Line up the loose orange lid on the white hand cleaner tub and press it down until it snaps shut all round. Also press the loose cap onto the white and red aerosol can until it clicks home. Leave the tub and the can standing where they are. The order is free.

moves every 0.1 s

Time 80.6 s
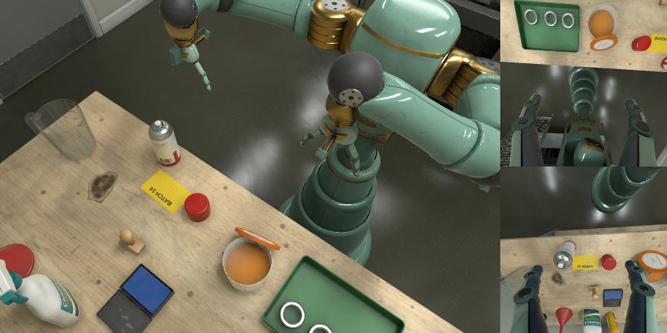C558 R465643401500600500580500440083t500451596i500549597e481627456 L530622334500600500420500560083t500550596i500451597e586607324

R502499500 L502499500
R502502497499507501500
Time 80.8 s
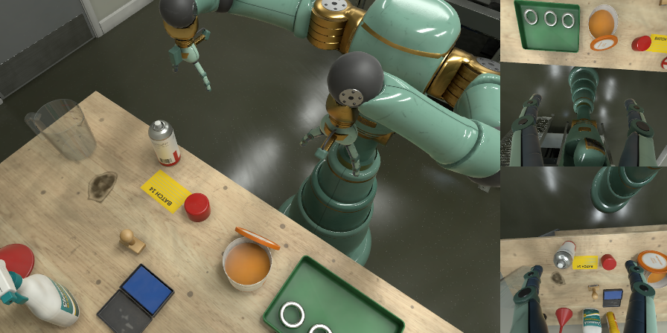C558 R465643400500600500579500439083t500450596i500549597e481627456 L530622333500600500420500560083t500550596i500451597e586607324

R503508493497517503500
R503514489495528505500 L502500501
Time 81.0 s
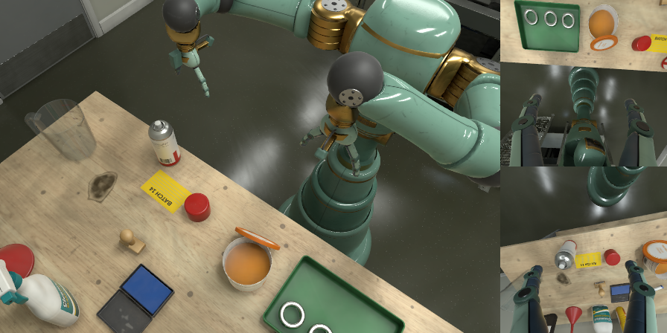C558 R465646398497600498568500427083t500450596i500549597e481627456 L530622333500600500420500560083t500550596i500451597e586607324

R504518485493538507500
R504521481490544507500
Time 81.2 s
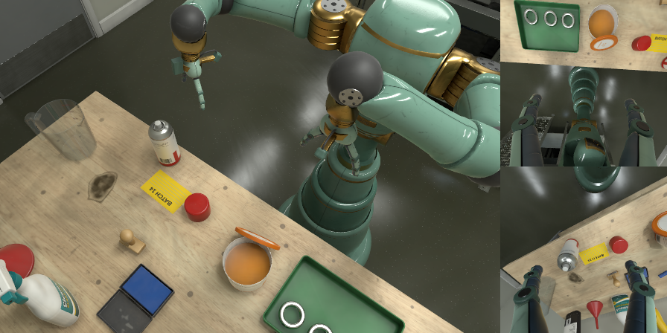C558 R465649396492600495550500413083t500450596i500549597e481628456 L530622334500600500420500560083t500550596i500451597e586607324

R504522480488546505500
R504522481487546504500
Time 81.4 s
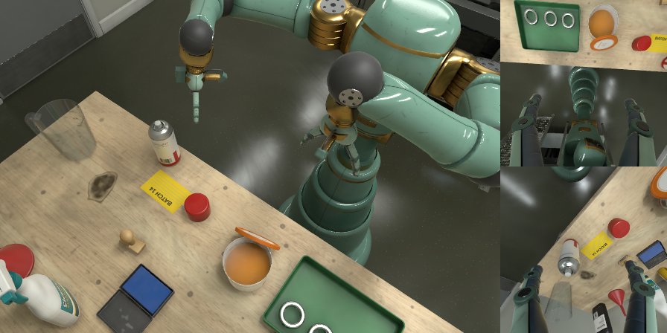C558 R466654391485598490517493402083t500450596i500549597e481630455 L530622334500600500420500560083t500550596i500451597e586607324

R504523481485546503500
R504523480483545503500
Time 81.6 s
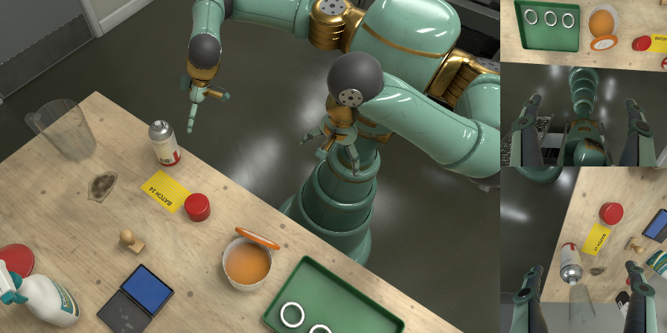C558 R466661386476596485475479405083t500450596i500549597e480631454 L530622334500600500420500560083t500550596i500451597e586607324

R504522480482545502500
R504522481480544500500e497506490
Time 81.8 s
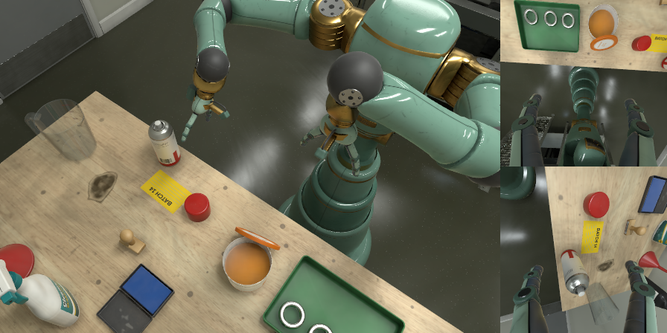C558 R466666381469593481446466423083t500450596i500549597e480633452 L530622334500600500420500560083t500550596i500451597e586607324

R504523481478543499500
R504522480477543498500
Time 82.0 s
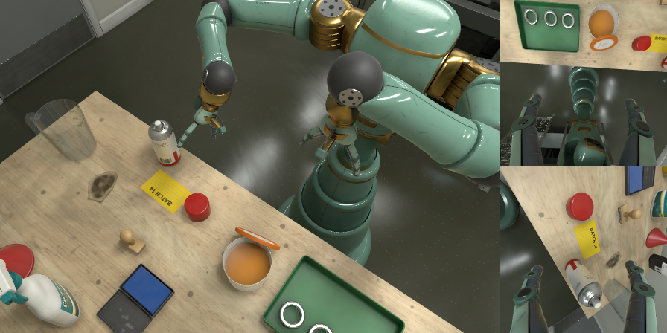C558 R467671376463590476425456451083t500450596i500549597e479634451 L530622334500600500420500560083t500550596i500451597e586607324

R504522481475542497500
R504523481474541497500
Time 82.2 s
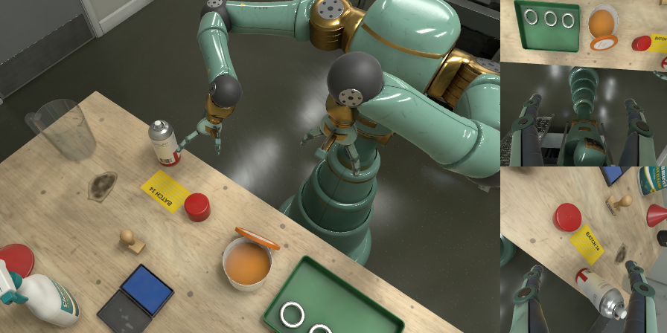C558 R467676372456586472414451485083t500450596i500549597e479637448 L530622334500600500420500560083t500550596i500451597e586607324

R504523481473540496500
R504523480471538495500
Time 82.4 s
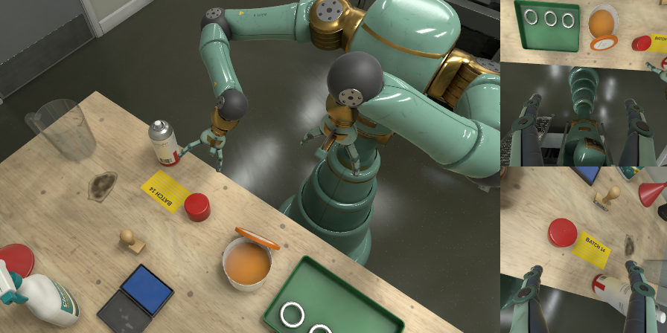C558 R467681368450581469413455521083t500450596i500549597e478642444 L530622334500600500420500560083t500550596i500451597e586607324

R504523480469537494500
R503522481469535493500
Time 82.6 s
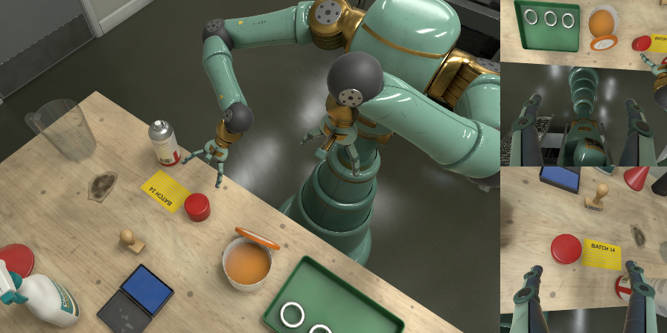C558 R468687363445575465422468553083t500450596i500549597e479647441 L530622334500600500420500560083t500550596i500451597e586607324

R503521482470533493500
R503517485474527494500
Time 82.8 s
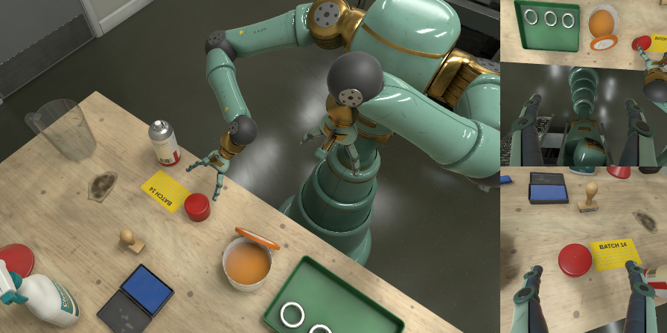C558 R468691359440570462436486575083t500450596i500549597e480653437 L530622334500600500420500560083t500550596i500451597e586607324

R503512489480519495500e511527492
R503507494488511497500e510522496
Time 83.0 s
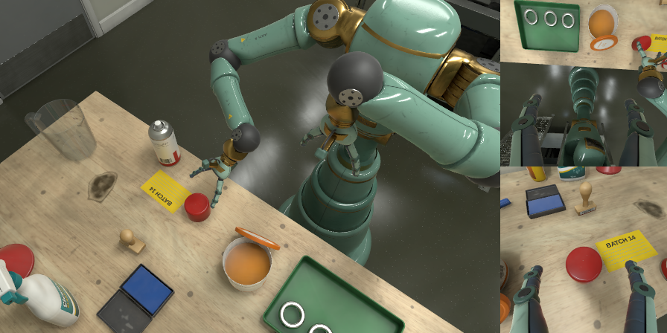C558 R468694357438568461445498584083t500450596i500549597e483658436 L530622334500600500420500560083t500550596i500451597e586607324

hold
R501499500
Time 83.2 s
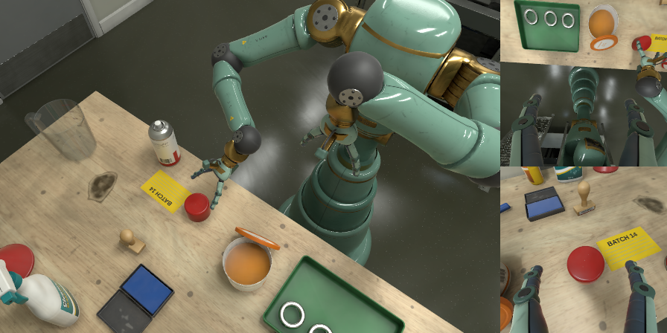C558 R468694357437567461447500585083t500450596i500549597e484661436 L530622334500600500420500560083t500550596i500451597e586607324

hold
R501499501500500500500
hold
R501501500
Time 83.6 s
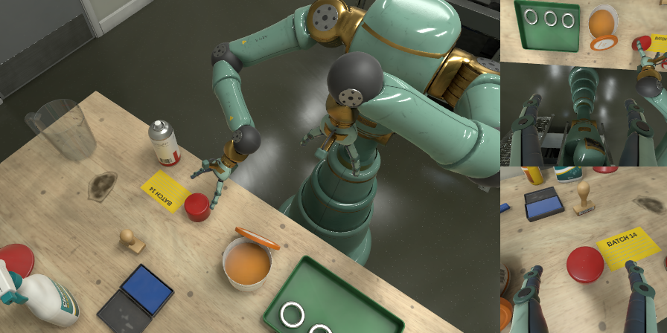C558 R468694357437567461447500585083t500450596i500549597e484661436 L530622334500600500420500560083t500550596i500451597e586607324

R496510497e504509497
R492519495e508516496
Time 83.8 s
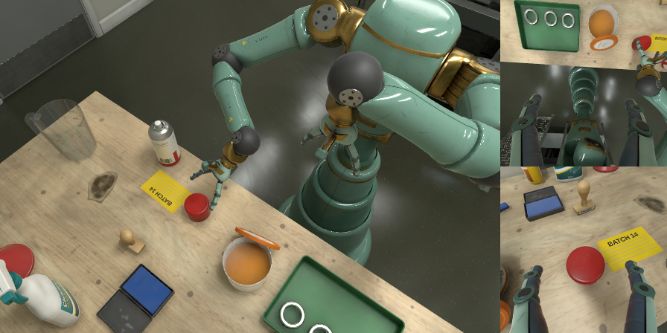C558 R468695356437567460447500585083t500450596i500549597e484662435 L530622334500600500420500560083t500550596i500451597e586607324

R492524495e511520496
R493525496e513521496
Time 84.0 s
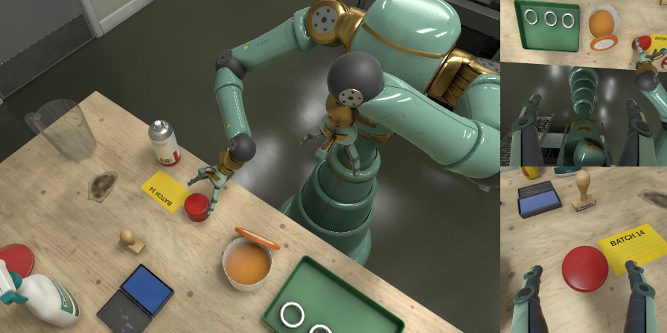C558 R465702355437567461447500585083t500450596i500549597e487666435 L530622334500600500420500560083t500550596i500451597e586607324

R496522497e513520496
R499517499e511515497
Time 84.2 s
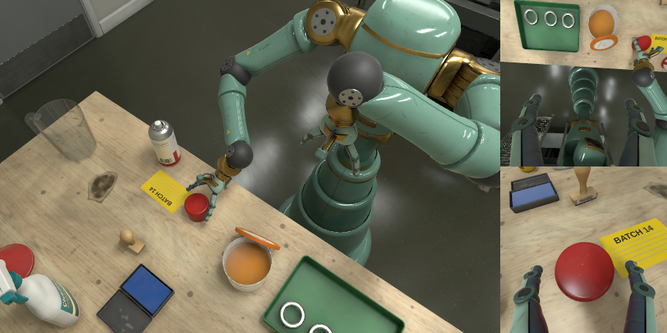C558 R464707354437567461447500585083t500450596i500549597e490671434 L530622334500600500420500560083t500550596i500451597e586607324

R500509500e507508498
hold
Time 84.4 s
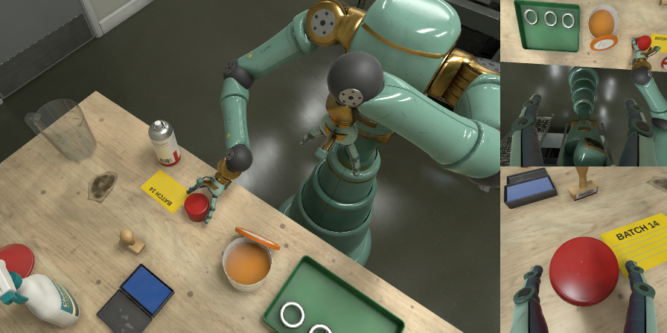C558 R464709354437567461447500585083t500450596i500549597e491673434 L530622334500600500420500560083t500550596i500451597e586607324

hold
Rt500505500i500495500
hold
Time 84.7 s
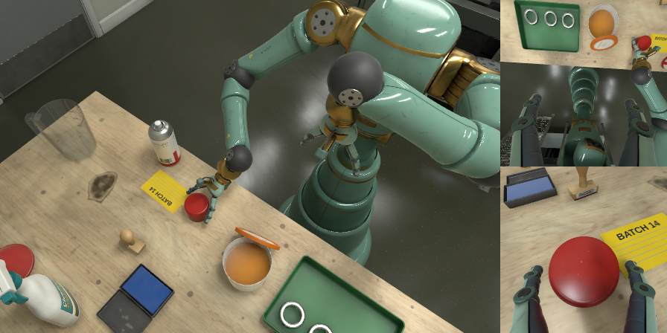C558 R464709354437567461447500585083t500452597i500548597e491673434 L530622334500600500420500560083t500550596i500451597e586607324

Rt500505500
Rt500504500i500496500
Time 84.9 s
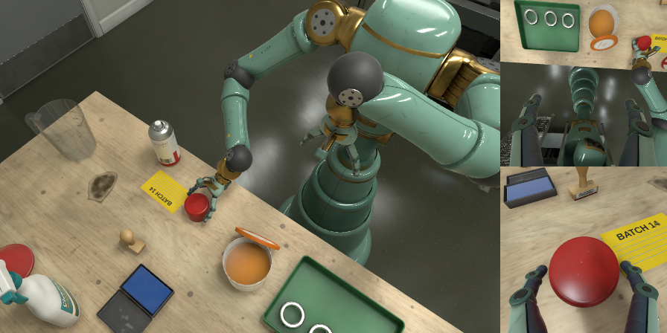C558 R464709354437567461447500585077t500456597i500544597e491673434 L530622334500600500420500560083t500550596i500451597e586607324

Rt500504500i500496500
Ri500496500
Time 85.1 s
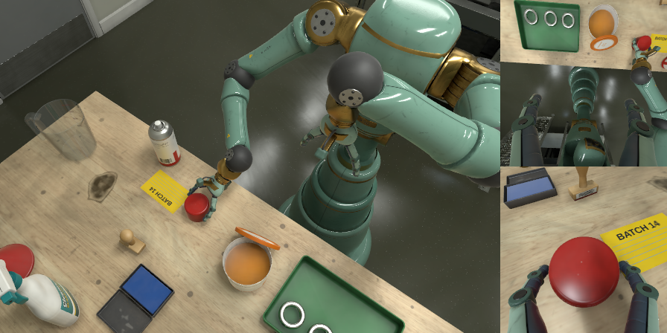C558 R464709354437567461447500585073t500458597i500542597e491673434 L530622334500600500420500560083t500550596i500451597e586607324

Rt500503500i500496500
Ri500496500
Rt500502500i500496500
Rt500503500i500496500
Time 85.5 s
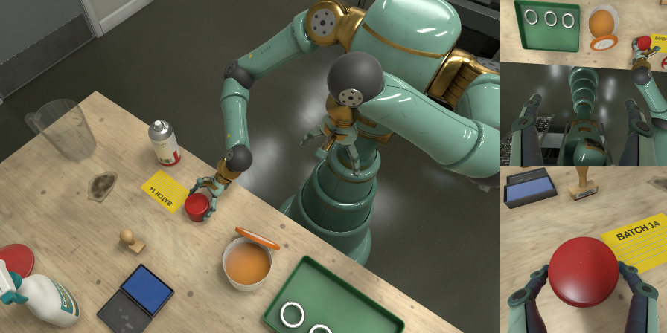C558 R464709354437567461447500585065t500461597i500537597e491673434 L530622334500600500420500560083t500550596i500451597e586607324

Ri500496500
Rt500501500i500499500
Rt500512500i500480499
Rt500525498i500463492
Rt500534493i500453482
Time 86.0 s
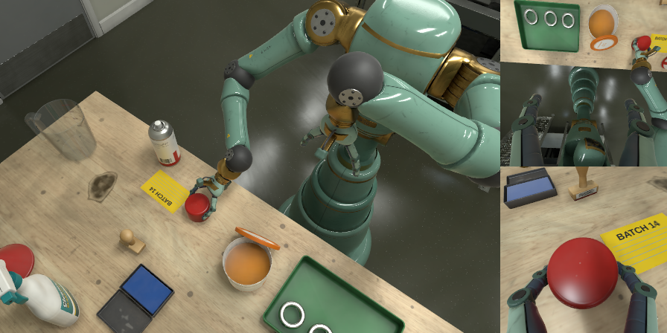C558 R464709354437567461447500585059t500463597i500534597e491673434 L530622334500600500420500560083t500550596i500451597e586607324

Ri500455483
Rt500535491i500454481
hold
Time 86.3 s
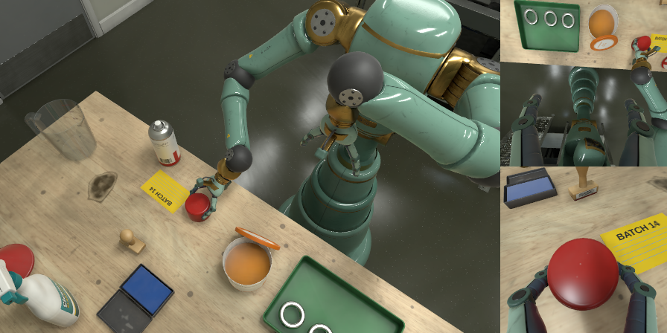C558 R464709354437567461447500585058t500464596i500534597e491673434 L530622334500600500420500560083t500550596i500451597e586607324

Ri500454480
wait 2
R502498501
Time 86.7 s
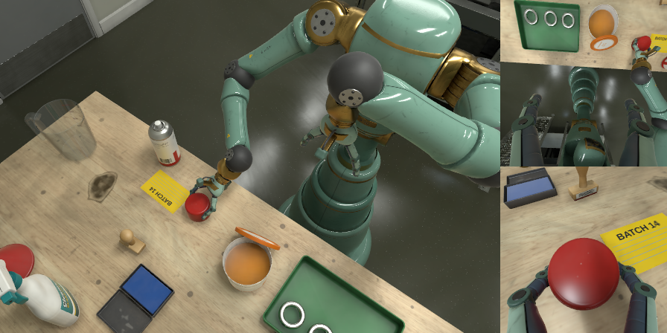C558 R464709354437567461447500585058t500465596i500534597e491673434 L530622334500600500420500560083t500550596i500451597e586607324

hold
hold
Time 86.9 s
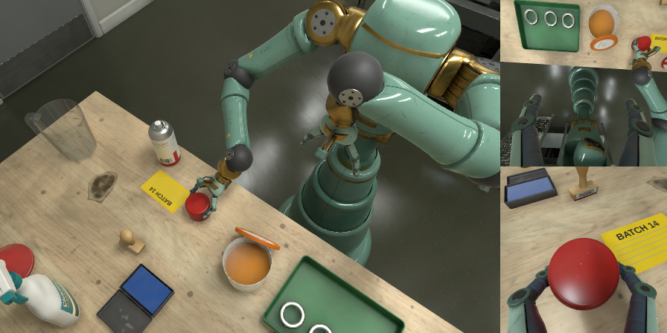C558 R464709354437567461447500585058t500465596i500534597e491673434 L530622334500600500420500560083t500550596i500451597e586607324

R502497500
R502488500e500501500
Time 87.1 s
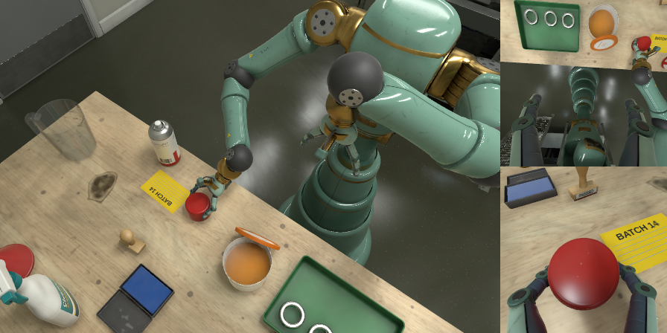C558 R464709354437567461447500585058t500465596i500534597e491673434 L530622334500600500420500560083t500550596i500451597e586607324

R501477502e501501501
R498468506e500500504
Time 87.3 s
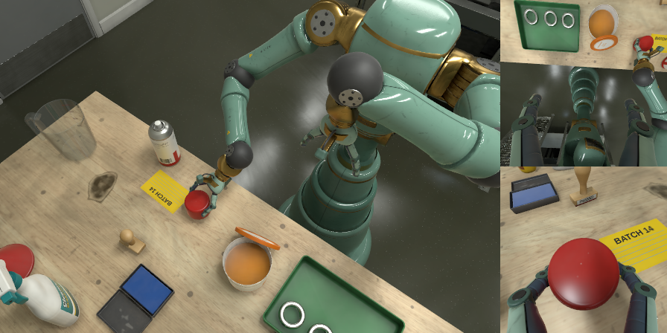C558 R464704354437567460447500585058t500465596i500534597e491673435 L530622334500600500420500560083t500550596i500451597e586607324

R495462511e496494508
R491461519500501500500
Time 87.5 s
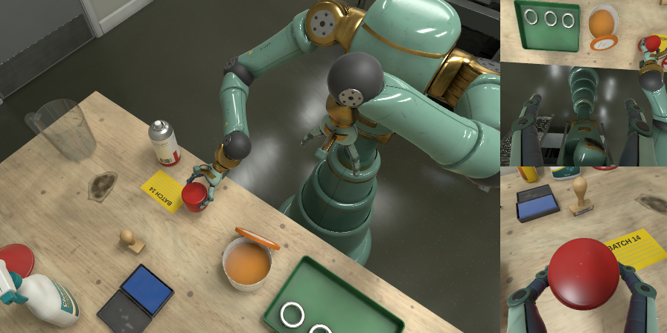C558 R463696356437567461447500585058t500465596i500534597e490672437 L530622334500600500420500560083t500550596i500451597e586607324

R487461526
R485462529500501500500
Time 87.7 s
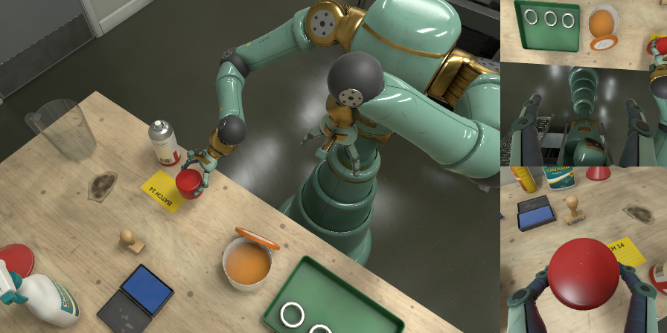C558 R459688362437567461447500585058t500465596i500534597e488667442 L530622334500600500420500560083t500550596i500451597e586607324

R485463529500501501500
R485463529500501501500
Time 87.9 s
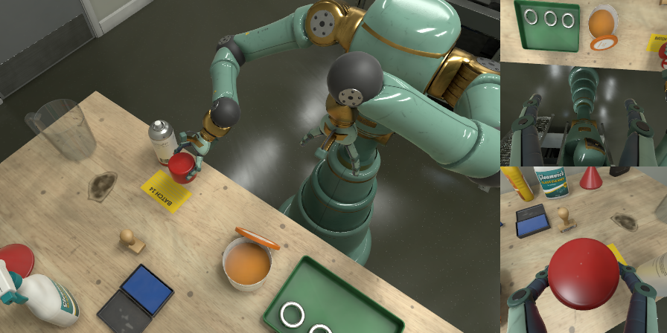C558 R457682367437567461448500585058t500465596i500534597e486661447 L530622334500600500420500560083t500550596i500451597e586607324

R484464530500501500500e493467527
R482470534500502500500e496461531
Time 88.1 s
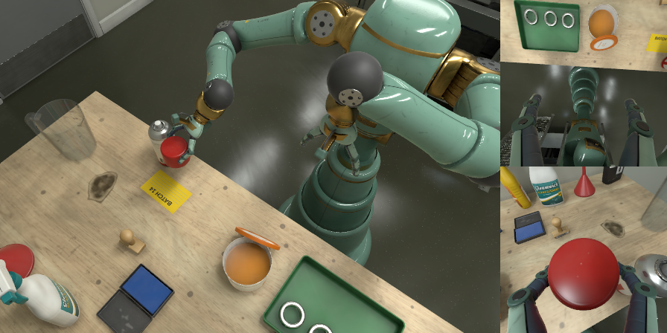C558 R452672375436567462449500586058t500465596i500534597e484654454 L530622334500600500420500560083t500550596i500451597e586607324

R480478538500502500500
R480488539
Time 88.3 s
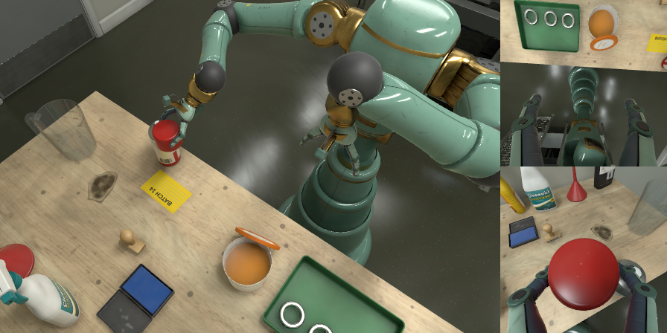C558 R447667383435567463450500587058t500465596i500534597e485644462 L530622334500600500420500560083t500550596i500451597e586607324

R481496536500501500500
R485499529500502500500
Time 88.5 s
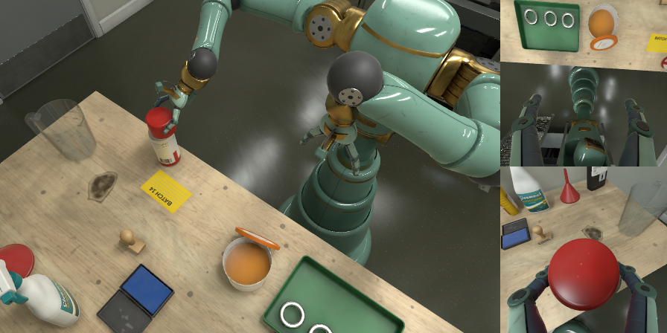C558 R444666389435567463450500587058t500465596i500534597e487630468 L530622334500600500420500560083t500550596i500451597e586607324

R490500521e507472508
R496500511e503490502
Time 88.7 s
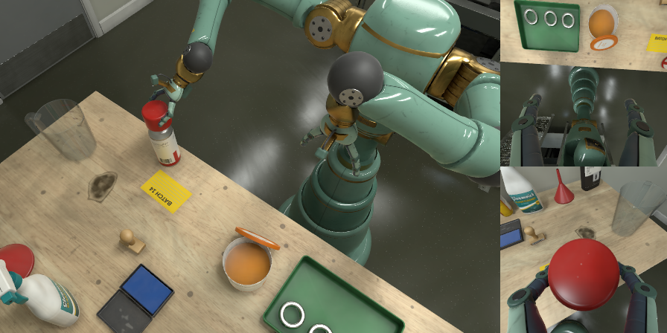C558 R440666396435567464452500587058t500465596i500534597e488622470 L530622334500600500420500560083t500550596i500451597e586607324

R499499504e500498499
Re499502499
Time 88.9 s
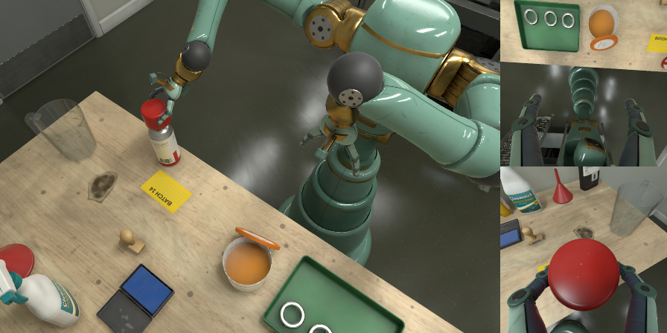C558 R439667397435567464452500588058t500465596i500534597e489621470 L530622334500600500420500560083t500550596i500451597e586607324

hold
hold
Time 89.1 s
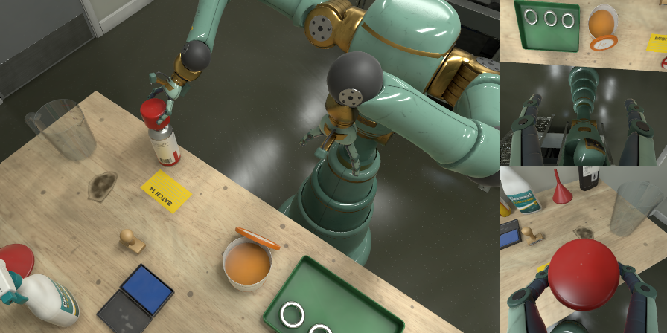C558 R439666397435567464452500588058t500465596i500534597e489621470 L530622334500600500420500560083t500550596i500451597e586607324

hold
hold
R503499500
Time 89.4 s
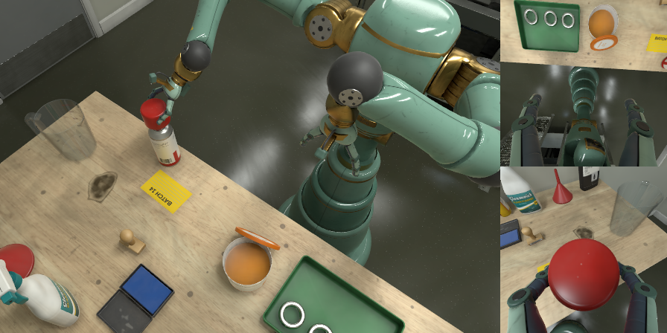C558 R439667397435567464452500588058t500465596i500534597e489621470 L530622334500600500420500560083t500550596i500451597e586607324

hold
hold
hold
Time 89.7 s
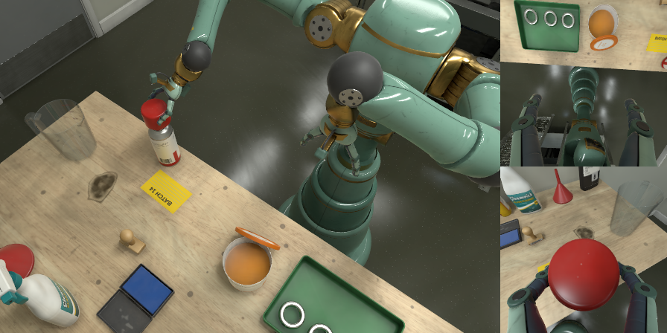C558 R440667396435567464452500588058t500465596i500534597e489621470 L530622334500600500420500560083t500550596i500451597e586607324

R501507500
R500515500
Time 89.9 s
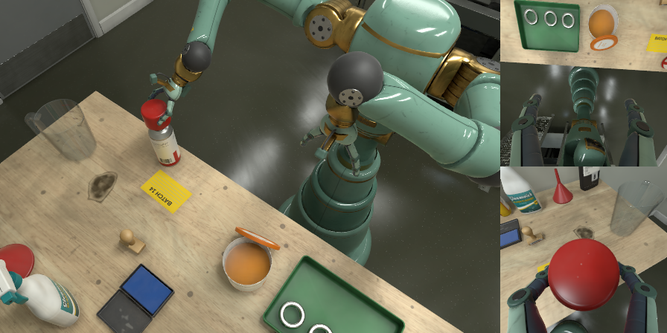C558 R439667396435567464452500588058t500465596i500534597e488622470 L530622334500600500420500560083t500550596i500451597e586607324

R500517500
R501516500
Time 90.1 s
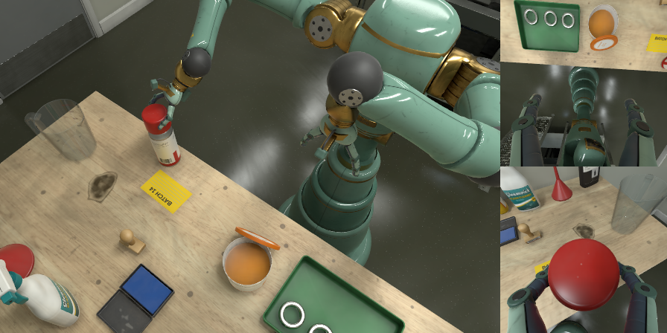C558 R439672396435567464452500587058t500465596i500534597e488625469 L530622334500600500420500560083t500550596i500451597e586607324

R502514501
R502511501
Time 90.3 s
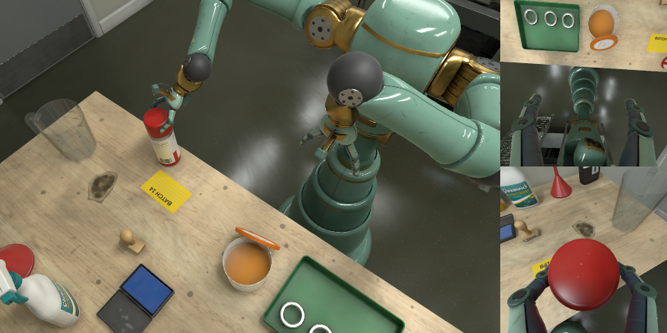C558 R439675396435567464452500587058t500465596i500534597e487627469 L530622334500600500420500560083t500550596i500451597e586607324

R502506501
hold
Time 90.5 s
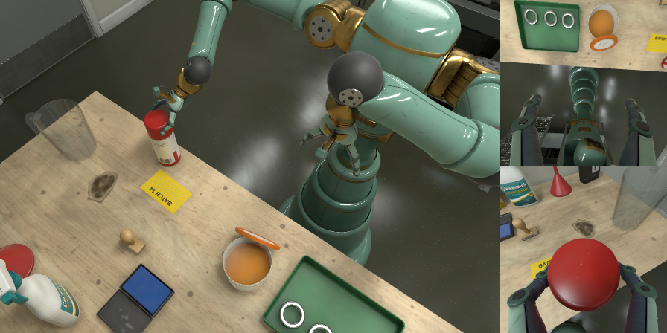C558 R439677396435567464452500587058t500465596i500534597e487628469 L530622334500600500420500560083t500550596i500451597e586607324

hold
hold
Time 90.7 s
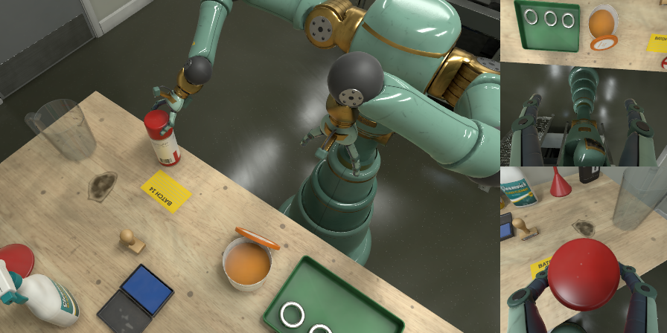C558 R439677396435567464452500587058t500465596i500534597e487628469 L530622334500600500420500560083t500550596i500451597e586607324

R502507501
R502511501
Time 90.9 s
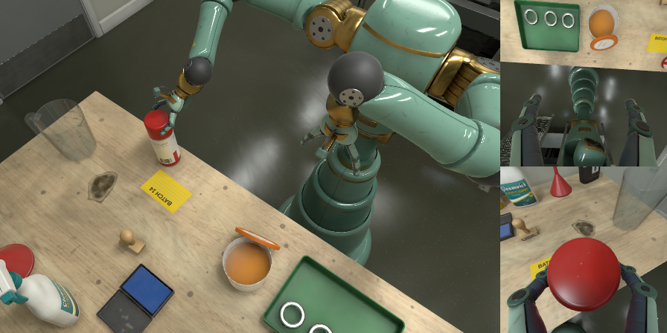C558 R439677396434566464452500587058t500465596i500534597e487628469 L530622334500600500420500560083t500550596i500451597e586607324

R502511501
hold
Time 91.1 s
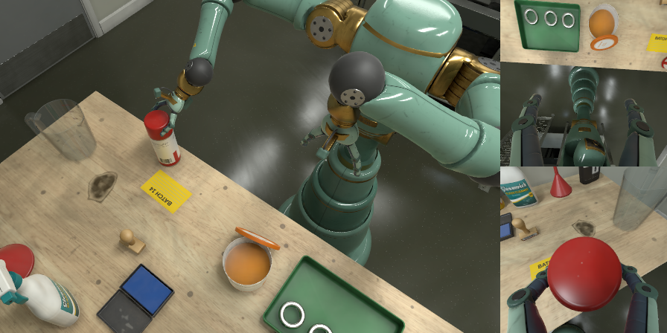C558 R439678396434566464452500587058t500466596i500535596e487629468 L531622334500600500420500560083t500550596i500451597e586607324

hold
hold
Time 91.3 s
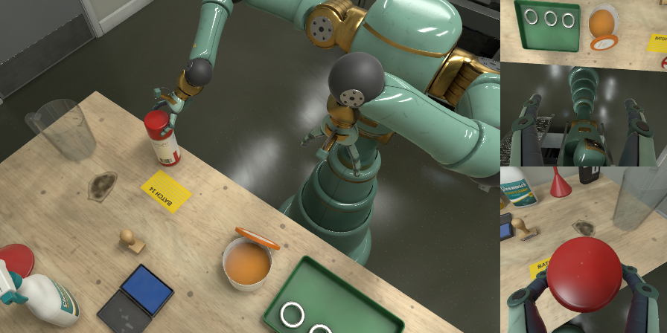C558 R439678396434566464452500588058t500466596i500535596e487629468 L530622333500600500420500560083t500550596i500451597e586607324

R502503502 L500510496503506507500t500496500i500506500e512505493
R502498502t500525496i500461490 L499524491507512514500t500488500i500512500e525513486
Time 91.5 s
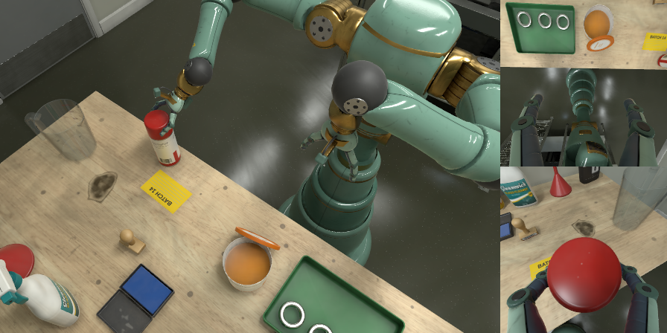C558 R439677396434566464452500588058t500466596i500535596e487629468 L530625332493600504424492565082t500547597i500454597e588608323

Rt500509500i500486500 L499537485510519522500t500488500i500512500
R503498501t500499500i500501500 L499548481511524529500t500490500i500511500
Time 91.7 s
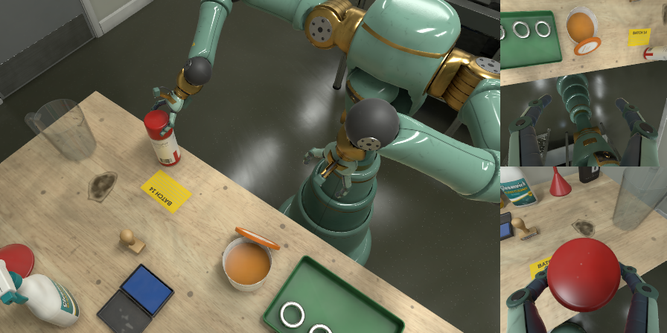C558 R439677396435567464452500587060t500464596i500535596e487628468 L529635329477596514439474574065t500538597i500462597e595614318

R509492505t500498500i500504500 L499555478510526535500t500493500i500511500
R516484509t500496500i500505500 L498559478508526539500t500495500i500511500
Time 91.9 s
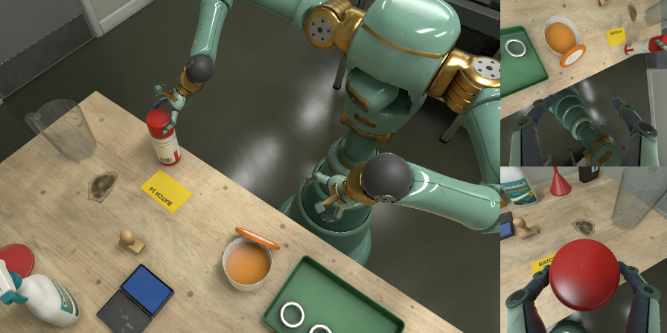C558 R441675397435567464452500588064t500463596i500538596e488626469 L527647324456585528464454581055t500534597i500469597e604628315

R522477511499502500500t500486500i500514500e509473507 L498560478504524542500t500495500i500511500
R525474513500505500500i500512500e512485513 L497561480501521542500t500495500i500509500
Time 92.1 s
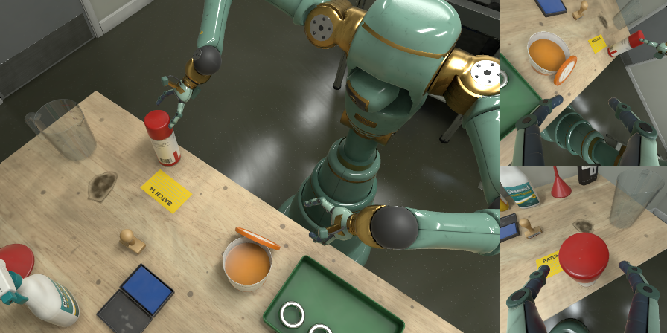C558 R444671399434567465453500588074t500458596i500543597e490619471 L526657320441572537487446583048t500532597i500473597e612642315

R526472515500509500500t500492500i500507500e512502515 L496560486499516538500t500493500i500505500
R525473514500512500500e509514514 L494558492498511533500t500492500i500504500
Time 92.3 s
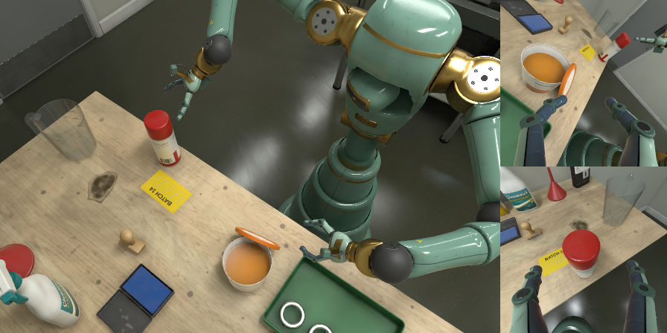C558 R451664403431567471461500592083t500450596i500550597e493618475 L525673316426548547518448583038t500527597i500478597e615655319

R521478511500511500500e504518508 L493554498498508527500t500492500
R515483508500509500500i500499500e501516505 L493550503498506522500t500496499i500512497
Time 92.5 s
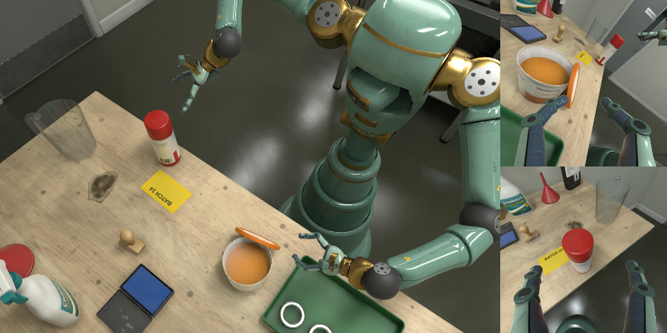C558 R455660405430567476468500595083t500450596i500550597e494622477 L523685316421534550532453582032t500522597i500479597e614665323

R509490504e499510500 L495539505498504516500t500497500i500501500
R504496501 L497526504498502511500t500499500
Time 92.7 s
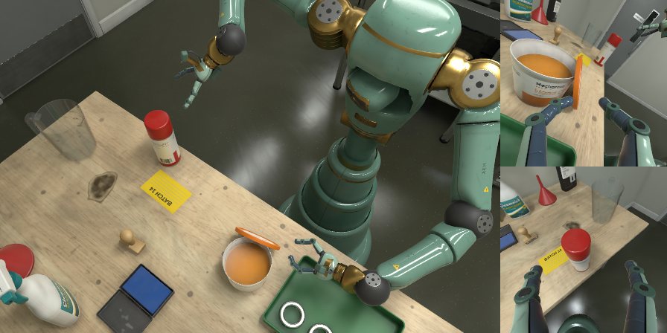C558 R457658406429567478471500596083t500450596i500549597e495624478 L522692317419526552539458582027t500521596i500484596e611671328

L499513503499501506500i500495501
hold
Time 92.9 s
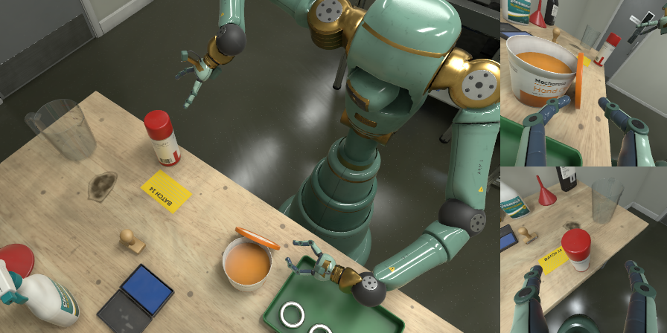C558 R457658406429567478471500596083t500450596i500549597e495624478 L521695318418523552541460582029t500521597i500481597e609673330

hold
L501499500
hold
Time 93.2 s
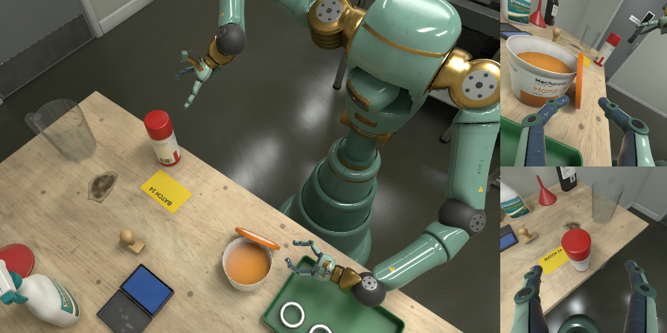C558 R457658406429567478471500596083t500450596i500549597e495624478 L521695318418524552541460582030t500521597i500480597e609674330

hold
hold
R501499501 L502498501
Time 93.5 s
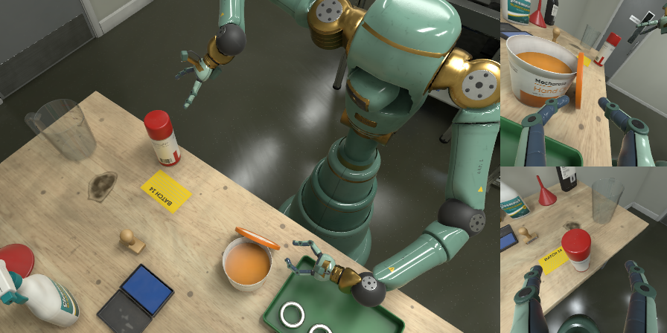C558 R457658406429567478471500596083t500450596i500549597e495624478 L521694318418524552541460582030t500521597i500480597e609673330

hold
R501499501500501500500 L502499500
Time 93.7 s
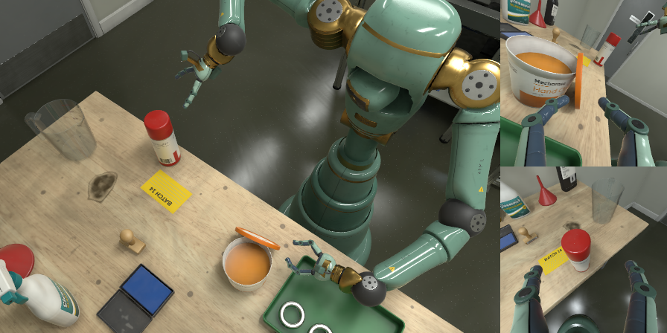C558 R456658406429567478471500596083t500450596i500549597e495624478 L521694318418524552541460582030t500521597i500480597e609673330

L502499500
hold
hold
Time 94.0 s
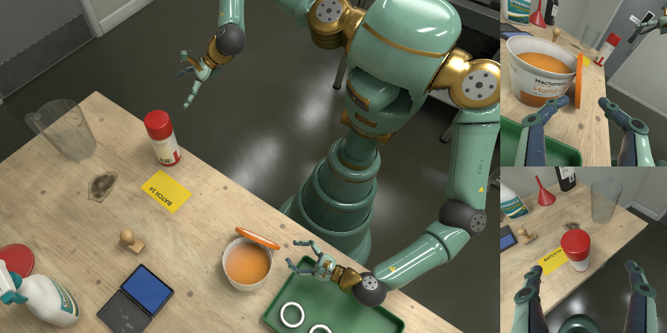C558 R456658406429567479471500596083t500450596i500549597e494624478 L521694318418524552541460582030t500521597i500480597e609673330

L495505504
L489511508
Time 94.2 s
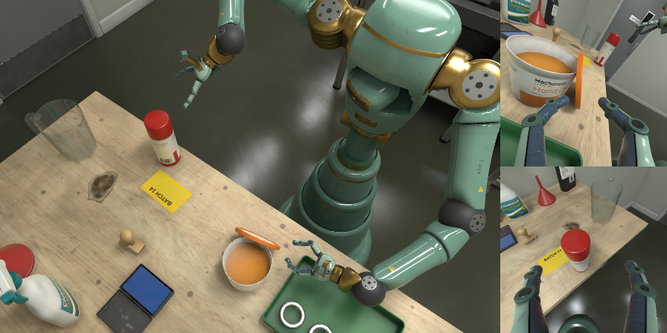C558 R456658406429567479471500596083t500450596i500549597e494624478 L520695318418524552541460582030t500521597i500480597e608674330

L487512510
L487510510
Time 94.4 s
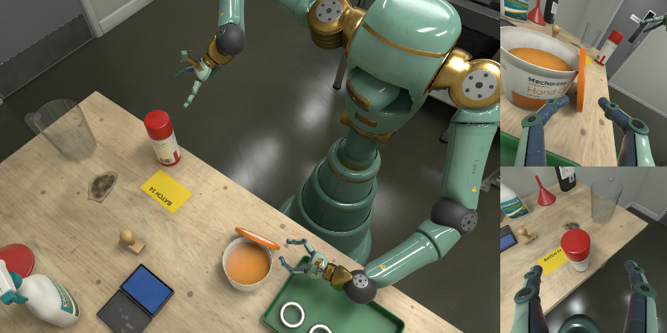C558 R456658406429567479471500596083t500450596i500549597e494624478 L517698320418524552541460582030t500521597i500480597e605675331

L488506509
L490502507
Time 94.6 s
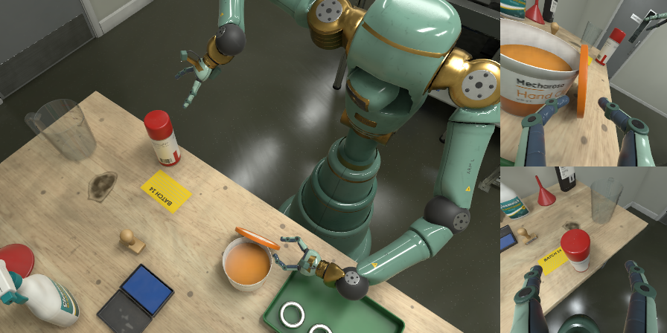C558 R456658406429567479471500596083t500450596i500549597e494624478 L515700322418524552541460582030t500521597i500480597e602676332

L495501504
hold
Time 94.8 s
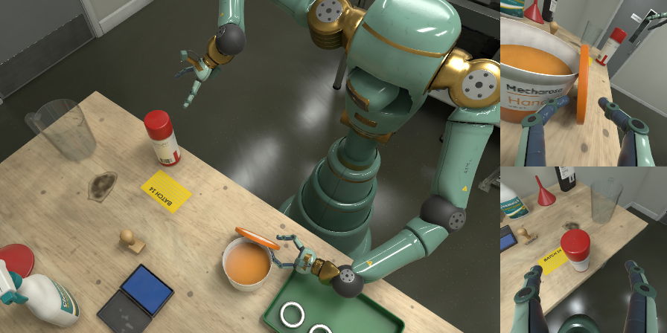C558 R456658406429567479471500596083t500450596i500549597e494624478 L513700323418524552541460582030t500521597i500480597e601676333

hold
Lt500495500i500505500
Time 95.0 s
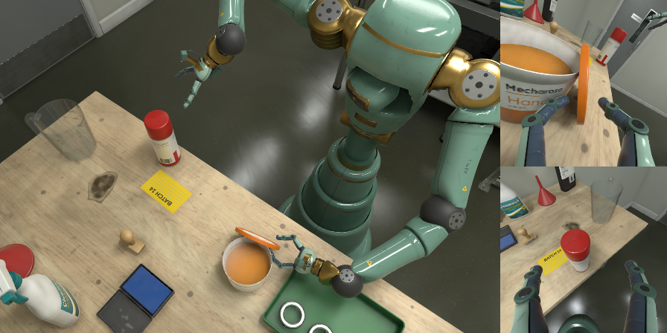C558 R456658406429567479471500596083t500450596i500549597e494624478 L513700323418524552541460582030t500521597i500480597e601676333

hold
Lt500495500i500506500
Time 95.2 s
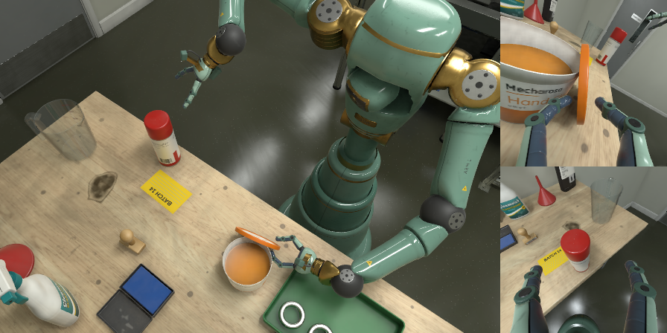C558 R456658406429567479471500596083t500450596i500549597e494624478 L513700323418524552541460582022t500517597i500483597e601676333

Lt500494500i500506500
Lt500495500i500506500
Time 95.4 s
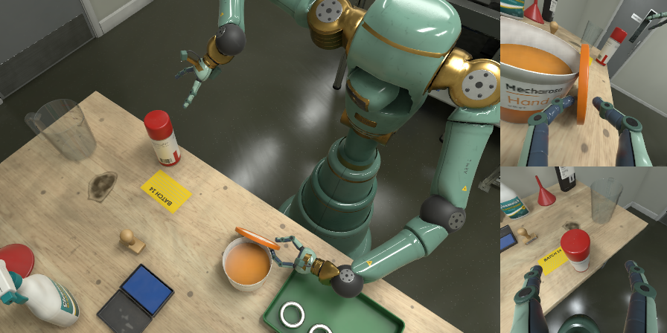C558 R456658406429567479471500596083t500450596i500549597e494624478 L513700323418524552541460582016t500513597i500487597e601676333

Lt500495500i500506500
Lt500494500i500506500
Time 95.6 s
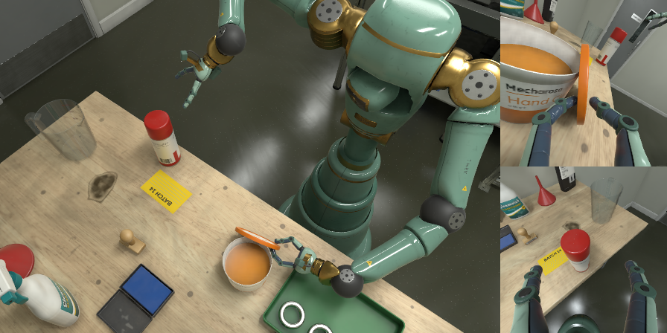C558 R456658406429567479471500596083t500450596i500549597e494624478 L513700323418524552541460582010t500511597i500490597e601676333

Lt500495500i500506500
Lt500494500i500506500
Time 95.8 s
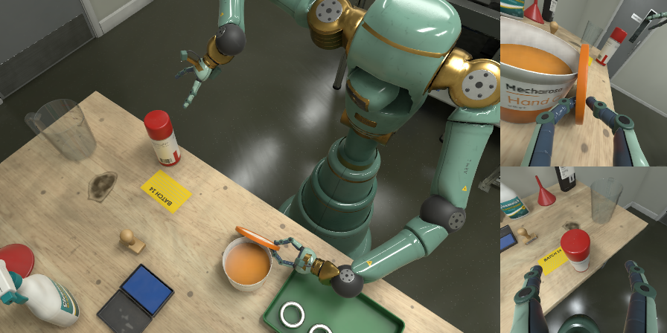C558 R456658406429567479471500596083t500450596i500549597e494624478 L513700323418524552541460582003t500507597i500493597e601676333

Lt500494500i500506500
Lt500495497i500508496
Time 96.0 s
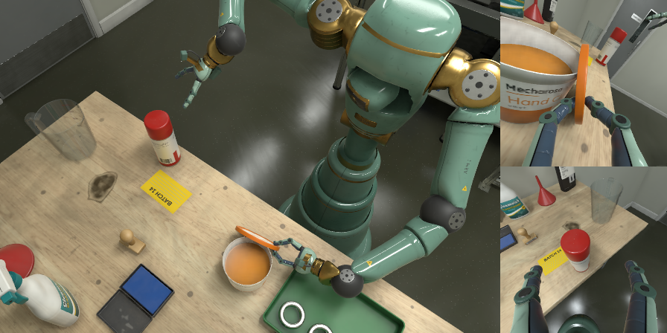C558 R456658406429567479471500596083t500450596i500549597e494624478 L513700323418524552541460582001t500506597i500494598e601676333

Lt500488492i500519487
Lt500481486i500528477
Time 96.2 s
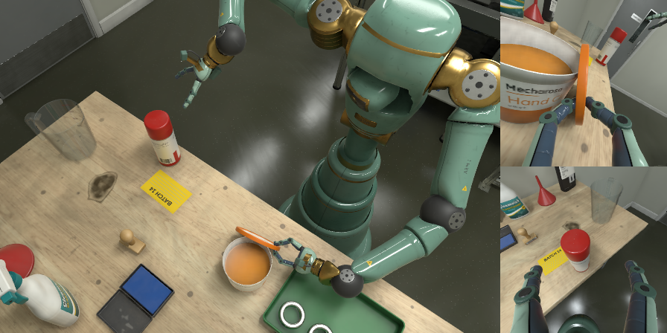C558 R456658406429567479471500596083t500450596i500549597e494624478 L513700323418524552541460582000t500505596i500496596e601676333

Lt500480486i500527478
hold
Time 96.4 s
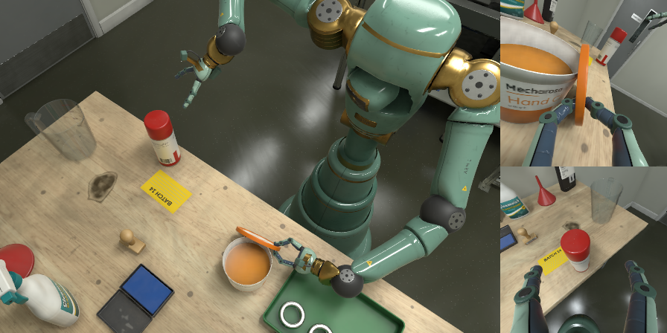C558 R456658406429567479471500596083t500450596i500549597e494624478 L513700323418524552541460582000t500504595i500496596e601676333

L502497501t500481487i500526479
L502487502501498500500
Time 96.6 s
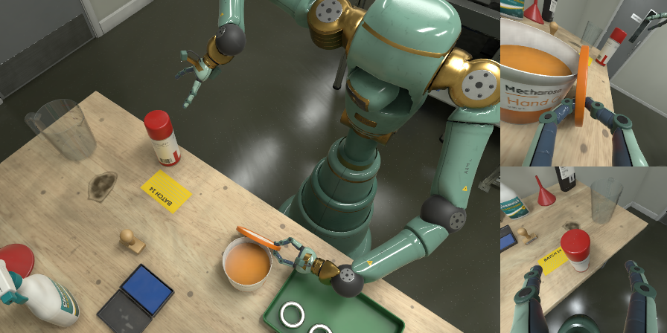C558 R456658406429567479471500596083t500450596i500549597e494624478 L513700323418524552541460582000t500504595i500496596e601676333

L503478502504494498500
L503476503513484494500
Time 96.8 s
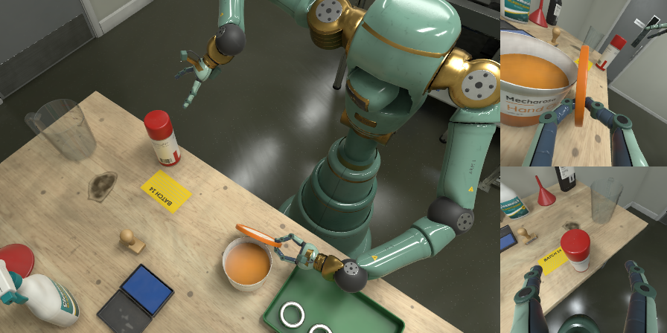C558 R456658406429567479471500596083t500450596i500549597e494624478 L513695323416524549536457583000t500504595i500496596e604675332

L502478504521474491500
L501483503521475493500
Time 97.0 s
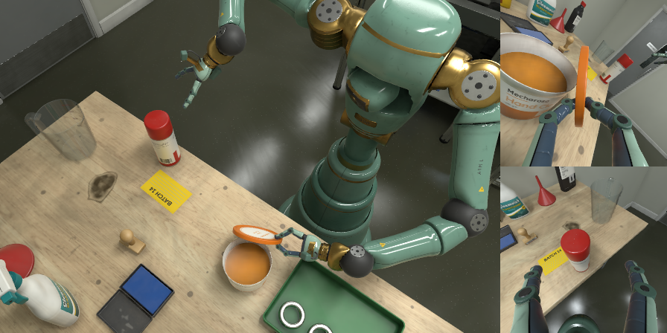C558 R456658406429567479471500596083t500450596i500549597e495624478 L513690324408523533513439579000t500504595i500496596e611674330

L501489502517480496500
L500492501515483497500e510485489
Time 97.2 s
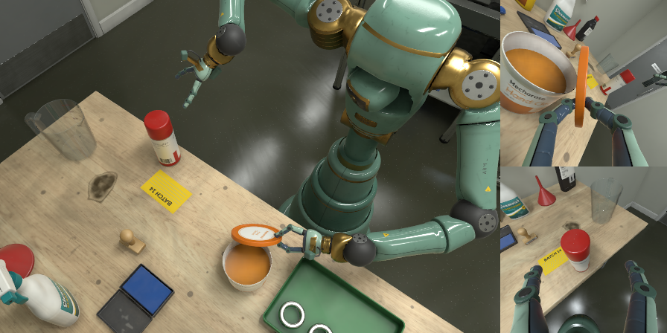C558 R456658406429567479471500596083t500450596i500549597e494624478 L513688324406523525503432573000t500504595i500496596e614673329

L500492501515483497500
L499491503514485499500
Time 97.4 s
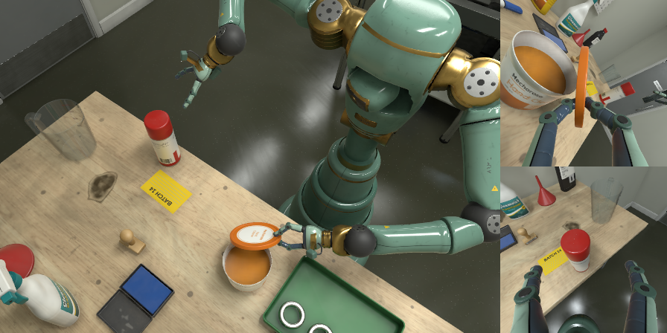C558 R456658406429567479471500596083t500450596i500549597e494624478 L512686324403523513490423563000t500504595i500496596e616667325

L500493502512488501500e490454476
L501496499511489500500e487460482
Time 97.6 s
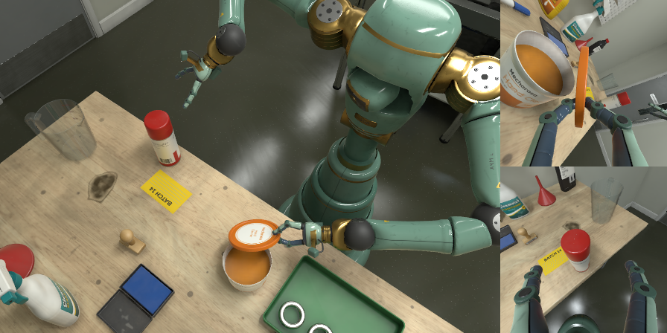C558 R456658406429567479471500596083t500450596i500549597e494624478 L512685324402521506486418555000t500504595i500496596e614657319

R501499501 L501497498510488500500e489473490
L500497499509489500500
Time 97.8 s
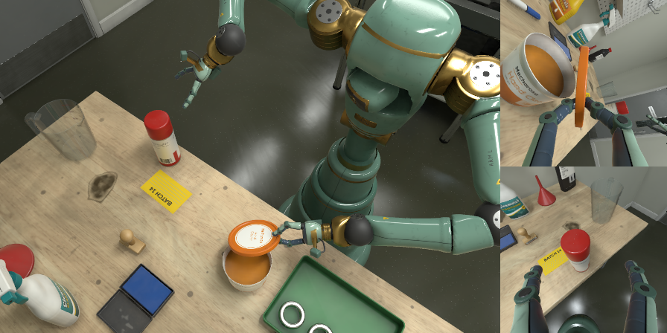C558 R456658406429567479471500596083t500450596i500549597e495624478 L512684324402521499481414547000t500504595i500496596e612650317

L500497499509489500500
L499496500509489500500
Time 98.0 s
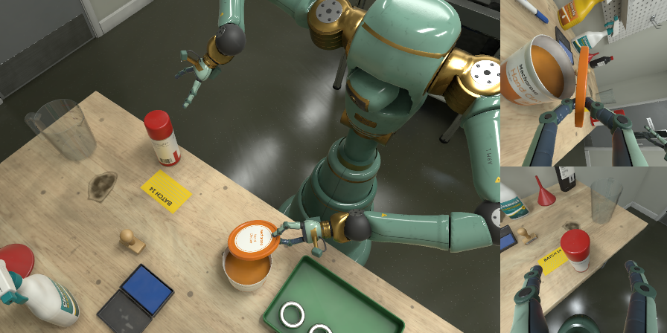C558 R456658406429567479471500596083t500450596i500549597e495624478 L511684323402521494479412541000t500504595i500496596e610648316

L497496499512487501500
L491496492520477505500
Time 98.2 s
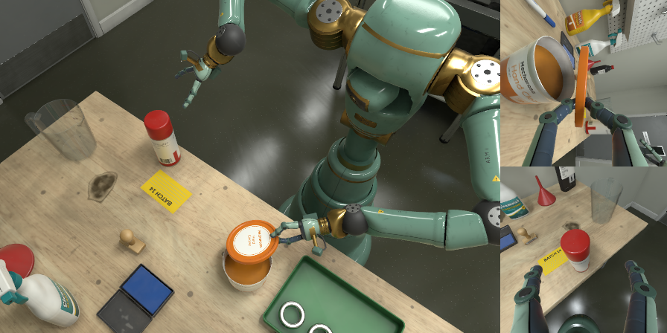C558 R456658406429567479471500596083t500450596i500549597e495624478 L511683323403521486475408531000t500504595i500496596e608647316

L487497489525470507500
L488499490522475507500
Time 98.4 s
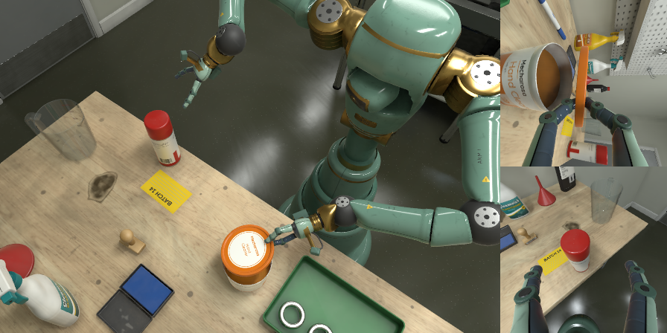C558 R456658406429567479471500596083t500450596i500549597e495624478 L507683319409521465477403502000t500504595i500496596e603649317

L492500493514483506500
L497499496507491503500
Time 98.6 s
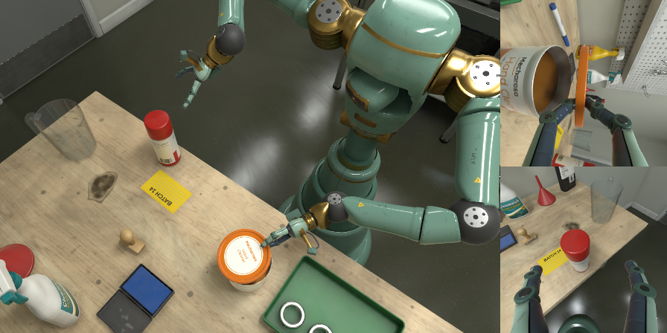C558 R456658406429567479471500596083t500450596i500549597e495624478 L505683318412521458481402491000t500504595i500496596e600652319

hold
hold
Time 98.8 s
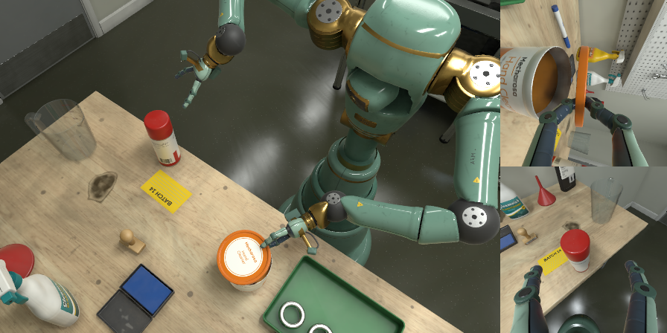C558 R456658406429567479471500596083t500450596i500549597e495624478 L505683318412521457481402490000t500504595i500496596e600652319

L502504500500500499500
L502509500501500498500
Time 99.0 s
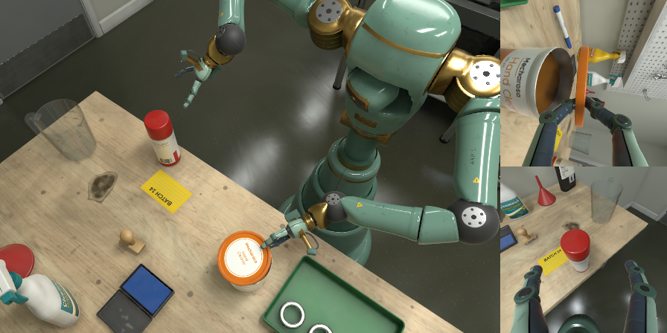C558 R456658406429567479471500596083t500450596i500549597e495624478 L505684317413522457480403490000t500504595i500496596e600652319

L502510501501500498500
L503508501501500498500
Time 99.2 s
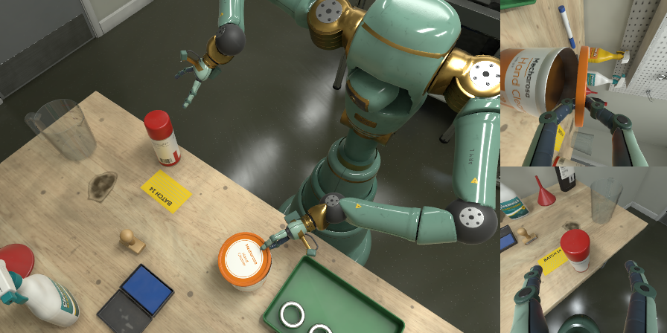C558 R456658406429567479471500596083t500450596i500549597e495624478 L505686318413524457479403489000t500504595i500496596e599653319

L504506501
L504505501t500485492i500521486
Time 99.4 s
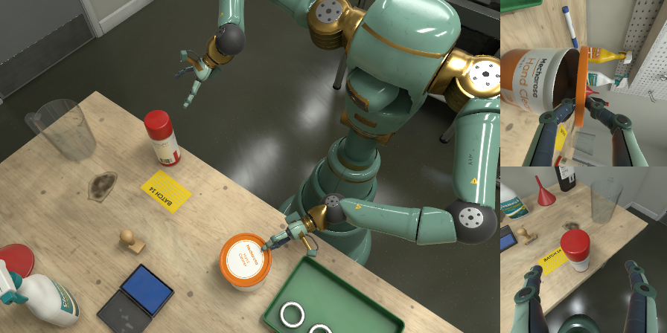C558 R456658406429567479471500596083t500450596i500549597e495624478 L506688318413525457478403489000t500504595i500496596e600654319

Lt500495497i500508496
Lt500501500i500499500
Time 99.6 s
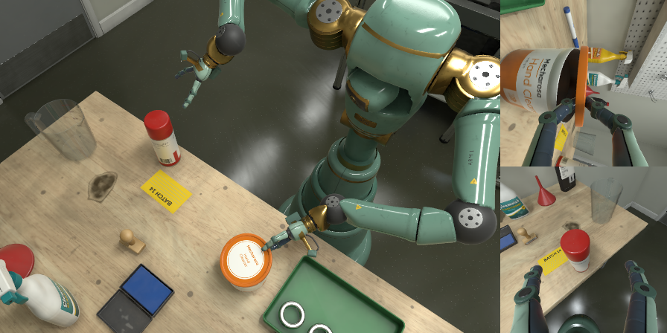C558 R456658406429567479471500596083t500450596i500549597e495624478 L506689318413525457478403489000t500505596i500495596e600654319

Lt500503500i500497500
Lt500505500i500496500
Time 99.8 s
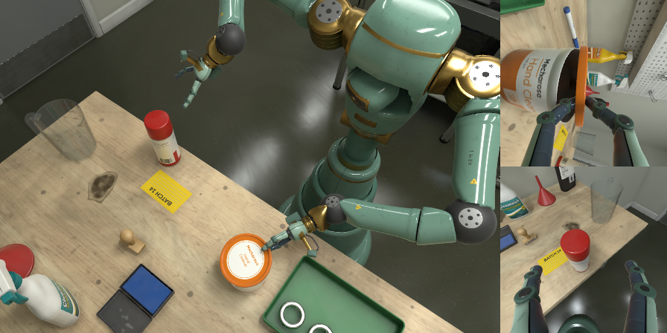C558 R456658406429567479471500596083t500450596i500549597e495624478 L506689318413525457478403489002t500507596i500494597e600654319

Lt500508500i500492500
Lt500506500i500493500
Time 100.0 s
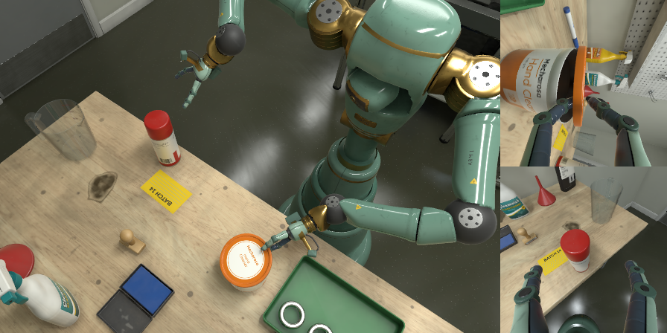C558 R456658406429567479471500596083t500450596i500549597e495624478 L506689318413525457478403489011t500512596i500489596e600654319

hold
hold
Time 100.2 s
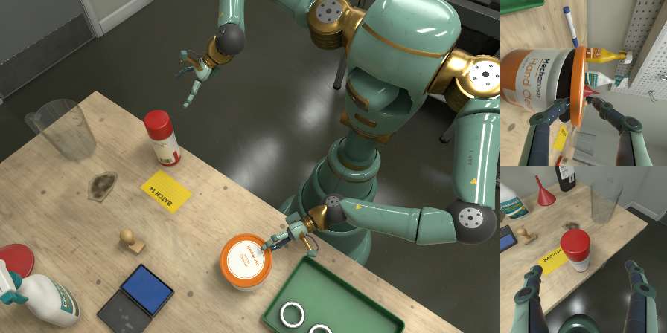C558 R456658406429567479471500596083t500450596i500549597e495624478 L506689318413525457478403489014t500514596i500489596e600654319

L505499502i500497501
L509500503
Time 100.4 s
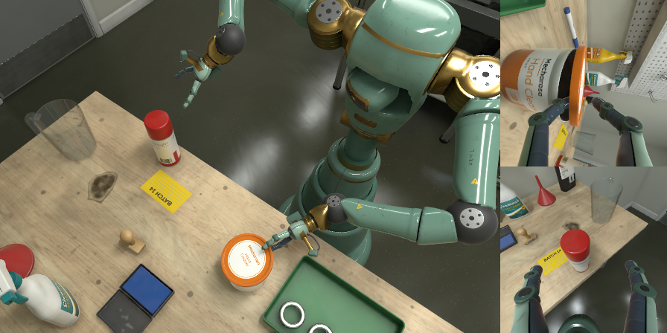C558 R456658406429567479471500596083t500450596i500549597e495624478 L507689318413525457478403489016t500514596i500487596e600654319

L509502504t500500501
L507504504
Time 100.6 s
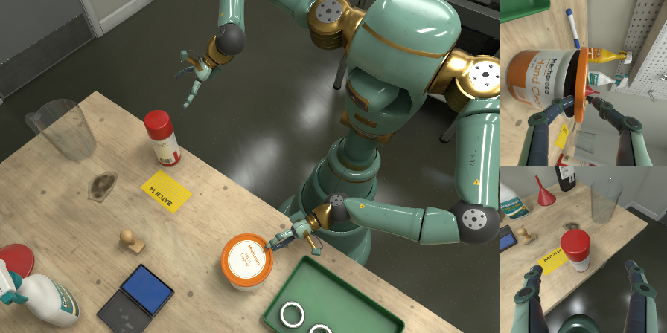C558 R456658406429567479471500596083t500450596i500549597e495624478 L508689319413525457478403489017t500514596i500486597e602654319

L505506502
L505508502
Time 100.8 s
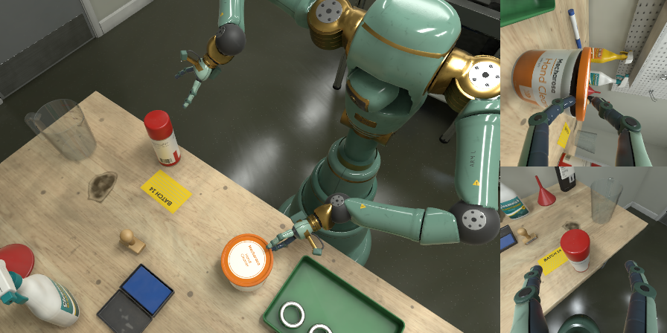C558 R456658406429567479471500596083t500450596i500549597e495624478 L509691319413525457478403489016t500514597i500487596e602655320

L506507502
L507503502
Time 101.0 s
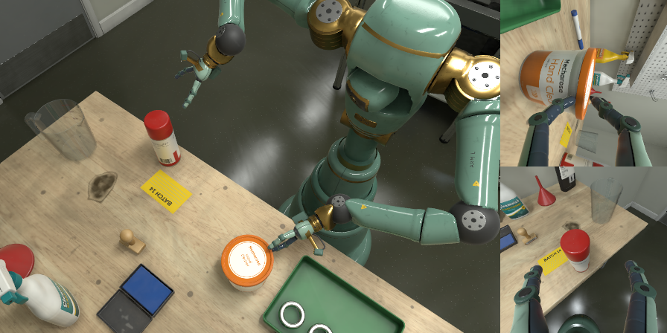C558 R456658406429567479471500596083t500450596i500549597e495624478 L511692320413525457478403489017t500514597i500486597e603657320

L508494503501501498500
L507484503503501494500
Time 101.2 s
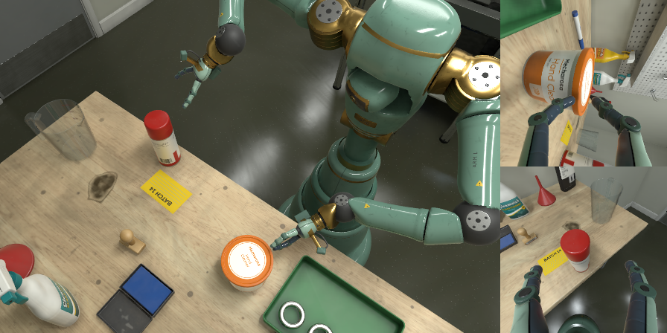C558 R456658406429567479471500596083t500450596i500549597e495624478 L512691321414528458475404487017t500514597i500486597e604656319

L503474501506500488500
L496470498508500482500t500494500i500505500
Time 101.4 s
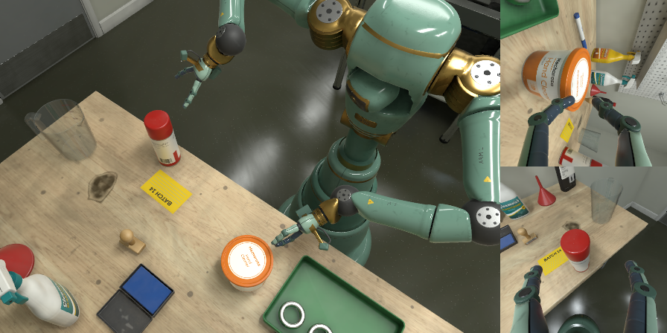C558 R456658406429567479471500596083t500450596i500549597e495624478 L512685320417539460465408483017t500514597i500486597e604649317

L484484493511500476500
L474500488514500472500t500494500i500506500
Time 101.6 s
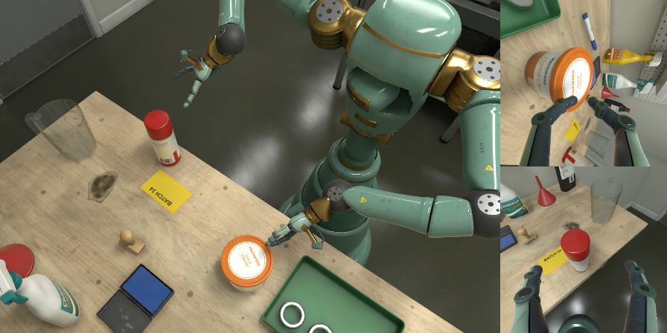C558 R456658406429567479471500596083t500450596i500549597e495624478 L507683318427558464448419475008t500509597i500489597e598638316

L471508487514500473500t500497499i500503499
L473510488512499476500t500492496i500512495
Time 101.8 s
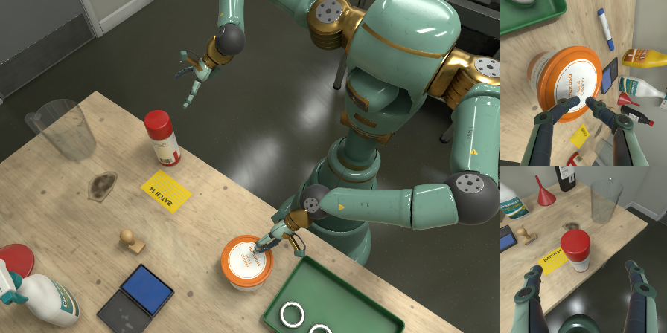C558 R456658406429567479471500596083t500450596i500549597e495624478 L501686315440574470433433468004t500507596i500492597e587629319

L479509490510499481500t500499500i500502500
L485508493508500486500t500501501
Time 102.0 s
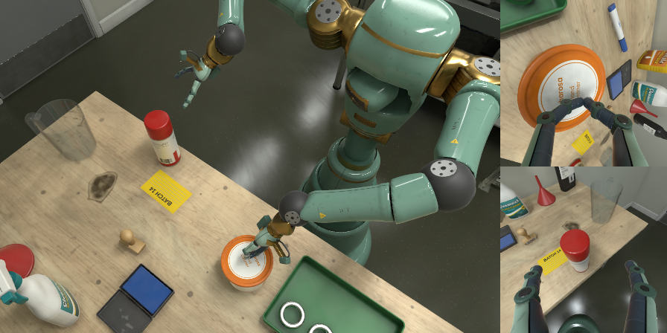C558 R456658406429567479471500596083t500450596i500549597e495624478 L497687313449582474426442464000t500504595i500495595e578627323

L493506497505500492500
L500502500502500497500
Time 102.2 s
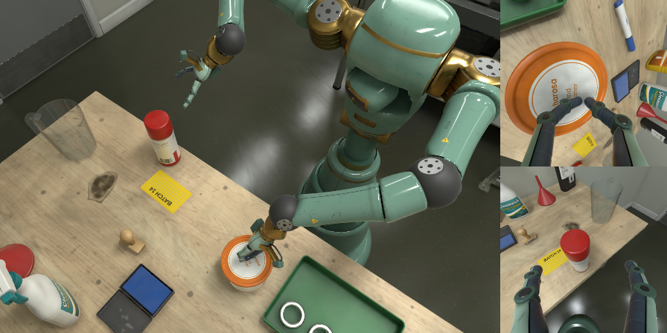C558 R456658406429567479471500596083t500450596i500549597e495624478 L495689313454586478423449462001t500506596i500494597e574629326

L502500501t500501500
hold
L502501501
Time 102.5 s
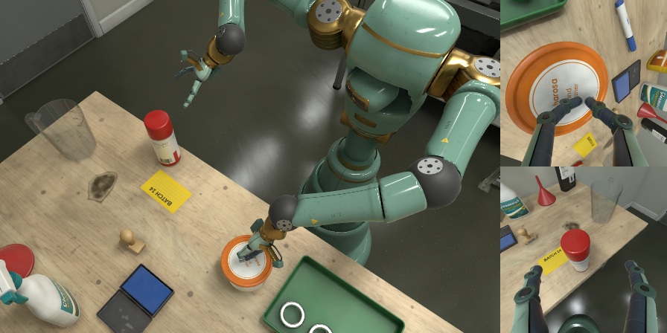C558 R456658406429567479471500596083t500450596i500549597e495624478 L495689313455586478422450462002t500507596i500493597e574629326

L502509501
L502517500
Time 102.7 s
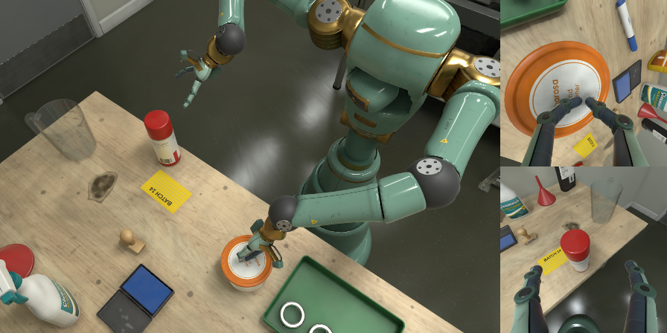C558 R456658406429567479471500596083t500450596i500549597e495624478 L495691313455586478422450462002t500507596i500494596e573630326

L502513500
Li500493504
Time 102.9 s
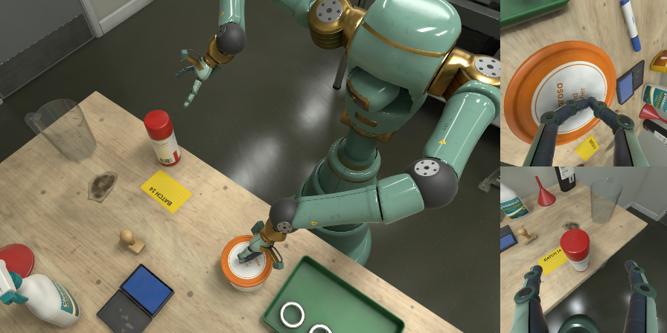C558 R457658406429567479471500596083t500450596i500549597e494624478 L495692313454586478423449462000t500508597i500501593e573632326

Li500489505
Li500488505
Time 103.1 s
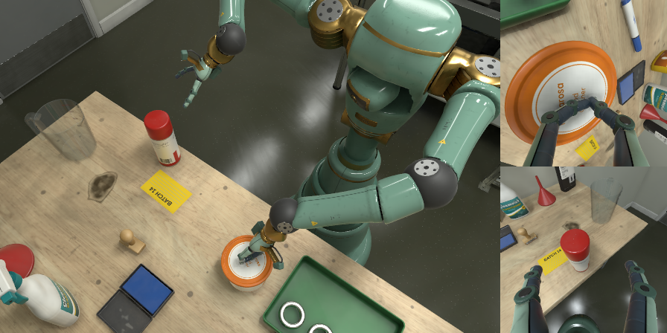C558 R456658406429567479471500596083t500450596i500549597e494624478 L495693313455586478422450462000t500509597i500502593e573632326

L500504500i500486506
L501495500i500484506
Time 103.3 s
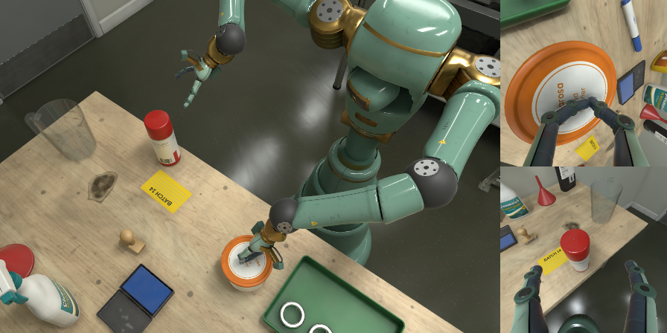C558 R456658406429567479471500596083t500450596i500549597e494624478 L495693313455586478422450462000t500509597i500501593e573632326

L504483501t500503499i500478506e503487497
Re500501500 L513469506t500515500i500465502e512473493
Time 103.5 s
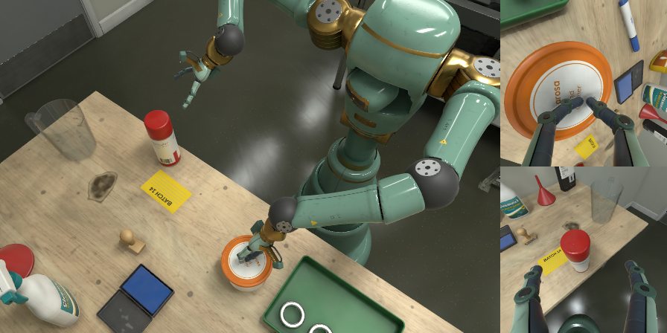C558 R456658406429567479471500596083t500450596i500549597e494625478 L495691313455587478422450462002t500508597i500495596e574629326

L524460511t500527500i500466497
L532463515500500500500t500533500i500469497
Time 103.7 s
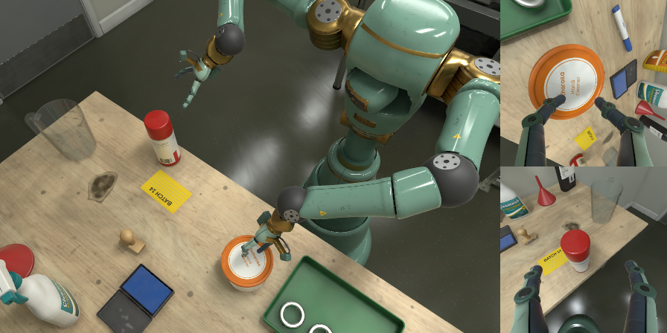C558 R456658406429567479471500596083t500450596i500549597e495624478 L498684314455587478422450462030t500517597i500476599e579621323

L535471517t500526499i500480498
L530480515t500515499
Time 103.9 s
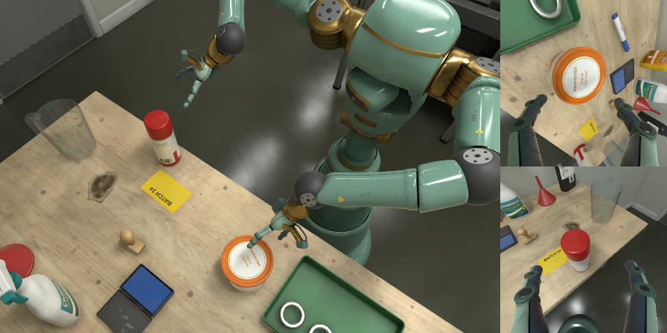C558 R456658406429567479471500596083t500450596i500549597e495624478 L507675319455587478422450462078t500542597i500454597e586616321

L522486511t500507499i500497500
L512492505
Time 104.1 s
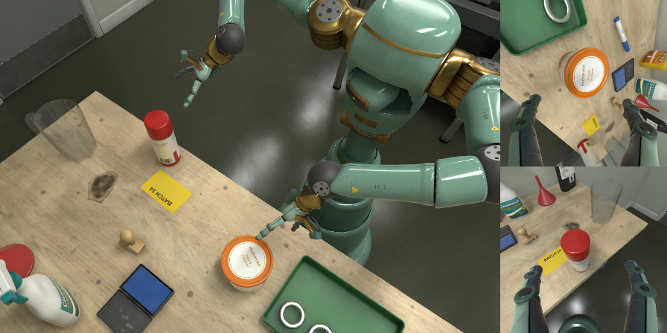C558 R456658406429567479471500596083t500450596i500549597e495624478 L511672321455586478422450462083t500547597i500450596e590613320

hold
hold
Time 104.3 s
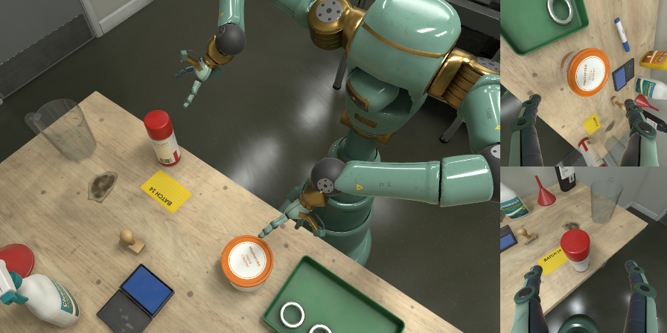C558 R456658406429567479471500596083t500450596i500549597e495624478 L513671321455587478422450462083t500549596i500450596e591612320

hold
L502500501
hold
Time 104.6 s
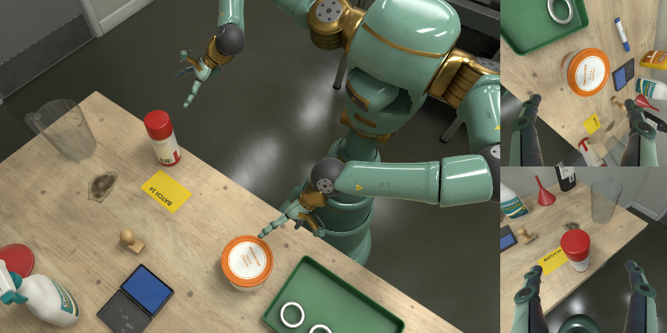C558 R456658406429567479471500596083t500450596i500549597e495624478 L513671321455587478422450462083t500549596i500450596e591612320

hold
hold
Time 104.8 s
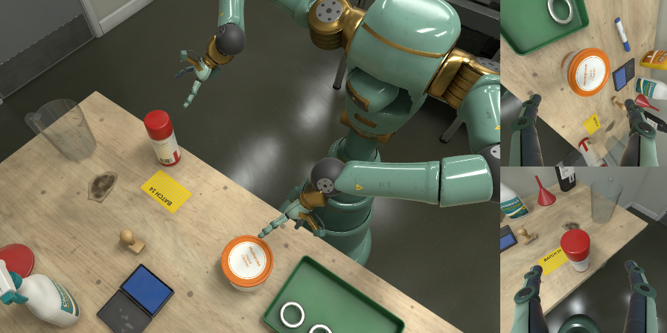C558 R456658406429567479471500596083t500450596i500549597e495624478 L513671322455587478422450462083t500549596i500450596e591612320

hold
hold
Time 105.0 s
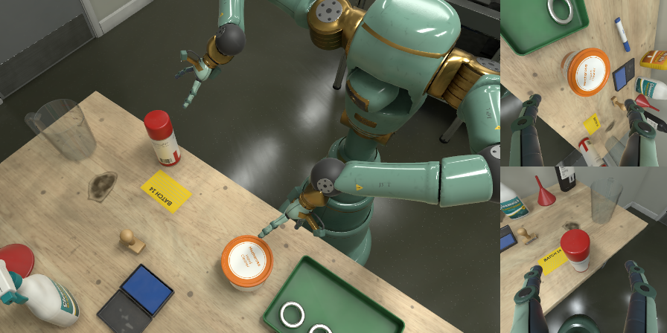C558 R456658406429567479471500596083t500450596i500549597e495624478 L513671322455587478422450462083t500549596i500450596e591612320

hold
hold
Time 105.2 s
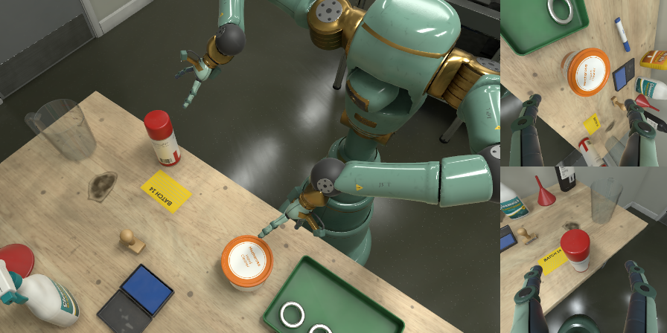C558 R456658406429567479471500596083t500450596i500549597e495624478 L513671322455587478422450462083t500549596i500450596e591612320

hold
hold
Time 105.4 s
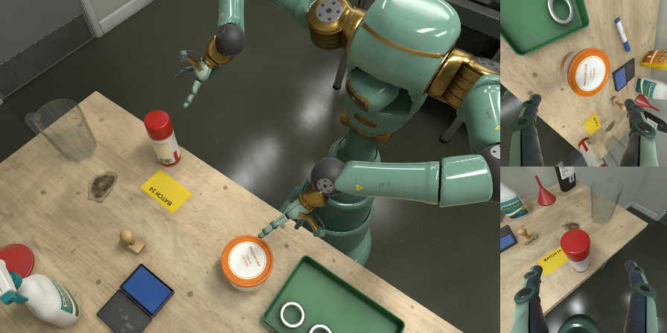C558 R456658406429567479471500596083t500450596i500549597e495624478 L513671322455587478422450462083t500549596i500450596e591612320

done
